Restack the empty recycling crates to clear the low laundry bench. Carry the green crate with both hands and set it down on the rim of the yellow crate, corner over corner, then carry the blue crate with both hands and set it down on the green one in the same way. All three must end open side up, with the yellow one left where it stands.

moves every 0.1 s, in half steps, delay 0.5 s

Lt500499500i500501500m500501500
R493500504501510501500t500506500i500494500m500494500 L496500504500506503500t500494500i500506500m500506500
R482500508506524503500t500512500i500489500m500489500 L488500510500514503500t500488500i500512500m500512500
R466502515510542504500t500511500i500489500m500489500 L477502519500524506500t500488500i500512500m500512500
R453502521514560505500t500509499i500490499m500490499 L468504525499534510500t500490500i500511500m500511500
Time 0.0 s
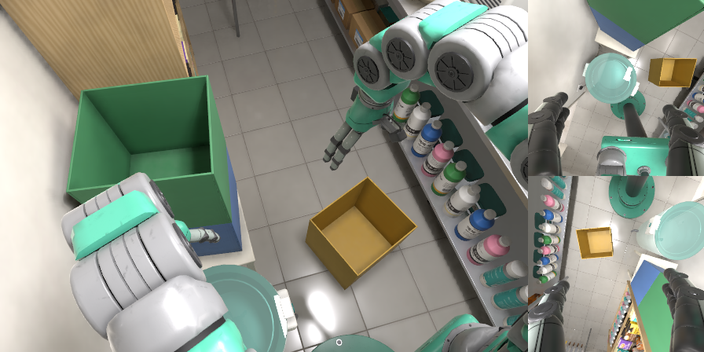C563 R538660348499600498417498444126t500425646i512574647m488574647e574582297 L448659286496600498582504557126t500575645i512426647m488426647e486582236

R441504527516574509500t500507500i500489500m500489500 L463506531498544511500t500493500i500511500m500511500
R434504529517584514500t500506500i500489500m500489500 L457506537498548514500t500495500i500511500m500511500
R432506532518588519500t500506500i500488500m500488500 L454504540498552514500t500495500i500511500m500511500
R429506532519590523500t500506500i500489500m500489500 L454502540496552516500t500494500i500511500m500511500
R430506530519590526500t500507500i500489500m500489500 L454504540493552516500t500493500i500511500m500511500
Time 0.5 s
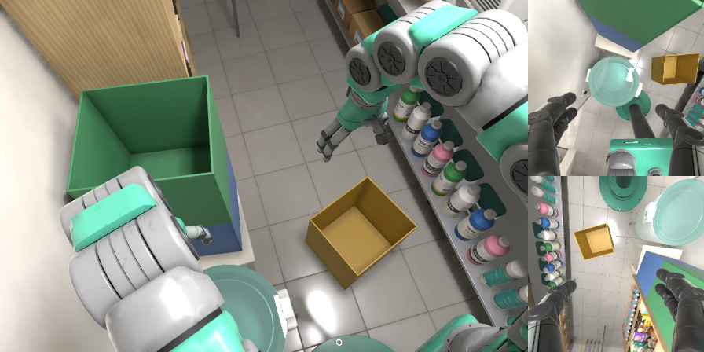C563 R532660352497600505405499470106t500438646i512561647m488561647e569583296 L443659290491600499590508543105t500562646i512440647m488440647e484584240

R429504532518590531500t500508500i500488500m500488500 L453506538492552514500t500492500i500512500m500512500
R429504532517588535500t500509500i500488500m500488500 L453504538492552514500t500491500i500512500m500512500
R427504530517586538500t500509500i500488500m500488500 L453502538491552516500t500491500i500512500m500512500
R427504533517584541500t500509500i500489500m500489500 L453506538488552516500t500491500i500511500m500511500
R429506535514582543500t500509500i500495500m500495500 L454506537488550516500t500491500i500506500m500506500
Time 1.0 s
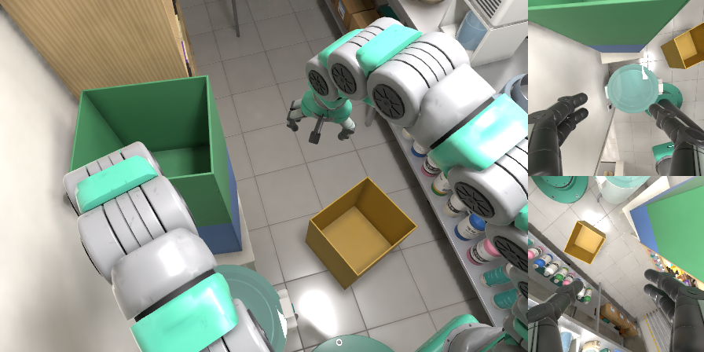C563 R516661360493597522408485537083t500446646i512546647m488546647e559587294 L432659300481598501598519503082t500554646i512455647m488455647e481587247

R430508533513582548500t500511500i500495500m500495500 L454504537488550516500t500489500i500504500m500504500
R429504532513580551500t500512500 L453506538485550516500t500488500
R429502532513578553500t500503499i500496499m500496499 L453506538483550515500t500497499i500504499m500504499
R430506536513576556500t500510498i500491498m500491498 L454504540482550516500t500490497i500510497m500510497
R430508536512574560500t500501500i500499500m500499500 L454502540482548516500t500497499i500501499m500501499
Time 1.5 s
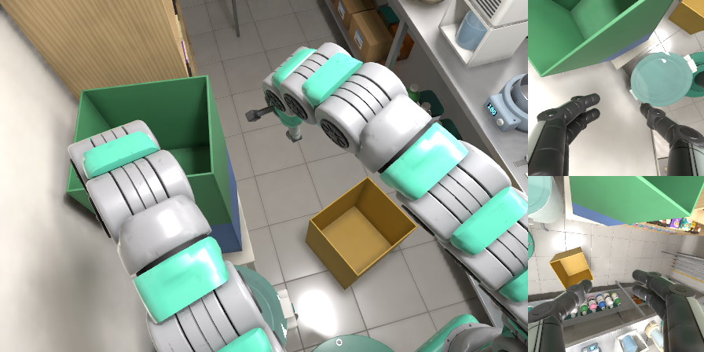C563 R497661369490590543469456584053t500459646i512529647m488529647e546594291 L420660312470595503585528456053t500541646i512471647m488471647e478593258

R430510533510572562500t500508498i500496499m500496499 L454508540479548516500t500491498i500503499m500503499
R430508533510568565500t500500501i500504501m500504501 L453508538479548516500t500500501i500495501m500495501
R429516532511566568500 L453512535479548516500i500496501m500496501
R433514530510558565500 L457516534479542513500
R441518527507546556500 L461512532482534513500
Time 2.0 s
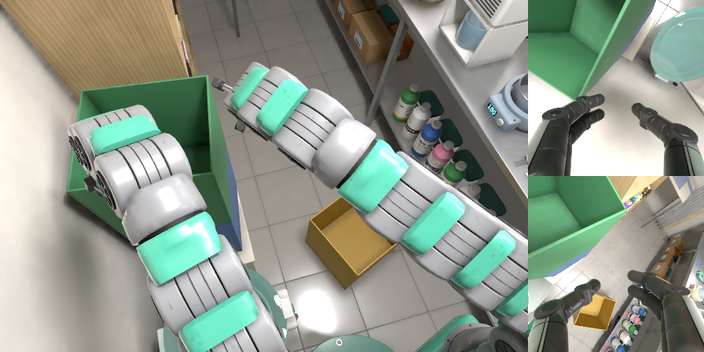C563 R479663379488579560551452572033t500472645i512522646m488522646e535606294 L408661323459591506553528420032t500528645i512479645m488479645e474601267

R451510523505530538500 L467512526488524510500
R460512520502514518500 L474512519
R472506512 L483506512
hold
R499498501
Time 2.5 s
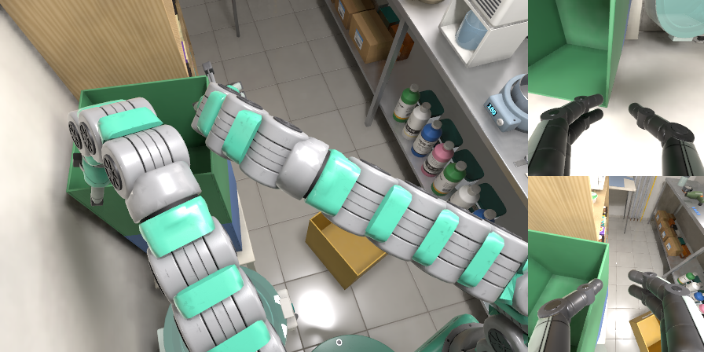C563 R461665387487566574597492524035t500473646i512525647m488525647e526621302 L398664334451587507513515402035t500526645i512475646m488475646e469611277

hold
Rt500501500i500499500m500499500
R496510507t500502500 L496510499
R493524519t500507498i500495499m500495499 L490524499t500494498i500504499m500504499
R492540531t500503499i500498499m500498499 L483540498t500498500i500502500m500502500
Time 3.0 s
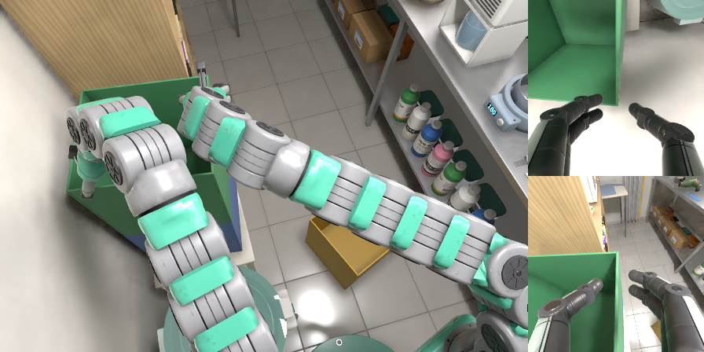C563 R454667391486563576599504514035t500473646i512525647m488525647e520630308 L393666338448585507505512401035t500526645i512474646m488474646e465618281

R493550543t500507498i500494499m500494499 L477552498t500496500i500503500m500503500
R493554545t500499501i500501501m500501501 L476554496t500490497i500508498m500508498
R494552544t500502500i500498500m500498500 L477554495t500499500i500501500m500501500
R494546536t500497501i500502501m500502501 L480542498t500494498i500505499m500505499
R495532526 L486530498t500506502i500497501m500497501
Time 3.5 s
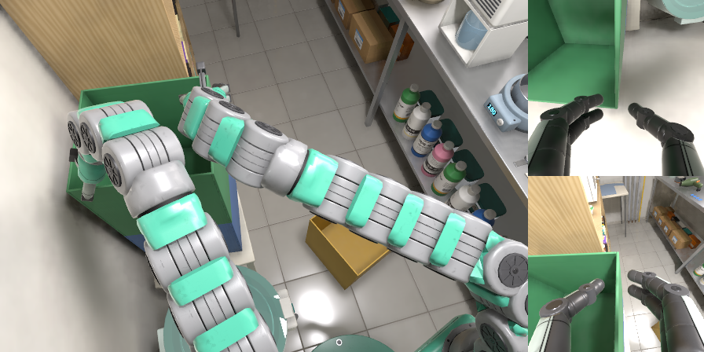C563 R453670393486563576599504515029t500477645i512523646m488523646e519632310 L392669337448585507505511401031t500524644i512476646m488476646e464619281

R499518516 L493518499
R502510507 L496508499i500497501m500497501
hold
L500500500
Ri500499500m500499500
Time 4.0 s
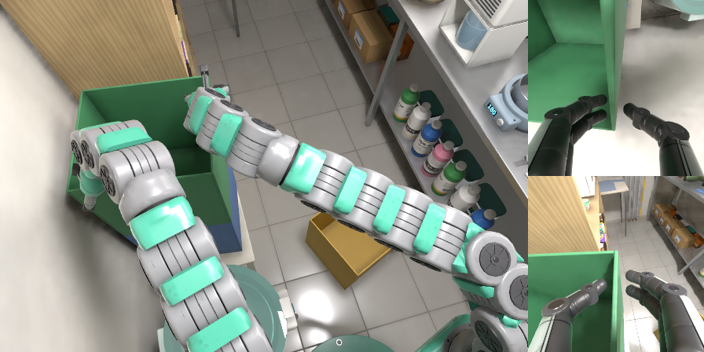C563 R451683404486563576599504515026t500478645i512521646m488521646e517643318 L386682337448585507505511401020t500518643i512481645m488481645e461623281

Rt500504500i500494500m500494500 Lt500496500i500504500m500504500
hold
Rt500504500i500494500m500494500 Lt500496500
Rt500504501i500494500m500494500 Lt500496500i500504500m500504500
Rt500504501i500494500m500494500 Lt500496500i500504500m500504500
Rt500505500i500494500m500494500 Lt500496500i500504500m500504500
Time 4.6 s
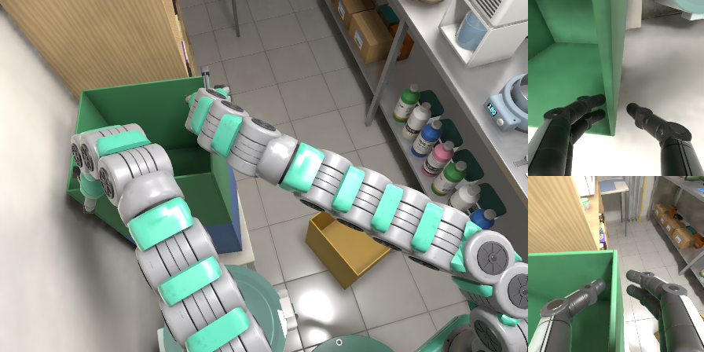C563 R451685405486563576599504515028t500477645i512522647m488522647e517644319 L385684337448585507505512401029t500523645i512478646m488478646e460623281

Rt500506500i500494500m500494500 Lt500496500i500504500m500504500
Rt500506500i500494500m500494500 Lt500496500i500504500m500504500
Rt500506500i500497500m500497500 Lt500496500i500504500m500504500
Rt500506499i500499499m500499499 Lt500496500i500504500m500504500
R500500500t500506497i500493497m500493497 Lt500496500i500504500m500504500
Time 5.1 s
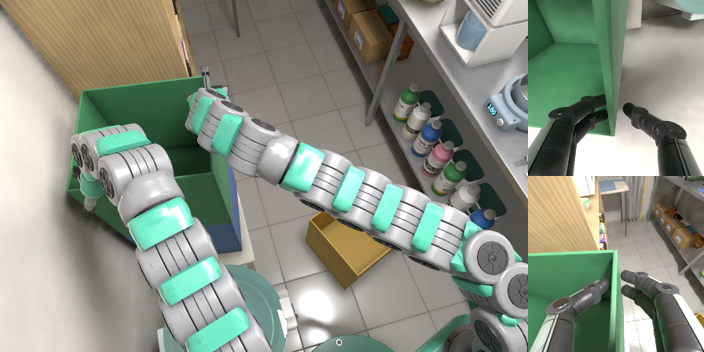C563 R451685405486563576599504515014t500482646i512514647m488514647e517644319 L385684337448585507505512401017t500517645i512483646m488483646e460623281

Rt500515492i500486493m500485493 Lt500496500i500499500m500499500
Rt500523487i500479490m500479490 Lt500496500
Rt500524486i500479490m500479490 Lt500496498i500505498m500505498
Rt500524486m500480490 Lt500488493i500513495m500514495
Lt500480487i500520491m500520491
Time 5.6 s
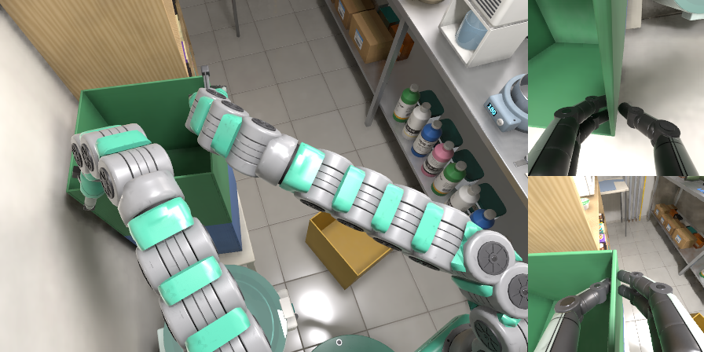C563 R452685405486563576599504515003t500489646i512509648m488509648e517644319 L385684337448585507505512401006t500512645i512488647m488488647e460623281

Lt500478487i500519491m500519491
hold
hold
hold
R500496500 L500496500
R500492500 L500492500
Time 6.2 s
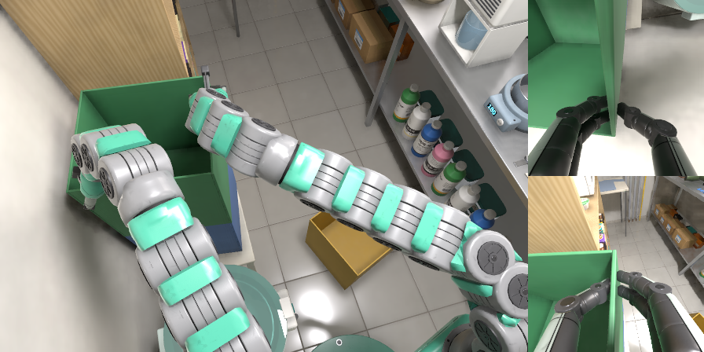C563 R452685405486563576599504515000t500490645i512507647m488507647e517644319 L385684337448585507505512401000t500508644i512490646m488490646e460623281

R500486500 L500486500
R500480500 L500478500
R500472500 L500470500
R501466499 L500464500
R500464497 L500466500
R499466499 L500468500
R500478500 L500478500
R500490500
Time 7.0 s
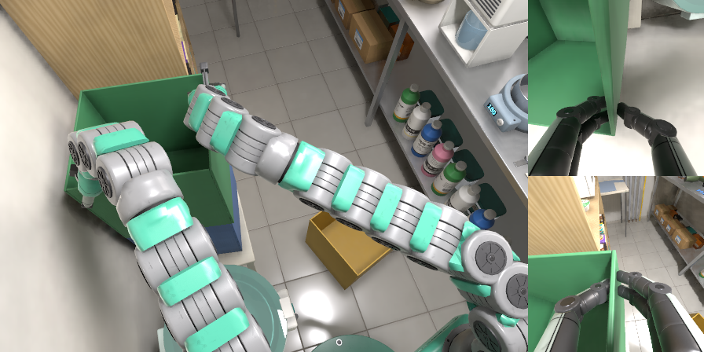C563 R451682405486563576599504515000t500490645i512507647m488507647e516644320 L385681337448585507505512401000t500507644i512491646m488490646e460623281

hold
hold
R501498499 L504498498
R510496501501498501500 L516496498
R523496502 L530496501500498500500
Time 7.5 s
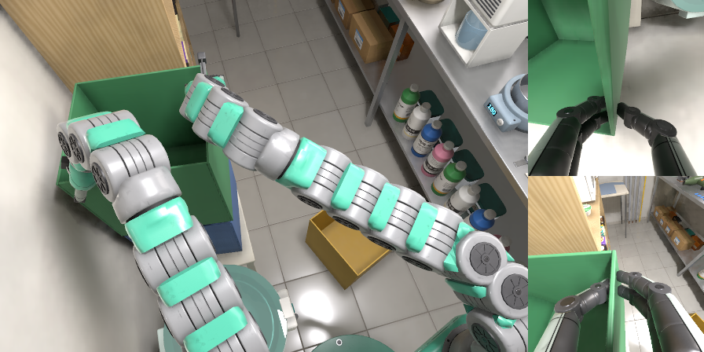C563 R452675405486563576599504515000t500490645i512507647m488507647e515642320 L385673337448585507505512401000t500507644i512491646m488490646e459622281

R537494505501496501500e545468499 L550496500500496500500
R548494504500494500500e555458491 L564496497500494500500
R560498507500494500500e556446481 L576492498500494500500
R562496507499494501500e552446474 L579494498500494500500
R567496508499494501500e547454473 L582496498500494500500
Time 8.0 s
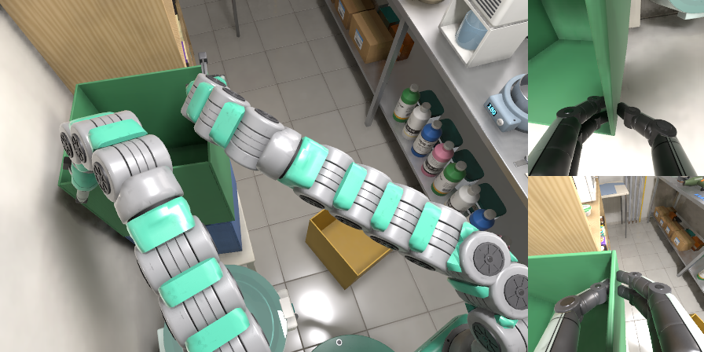C563 R454675406486563576599504515000t500490645i512507647m488507647e518640319 L388674337448585507506512401000t500508644i512491646m488490646e462620281

R567494508499492501500 L586496496500494500500
R568494509501492501500 L588498497500492500500
R574494509501492501500e537468466 L595494499500492500500
R582494509499492501500e540478469 L606496498500492500500
R587494510500492503500e536478471 L613496497500492500500
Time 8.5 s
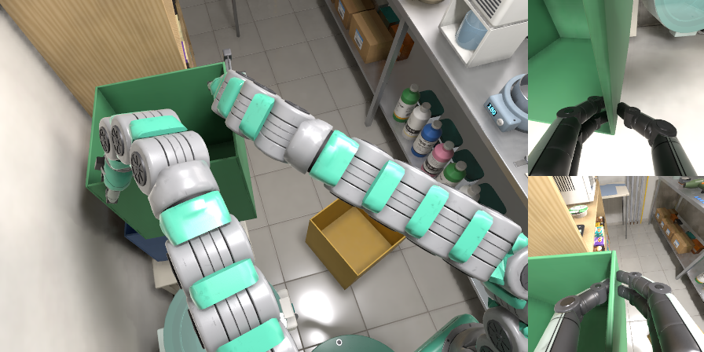C563 R467675407483563576598504520000t500490645i512507647m488507647e529630316 L404673335447585505510512401000t500508644i512491646m488490646e473613279

R589494510501492501500e530470474 L616496494500490500500
R591494511501492501500e535458486 L616496494500490500500
R592496510501492501500e545446501 L616496497500490500500
R591500509500492500500e560444515 L615496498500490500500
R588500509500492500500i500483491e574448523 L614494495500490500500
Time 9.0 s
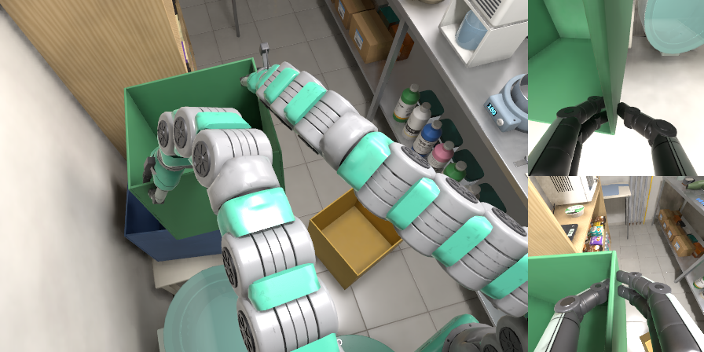C563 R486674410476562575596505527000t500490645i512507647m488507647e539621307 L429673334447585502516513402000t500508644i512491646m488490646e492607277

R589500510500492500500e587456530 L617494495499490501500
R588500509500492500500e596464533 L619496496499490501500
R589498510500492500500 L617498498500490500500t500480488i500517492m500520490
R588496512500492500500 L616496497500490500500
R589498510500492500500 L616496497500490500500
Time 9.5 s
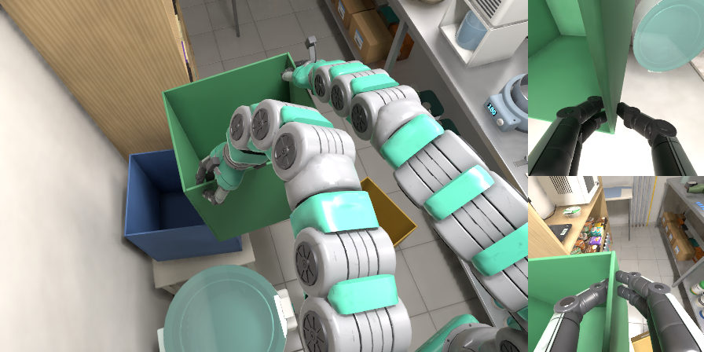C563 R510673413469561573594506535000t500489646i512506647m488507647e551610305 L459672332446584499524514404000t500507644i512491646m488490646e515604275

R589502510500492500500 L617500498499492499500
R588510509500490500500 L615508498499490499500
R587518510499490499500 L615516501500490500500
R587530510497492500500 L613528502500492500500e554518515
R584540507499492501500 L609542501500492497500e554518521
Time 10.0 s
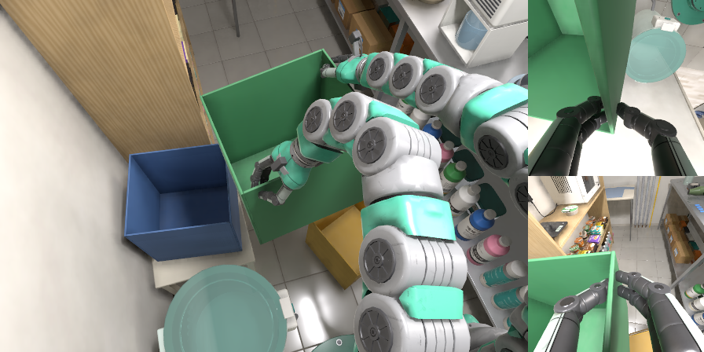C563 R536673415463560571590506542000t500489646i512506647m488507647e583600314 L492671330445583494532515407000t500507644i512491646m488490646e538605273

R577554506500492500500 L602556500499492499500e552526524
R569566505500494500500 L593566500500492500500e550538523
R564580505499494501500 L588578500500492500500
R557586504499494501500 L578586499
R551590504500494500500t500525485m500481491 L569590499500494497500
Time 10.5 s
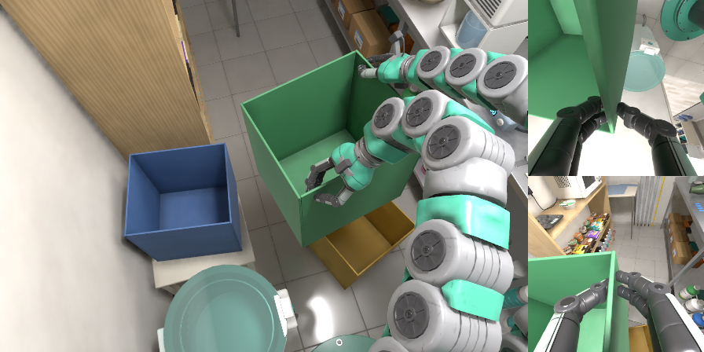C563 R556678417458560568587506548000t500489646i512506647m488507647e604602319 L518676330445583490539515409000t500507644i512491646m488490646e550609275

R548592504500496500500 L566592499
R548596504499496499500 L564596500500494500500
R550598503499496499500 L564598500500496500500
R551594504500496500500 L562594501501496499500e540556527
R550594506500496500500 L562596501501494499500e540558527
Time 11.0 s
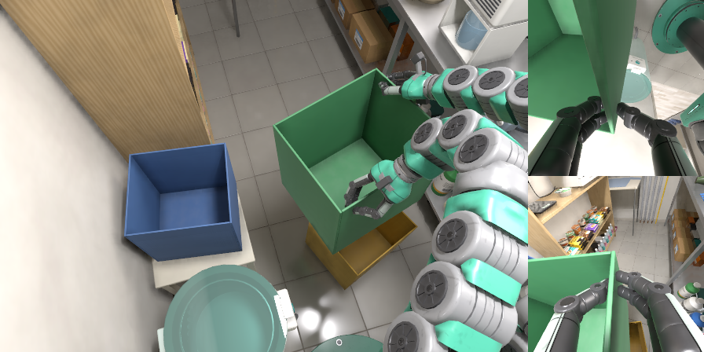C563 R573698419454560565584507554000t500489646i512506647m488507647e628617326 L541696329446583487544514411000t500507644i512491646m488490646e563619280

R548596504500494500500 L564596500
R545594504e529578513 L562594501501496499500
R547594506500496500500e520570516 L562596501501496499500
R547596503499496499500e515568519 L559594501501494499500
R538592503e506564522 L551594501
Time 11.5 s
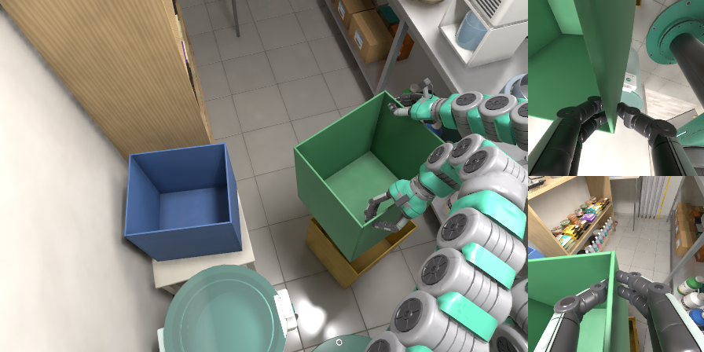C563 R587725420451560563582506558000t500490645i512506647m488507647e646644331 L559724328447583484549514414000t500507644i512491646m488490646e575639288

R531592502500498500500e501558528 L540592502500496500500e506596522
R524588501500498500500e497556530 L531588502t500481489m500521489e499594518
R517584499e490554529 L521586501e498586514
R511576500e485552527 L516578501e496574510
R507572498e485548527 L508572500
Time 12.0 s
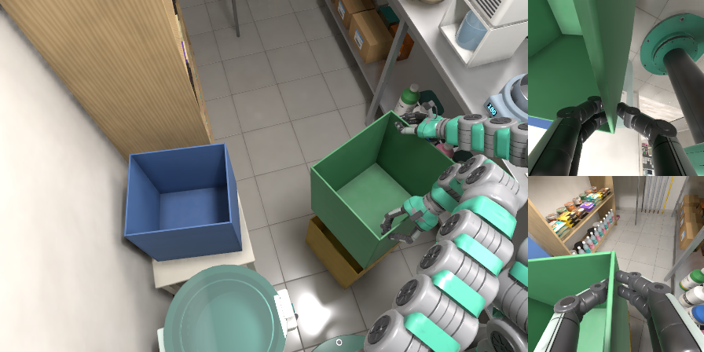C563 R598748420448560561579506561000t500490645i512506647m488507647e652661334 L573747328448583482552514416000t500507644i512491646m488490646e582657294

R503562500500500500500e484542526 L503562500
R503548500e488532522 L501546501
R500530500e492520514 L500528503
R501512499 L499512501
L499502501501500499500
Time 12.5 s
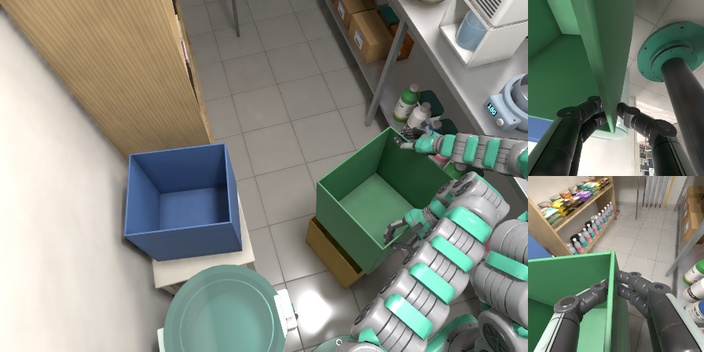C563 R603771421447560560578506562000t500490645i512506647m488507647e650676341 L580770328448583481553514416000t500507644i512491646m488490646e583681299

hold
R499500499
R499500499
hold
R499498499
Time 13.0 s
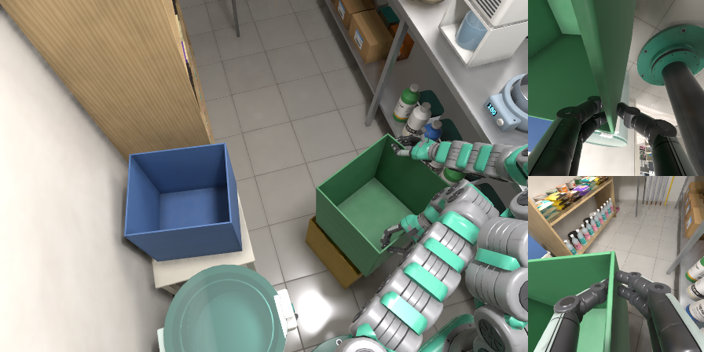C563 R603780421448560560578506562000t500490645i512506646m488507647e648684345 L580779328448583481553514416000t500507644i512491646m488490646e583689300

L499496501
R499500499
hold
hold
hold
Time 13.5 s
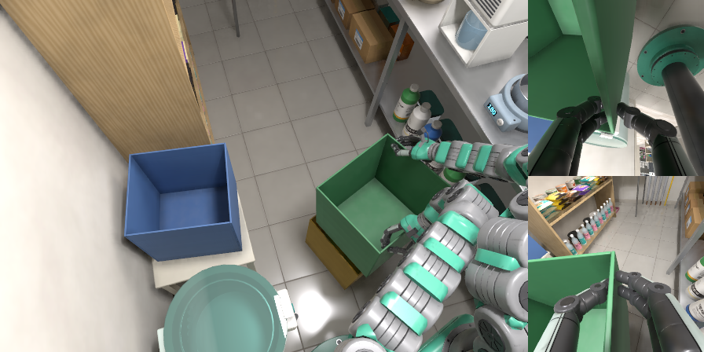C563 R603780421448561560578506562000t500490645i512506647m488508647e647684345 L580779328448584481553514416000t500507644i512491646m488490646e583689300

hold
Le492514500
Le486524500
L501500501
Le490522499
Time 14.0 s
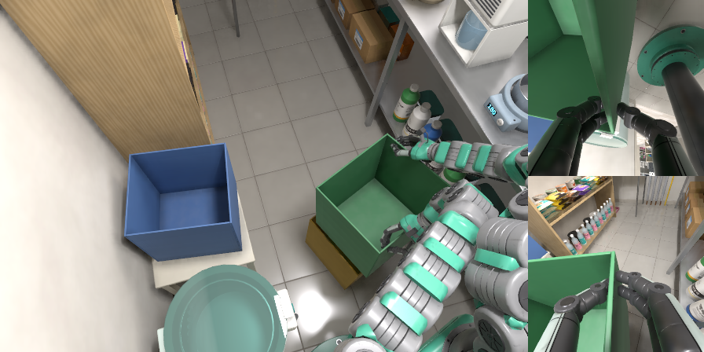C563 R603781421448561560578506562000t500490645i512506647m488508647e647684345 L580779328448584481553514417000t500507644i512491646m488490646e583689300

R499498499500500503500 L497500503503500503500
R499502499503502508500 L494506503503502508500
R501506499503502511500 L492512503503502511500e524508498
R501514499e503522506 L494516503e521504501
R500518500502500504500e500516511 L499518501503500503500e516502501
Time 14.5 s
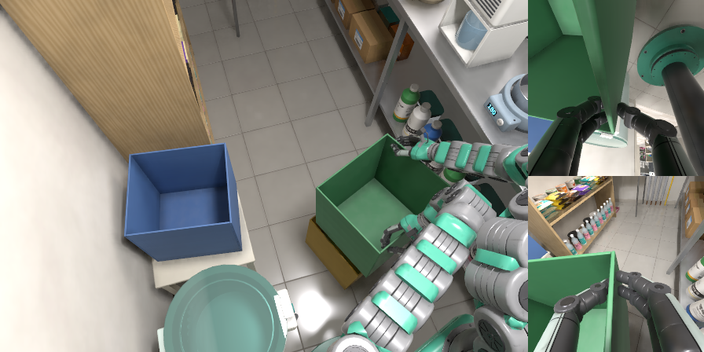C563 R603781421448561560578506562000t500490645i512506647m488508647e647684345 L580779328448583481553514416000t500507644i512491646m488490646e581692299

R500516500e500514511 L501516501e508506500
R500512500e502508510 L503512500e506508500
R501508499e503504508 L501508501e503506500
Re503502506 L500508500
Lt500481490
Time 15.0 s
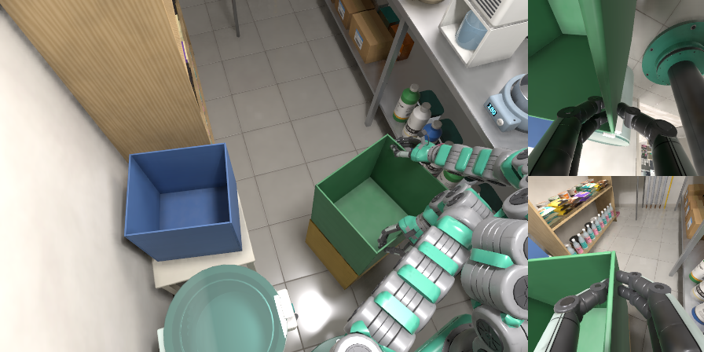C563 R603784421445556562579509561000t500490645i512506647m488508647e647689345 L578782329444581483552519417000t500508644i512491646m488490646e584695299

hold
hold
R500506497t500516492i500489495m500488494 L500510500t500489495i500510496m500513494
Rt500503499i500498499m500498499 Lt500498499i500502499m500502499
Rt500499500i500501500m500501500 Lt500501500i500499500m500499500
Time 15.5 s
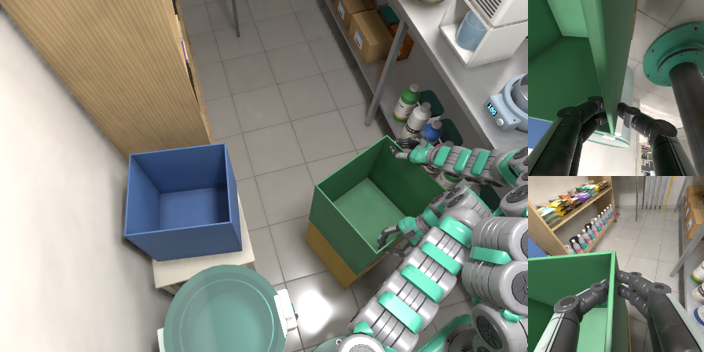C563 R603785421445556562579509561000t500490645i512506647m488508647e647690347 L578783329443581484551519416000t500508644i512491646m488490646e584696299

Rt500498500i500501500m500501500 Lt500501500i500498500m500499500
Ri500502500m500502500 L499506499t500502500i500498500m500498500
Rt500498500i500502500m500502500 Lt500502500i500498500m500498500
Rt500493499i500509499m500508499 Lt500508500i500493500m500492500
Rt500488500i500514499m500513499 Lt500516501i500487500m500487500
Rt500487500i500515500m500514500 Li500488500
Rt500492500m500510500 Li500491500
Rt500496500
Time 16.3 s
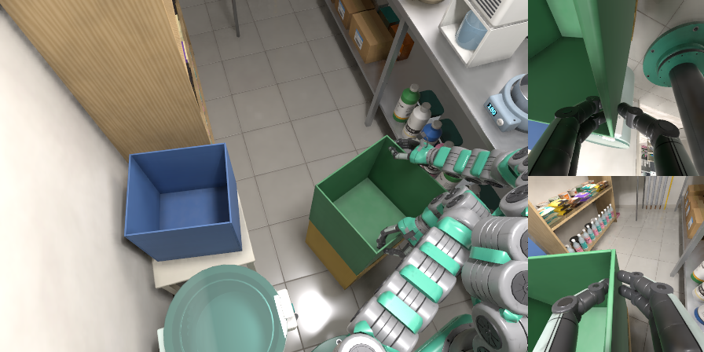C563 R603785421445556562579510561006t500487646i512509647m488511647e647690347 L578784329443581484552519417005t500511644i512489646m488488646e584697299

hold
R500496500 L500494500
R500482500e513480504 L500478500e507470498
R500464500e523462505 L499456499e503456497
R500444500e525448499 L499428499e493446493
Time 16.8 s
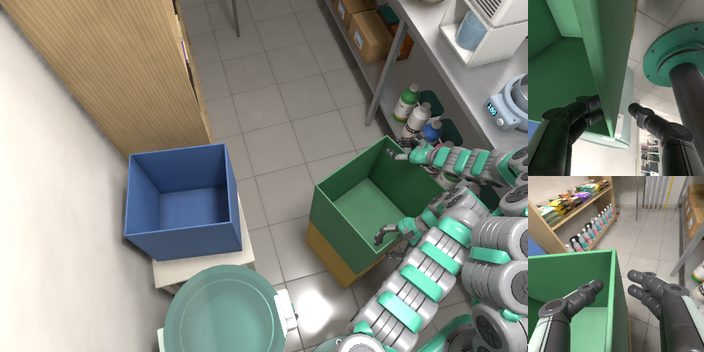C563 R603786421445556562578510561034t500474645i512525647m488525647e647690347 L578785329443581484552519417034t500526645i512476646m488475646e584697299

R499426501500500500500e521436492 L499412499
R497414500 L497402500499502499500
R497414500499502499500 L486400503500502497500
R489416500496504499500 L465414502498504496500
R479426496494506497500 L442432503498506496500
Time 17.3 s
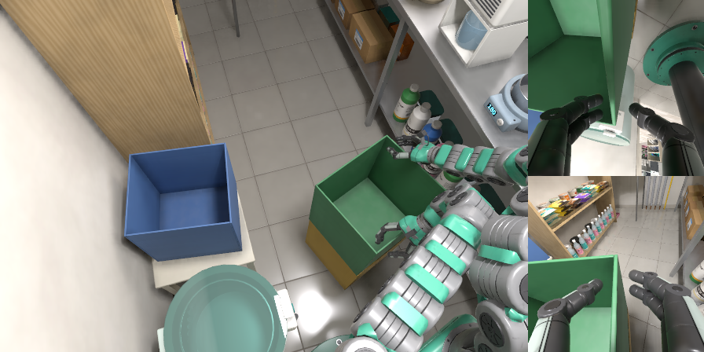C563 R602781421445556562579509561036t500473645i512526647m488526647e650687347 L578778329444581484552519416035t500527645i512474646m488475646e585692299

R456442494497508497500 L419458501500508494500
R437464491497508497500e465476481 L407478503501508493500
R432478488496506499500e463490487 L415490503500506494500
R444492489496504499500e470500488 L434492503501504496500
R452496493497504497500e474510487 L443494502500504497500
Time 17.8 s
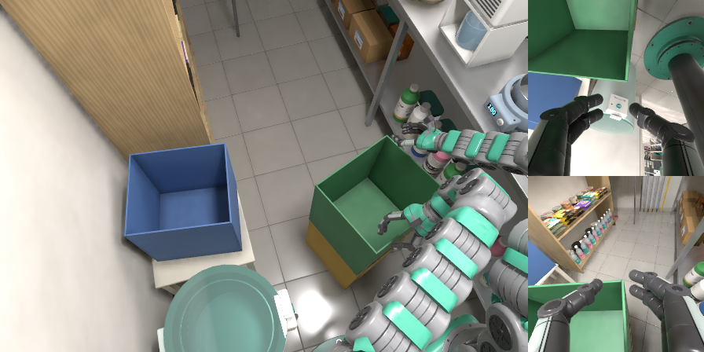C563 R601760420448558562581509559036t500473645i512526647m488526647e653669343 L573755329446583486550518415035t500527645i512474646m488475646e580671295

R457494493e476510485 L446494504501504496500
R463494493499504499500e480506489 L455496501
R473498494e483502498 L467498500501504499500
R474498495e480490506 L477496501
R477496495499502499500e476480516 L476496499500502500500
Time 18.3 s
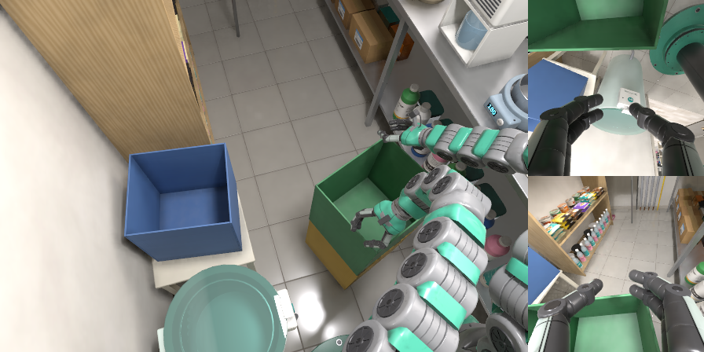C563 R587753418453561564584509553036t500473645i512526647m488526647e646663338 L553751330449586489546516413035t500527645i512474646m488475646e570656290

R481498496 L475498501501502499500
R484500496499504499500 L475498501
R483500495 L476496502501502499500
R480498495 L477498501
R479496496500502500500 L476498499499502499500
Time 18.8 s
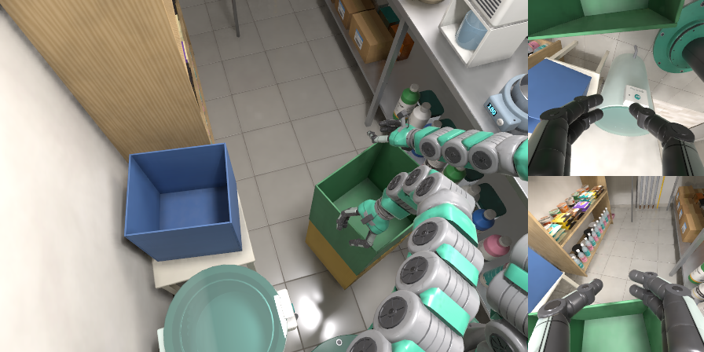C563 R578751417454562564585509552036t500473645i512526647m488526647e641664337 L543750330451587491544515411035t500527645i512474646m488475646e566651289

R462494494499504499500 L453496500500504497500
R439492489497506497500 L422494501501506496500
R420492485497508497500 L400492502501508493500
R415494483496510496500e370464504 L395490503501508493500
R419494484497508497500e381472495 L402492501503508494500
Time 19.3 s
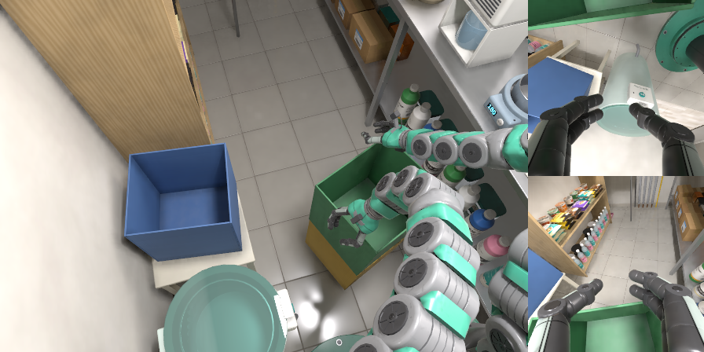C563 R573751416456563564586509550036t500473645i512526647m488526647e633657342 L537749331452587492543515411035t500527645i512474646m488475646e563649288

R433496486497506497500e394476490 L421492502504506496500
R446496490497506497500e392476486 L435494499503506497500
R450496492497506497500e382478477 L439494503501506496500
R449496490499506499500e375484467 L439494503500506497500
R449496490499506499500e377494458 L436496500501506499500
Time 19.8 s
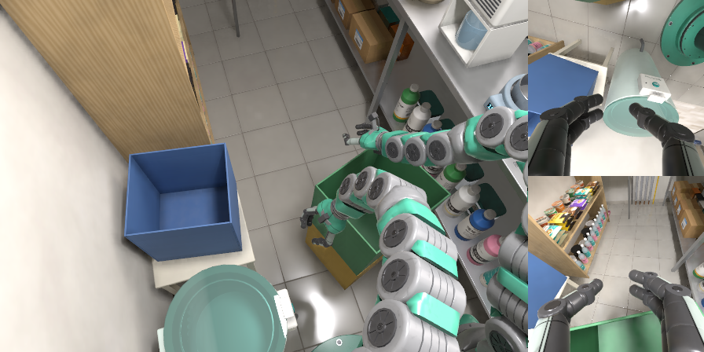C563 R556749413462566565590508544036t500473645i512526647m488526647e608648345 L515747332457590495538513409035t500527645i512474646m488475646e552643288

R449496490498506496500e387500454 L436498500503506497500
R443496490498506496500e391508447 L428498501501506496500
R432496488497508497500e391514438 L414496501503506494500
R420496485497508497500e396518435 L402496501503506494500
R410494484497510497500e406518439 L395496503503508494500
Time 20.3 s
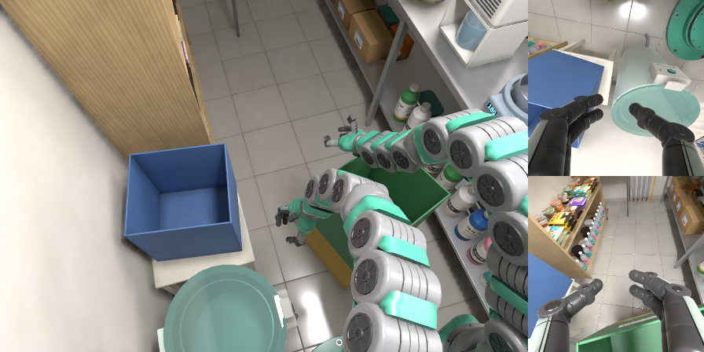C563 R542748410467568566592508539036t500473645i512526647m488526647e579642341 L498746333460592498534513407035t500527645i512474646m488475646e538639289

R409494483497510497500e419518446 L391496505504510496500
R410494484498510496500 L388496502504510496500
R412496483498510496500 L388498502503510494500
R409496483497510497500 L387498501504510493500
R409498483497510497500e452508487 L387500501505510494500
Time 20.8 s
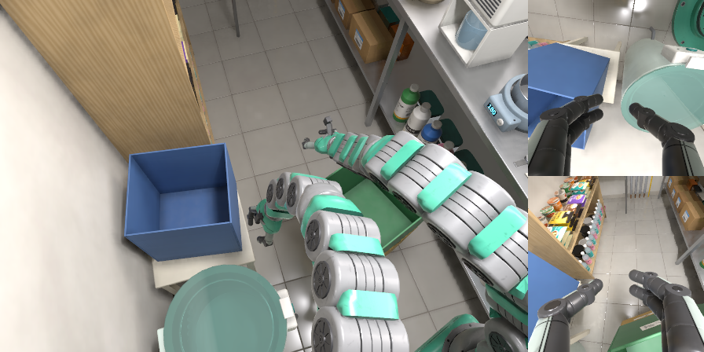C563 R524747408472570566594506534036t500473645i512526647m488526647e551644328 L476746333465594502529513405035t500527645i512474646m488475646e520636290

R409500483497508497500e450508497 L388500502504508496500
R410500484500508497500e451506503 L390500503504508496500
R412498486500510497500 L390500503504510496500
R410502484498510496500 L393502503504510496500
R412506483498510496500 L391504505505510494500
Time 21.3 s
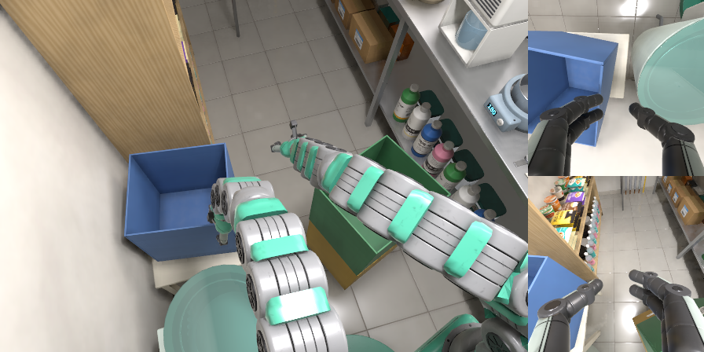C563 R501746404481573566597504524036t500473645i512526647m488526647e533648318 L447745335471595507522514403035t500527645i512474646m488475646e492635289

R412510483500510497500 L391510502505510494500
R412518483500510497500 L393512503506510497500
R416522484499508499500 L398520503504508496500
R426524485 L410522506
R439520489 L427524505
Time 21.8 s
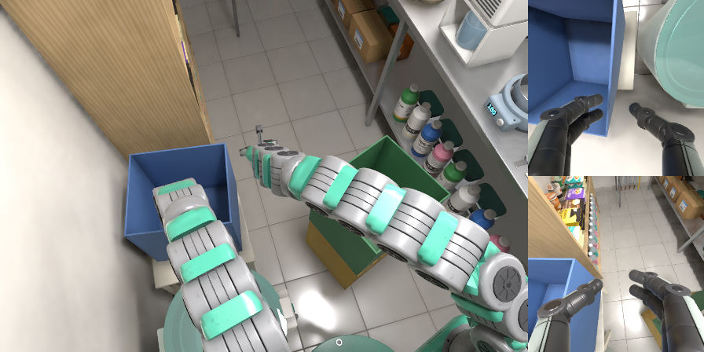C563 R478746400488575565599501516036t500473645i512526647m488526647e520650319 L419745336477597512515515402035t500527645i512474646m488475646e466639285

R455518493 L449522504
R473510497 L466514504
R489506498 L484508502
R496502499500500500500
hold
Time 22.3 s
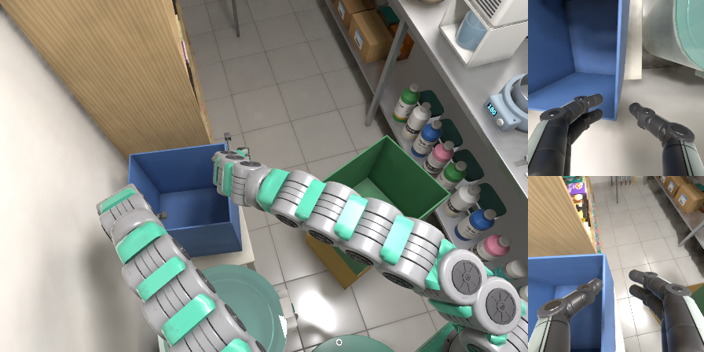C563 R457751396495576565600499509036t500473645i512526647m488526647e506662318 L393750337483597515510517402035t500527645i512474646m488475646e444652283

L501498501501502501500
hold
L500500500
hold
hold
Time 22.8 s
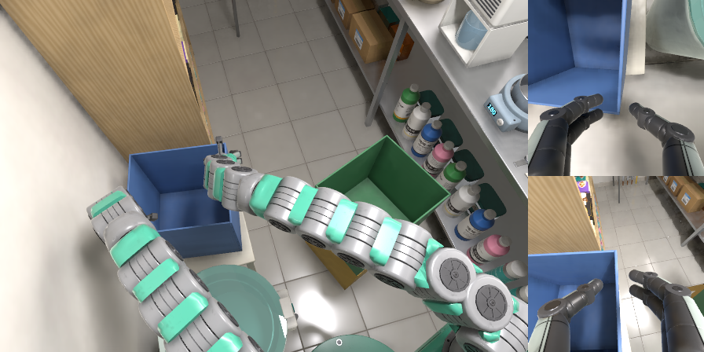C563 R452753395495576565600499509036t500473645i512526647m488526647e502668318 L386752338482597516509518402035t500527645i512474646m488475646e439658284

hold
L500502500
hold
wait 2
R499514510t500503500i500497500m500496500 L499514499t500497500i500503500m500503500
R499530518t500504499i500496499m500497499 L496530499i500501500m500502500
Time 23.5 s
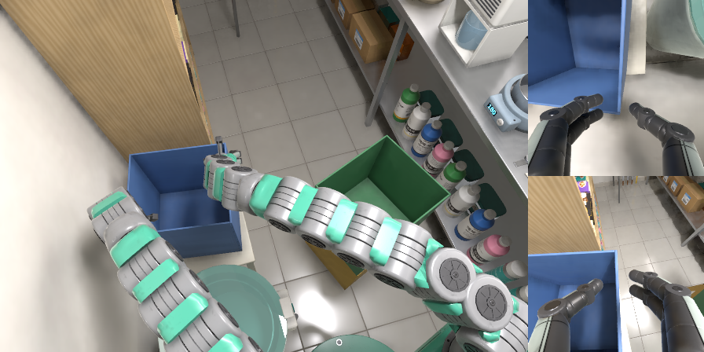C563 R452753395494576565600499510036t500473645i512526647m488526647e502668318 L387752338482597517508518402035t500527645i512474646m488475646e439658283

R499546527t500502500i500498500m500498500 L496544499t500491498i500506499m500507499
R498552531t500503499i500497499m500498499 L493552499t500499500i500500501m500501500
R495554531t500508498i500494499m500494499 L493554499t500494498i500505499m500505499
R495550528t500501500i500499500m500499500 L494552497t500503501i500500501m500498501
R498538523t500504500i500497500m500497500e505550518 L496542499
R499528516t500496501i500503501m500502501e506538514 L497528500
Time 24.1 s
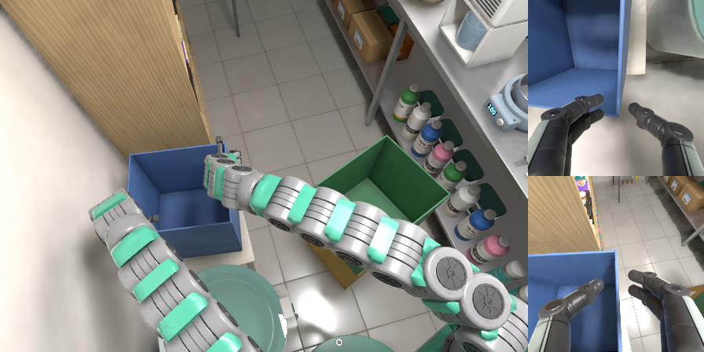C563 R452756397495576565600499509032t500475645i512524647m488524646e502672320 L386755337482597516508518402032t500525645i512476646m488476646e438660284

R499514507t500497501m500502501 L499512501m500499500
hold
R500500500 L500500500
hold
R500500500t500503500i500497500m500497500 Lt500498500i500503500m500503500
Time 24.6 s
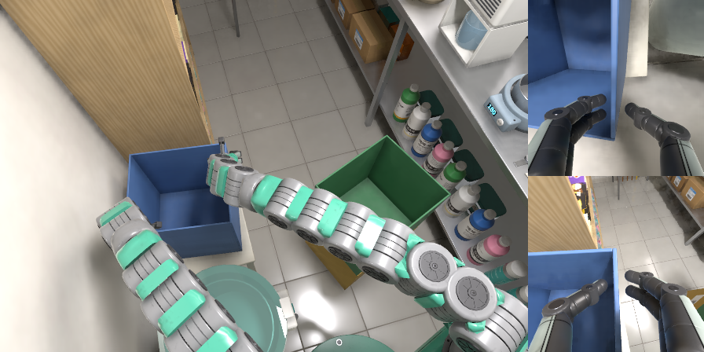C563 R451769405495576564600499509024t500480644i512520646m488521646e502687326 L385768337482597516508518402027t500522645i512478647m488478647e436670285

Rt500505500i500495500m500495500 Lt500496500i500506500m500505500
Ri500495500m500495500 Lt500495500m500505500
Rt500505500i500495500m500495500 Lt500496500i500506500m500505500
Rt500505500i500495500m500495500 Lt500496500i500506500m500505500
Rt500505500i500495500m500495500 Lt500496500i500506500m500505500
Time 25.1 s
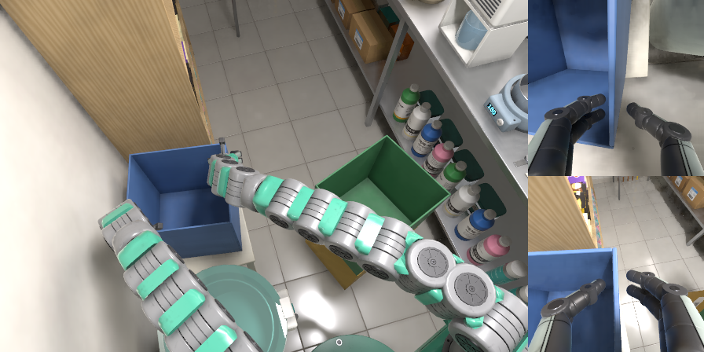C563 R451771406494576565600499510028t500477645i512522647m488522647e502689327 L384770337482597517508518402029t500524645i512478647m488478647e436671285

Rt500505500i500495500m500495500 Lt500496500i500506500m500505500
Rt500505500i500495500m500495500 Lt500496500i500506500m500505500
Rt500505500i500495500m500495500 Lt500496500i500506500m500505500
Rt500505500i500495500m500495500 Lt500496500i500501499m500505500
Rt500501500i500499500m500499500 Lt500496500m500505500
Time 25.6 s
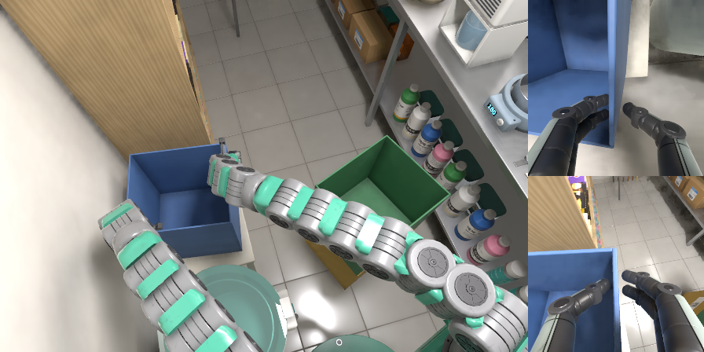C563 R451771406494576565600499510014t500484645i512515647m488515647e502689327 L384770337482597517508518402015t500517645i512486647m488485647e436671285

Rt500509496i500493497m500492497 Lt500496500i500500499m500501500
Rt500518490i500486493m500485493 Lt500496498i500506498m500505498
Rt500524485i500480489m500480489 L500500500t500488494i500514495m500512494
Rt500523486i500481490m500481490 Lt500480488i500520491m500520490
Rt500523487i500481491 Lt500477487i500521490m500520489
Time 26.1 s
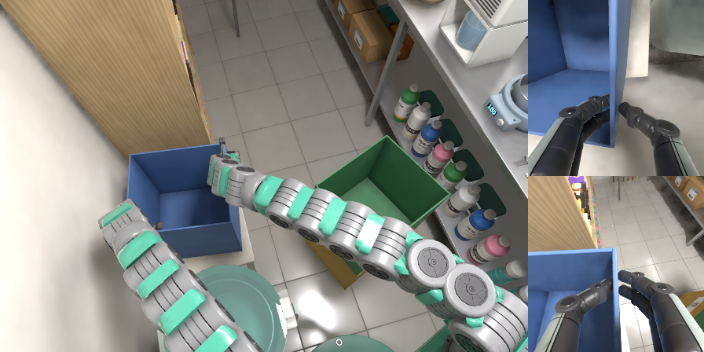C563 R451771406494576565600499510003t500490646i512510647m488510647e502689327 L384770337482597517508518402004t500512645i512490647m488490647e436671285

Rm500481491 Lm500520490
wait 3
L500498500
R500496500 L500494500
R500490500 L500490500
R500482500 L500482500
R499476499 L500476500
R499468499 L500468500
R500462500 L500462500
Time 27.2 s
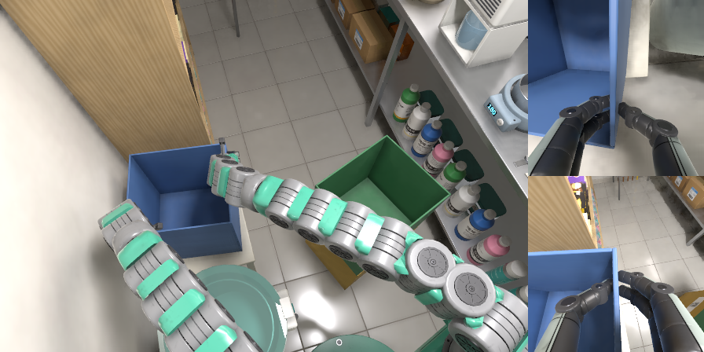C563 R451771406495576565600499510000t500492645i512509646m488509646e502689327 L384770337482597516508518402000t500509645i512492647m488492646e436671285

R500464500 L500464500
R500472500 L501472499
R500484500 L501484499
hold
hold
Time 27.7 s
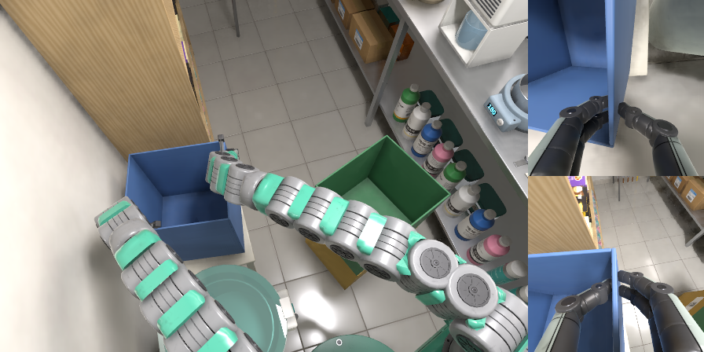C563 R451765406494576565600499510000t500491645i512508646m488509646e502685326 L384764337482597517508518402000t500509645i512493646m488492647e436668285

R503484500 L501484501
R506468500 L504468501
R507450501501500501500 L508450500500498500500
R510436501 L513436498
R513418501 L514418500
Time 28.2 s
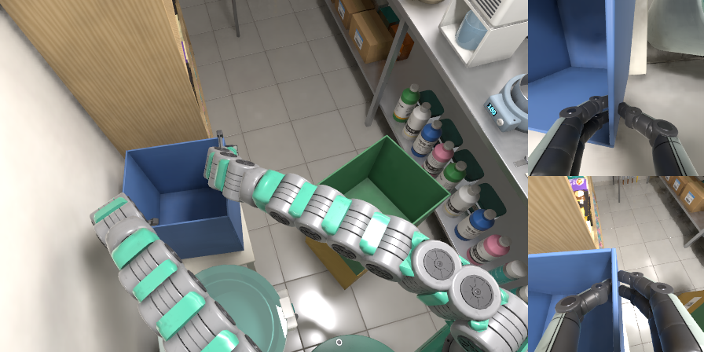C563 R451761406495576565600499510000t500491645i512508646m488509646e503681326 L384759337482597516508518402000t500509645i512492647m488492647e437664284

R516410501500498500500 L517408499
R519400504 L523400499500498500500
R520392505 L527392501
R526388505500498500500 L534390499499498501500
R531388508 L541396497497496500500
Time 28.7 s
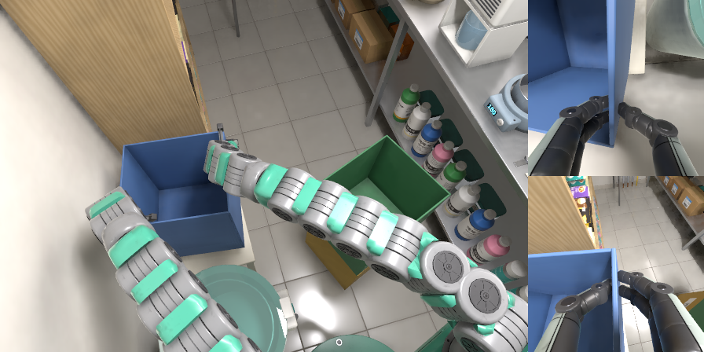C563 R453750406494576565600499510000t500491645i512508646m488509646e504673325 L386748337482597517509518402000t500509645i512493647m488492647e439657283

R541398509500496500500 L552398497499496499500
R548402507500496500500 L559404495499496499500
R557414507501494499500 L571416495499494499500
R563418509501494499500 L578422496499494499500
R571430512500494500500 L589432496499494499500
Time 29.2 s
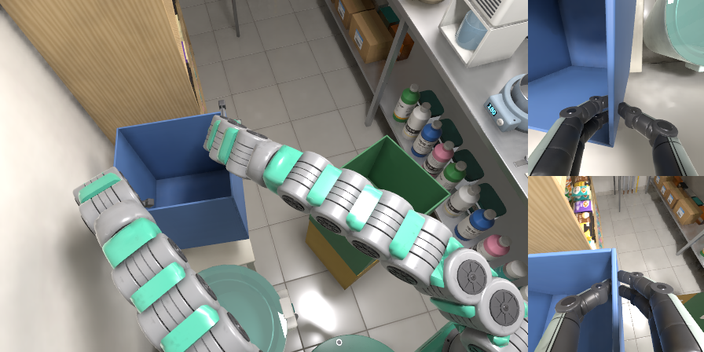C563 R458723407493576565599499512000t500491645i512508646m488509646e510652322 L393722337480597517510519402000t500509645i512492647m488492647e446638279

R575440510500494500500e574440503 L596436494500492500500
R580450512501494501500e582446509 L603450493500492500500
R591458511500492500500e595448513 L607460497500492500500
R595464510501492501500e605448520 L612468498499492499500
R587478510501492501500e607462527 L612478492497490500500
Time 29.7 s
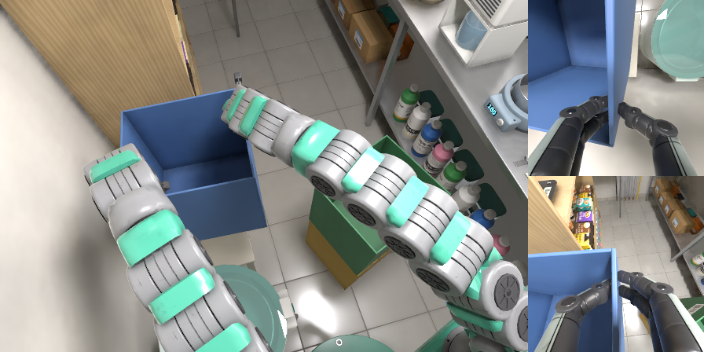C563 R472700409490575565599499517000t500491645i512508646m488509646e522631320 L411700336480597516515519403000t500509645i512492647m488492647e460620275

R589488510501492501500e613474532 L613484494499490501500
R598506507500490500500m500480490e621484532 L614492495500492500500
R612518504500488500500e627488526 L617496498499492499500
R603512504499488501500e612490518 L615498498499492499500
R592502507499492499500 L614502495499492499500
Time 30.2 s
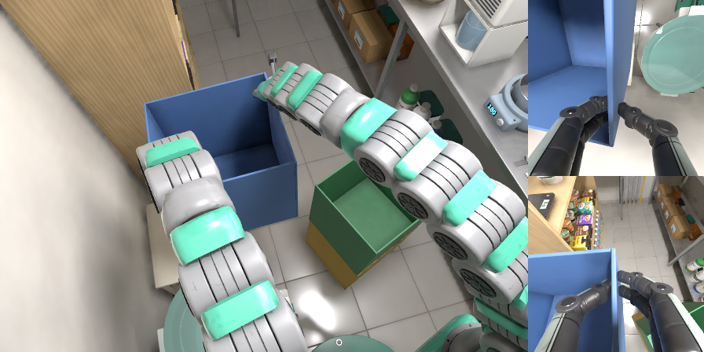C563 R494689411484575564597501524000t500491645i512508646m488509646e540616319 L437688334478596515522520404000t500509644i512492647m488492647e480606270

R587496510500492500500 L616502494500492500500
R587500510500490500500 L613498497500490500500m500521489
R588500512499492501500 L613498497500490500500
R587498510499492501500 L612500498499492499500
R588500509499492501500 L613500499499492499500
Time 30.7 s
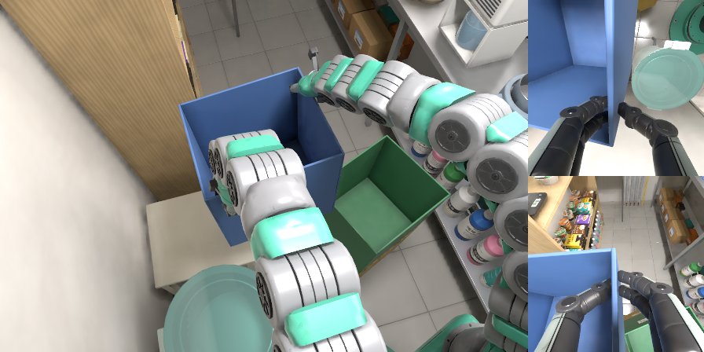C563 R517688414479574564595501531000t500491645i512508646m488509647e567610324 L467687332476596514529521406000t500509644i512493647m488492647e503600267

R588500509500492500500e591510506 L613500499497490500500
R588498509500492500500e589512502 L613498499499490499500
R589498507500490500500e591518500 L612498501500492500500
R587498507500490500500e589522499 L610498500500492500500
R585500506499492501500 L613498499500492500500
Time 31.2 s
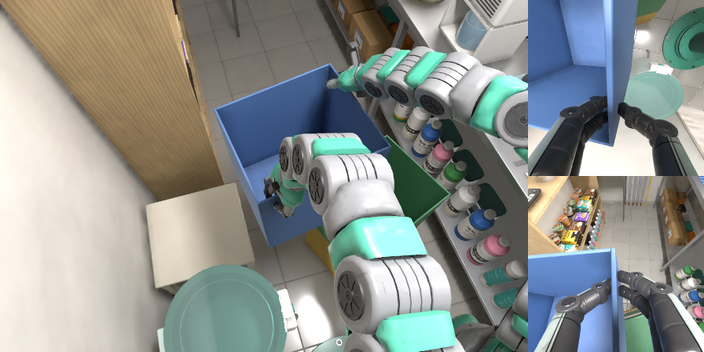C563 R539688416474574562592501538000t500491645i512508646m488509647e591610326 L496687331475596512536521409000t500509644i512493647m488492647e525599264

R587500507499492501500 L615500501500492497500
R588498509500492500500e572522494 L615500501500492497500
R585498509500492500500e562514492 L616498499499492499500
R585498509500492500500e556510493 L615498501500492500500
R584498507500492500500e552508494 L612500501500492500500
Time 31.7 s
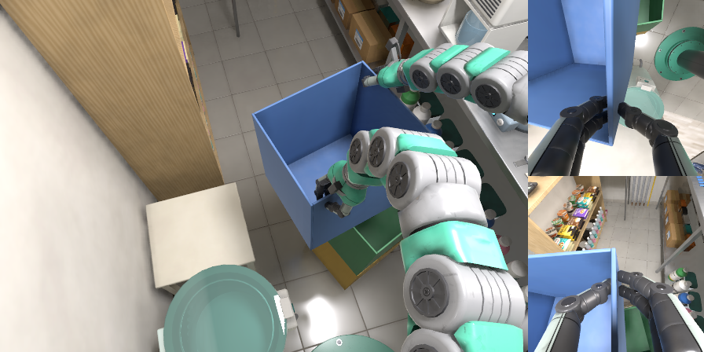C563 R562688418469574560589501546000t500491645i512508646m488509647e615614326 L525687330473596510543521412000t500509645i512493647m488492647e545601263

R579502506500492500500e545504496 L603504501501492499500
R569508505500494500500e538508497 L592510502500492497500
R557514504500494500500e531512499 L576516501500494497500
R547516503e526510502 L562518501501496499500
R531516502500498500500e517506502 L542518502500496500500
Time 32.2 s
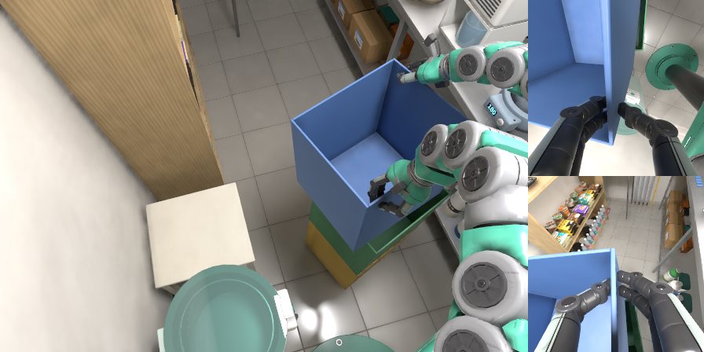C563 R587688420464574557585501553000t500491645i512508646m488509647e636620324 L558687329472596508550521416000t500509644i512493647m488492647e563607264

R523512502500498500500e511504502 L527514501
L513506501
R506502500 Lt500479488i500519491m500521488
hold
hold
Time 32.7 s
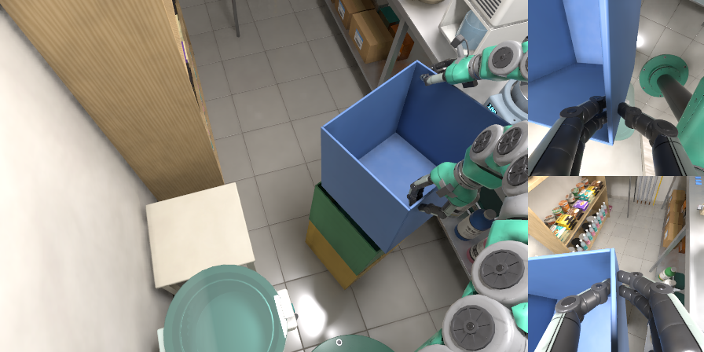C563 R600692421461574555583501556000t500491645i512508646m488509647e643623324 L575691329472596507554521418000t500509644i512493647m488492647e570613268

R499504499500500506500 L501502501502498504500
R497512500502500510500e513516501 L501508501502498507500
R499516501502500513500e516518501 L500512500502500510500
R500516500502500510500e516520501 L500512500502500510500
R501518499502500507500e511516502 L500516500502500507500
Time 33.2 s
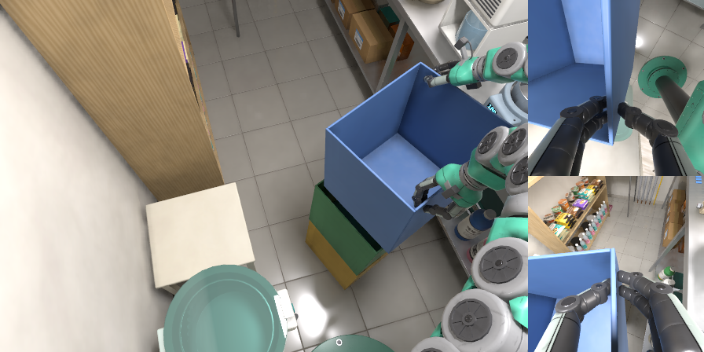C563 R602693421461574555582501557000t500491645i512508646m488509647e644623324 L578692329473596506555521419000t500509644i512493647m488492647e571615269

R500520500e506510505 L499522499
R501518499e503506506 L499520499
R501512499e502502504 L501514499
R501508499e500502503 L501508499
R503506500e500502503 L500504500
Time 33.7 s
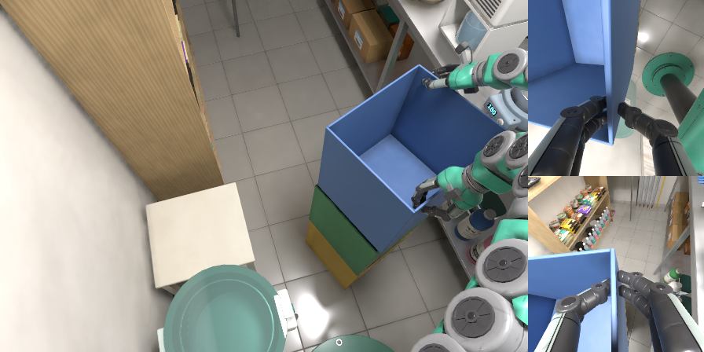C563 R602697421456570556582506557000t500491645i512508646m488509647e647627324 L578695329466594507554525419000t500509644i512493647m488492647e574618269

Re500502503
R501502501
hold
hold
R500504503t500512494i500491496m500489495 L500502500t500489495i500510496m500511495
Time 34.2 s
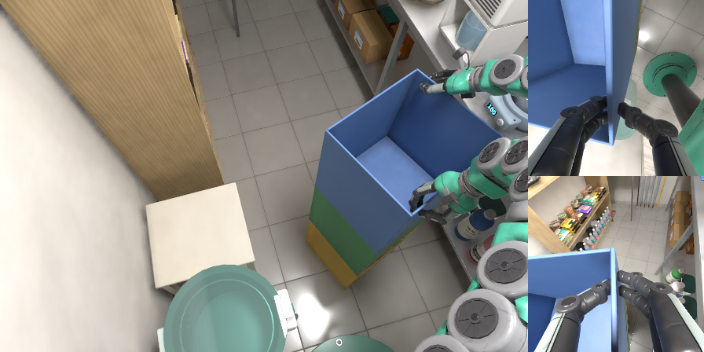C563 R602701421455570556582507557000t500491645i512508646m488509646e648629325 L578699329466594507553526419000t500509644i512493647m488492647e575620269

Rt500501500i500499500m500499500 Lt500499500i500501500m500501500
Rt500499500i500501500m500501500 Lt500501500i500499500m500499500
Rt500499500i500502500m500502500 L500502500499500501500t500502500i500499500m500499500
R500504500t500499500i500502500m500502500 Lt500502499i500498499m500498499
Rt500498500i500503500m500503500 Lt500502499i500498499m500498499
R501500501t500491500i500510500m500509500 Lt500509500i500490499m500491499
Rt500486500i500514500m500513500 Lt500515501i500485500m500486500
Rt500484500i500517500m500516500 Lt500518501i500483500m500483500
Ri500512500m500511500 Lt500511501
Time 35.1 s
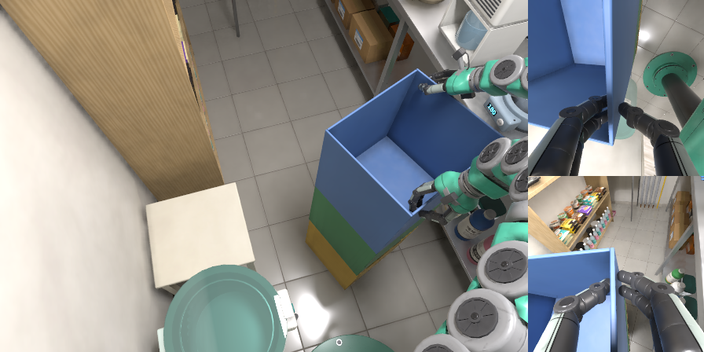C563 R602701421455570556582507557005t500488646i512510647m488511647e648629325 L578699329465593507553526419005t500512645i512490648m488490647e575620269

hold
hold
hold
hold
R503490494 L501490501
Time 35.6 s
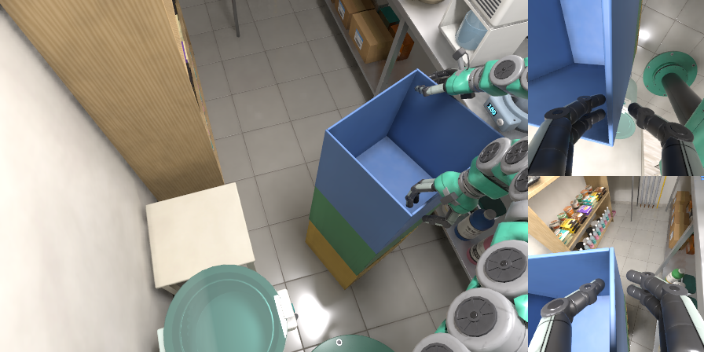C563 R602701421455570556582507557034t500474646i512525647m488525647e648629325 L578699329465593507553526419036t500528645i512475647m488476647e575620270

R511472486 L503470503
R519446477 L504444504e494474503
R525422468 L503422503e497456500
R515408476 L496410496e497444492
R496400499 L481406485e491440480
R481412520 L474418481
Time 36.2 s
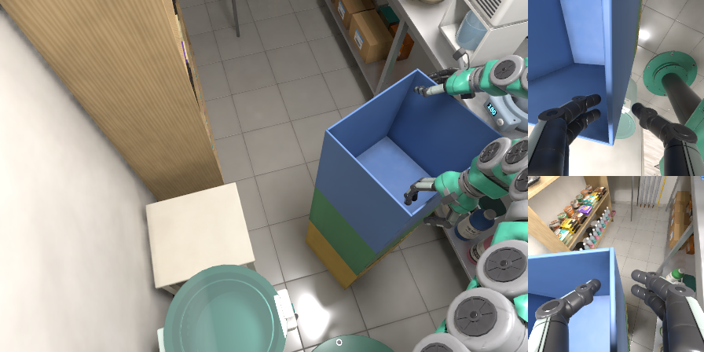C563 R602701421455570556582507557042t500470646i512529647m488529647e648629325 L578699329465593507553526419042t500531646i512471647m488471647e575620270

R477436525e464480518 L475438482
R484462520 L481462488
R490484510 L491482495
L499494499
hold
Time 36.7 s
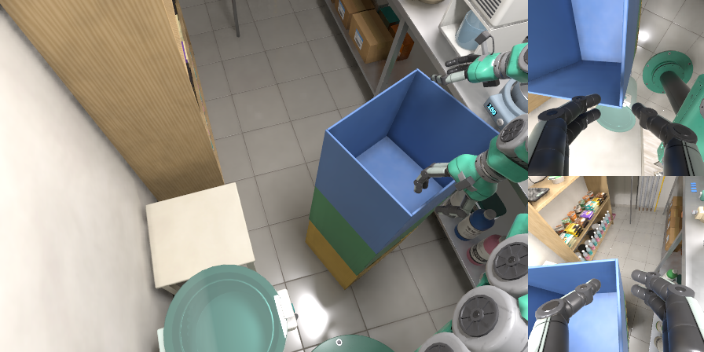C563 R606680416455569556582507557042t500470646i512529647m488529647e650617317 L577679328466594507553526419042t500531646i512471647m488471647e573608268

R499502499
R501500499
hold
R503500500
R501500499 L501498501
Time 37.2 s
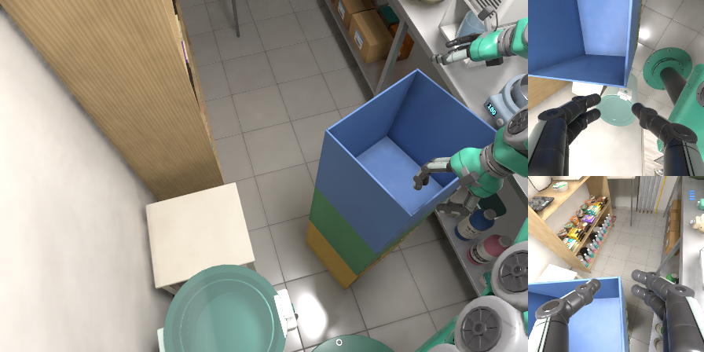C563 R602671420455570556582507557042t500470646i512529647m488529647e644614320 L573670325465594507553526419042t500531646i512471647m488471647e571603265

R501500499
hold
hold
hold
hold
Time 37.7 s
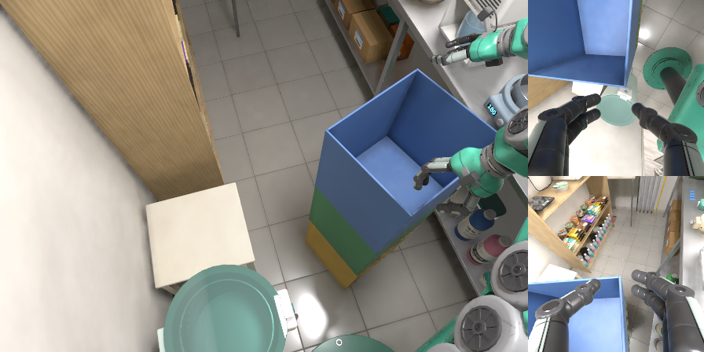C563 R602671420455570556582507557042t500470646i512529647m488529647e645614320 L573670325465593507553526419042t500531646i512471647m488471647e571603265

hold
hold
hold
hold
hold
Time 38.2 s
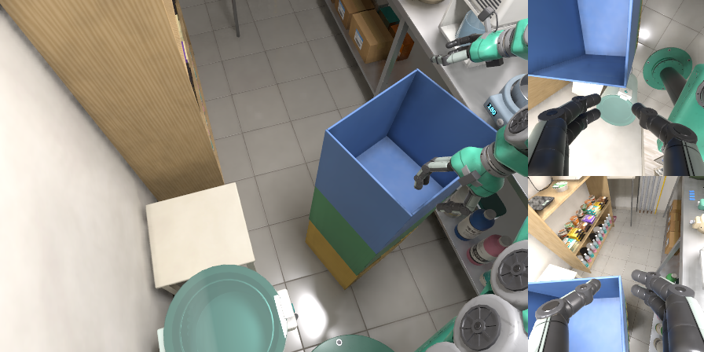C563 R603671420455570556582507557042t500470646i512529647m488529647e645614319 L573669325465593507553526419042t500531646i512471647m488471647e571603265

hold
hold
hold
hold
hold
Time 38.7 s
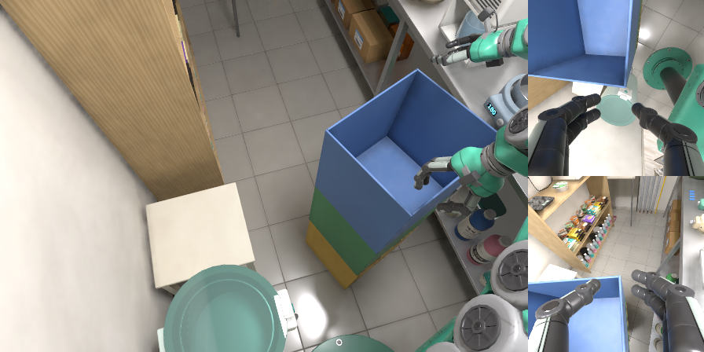C563 R603671420455570556582507557042t500470646i512529647m488529647e645614319 L573669325465593507553526419042t500531646i512471647m488471647e571603265

done
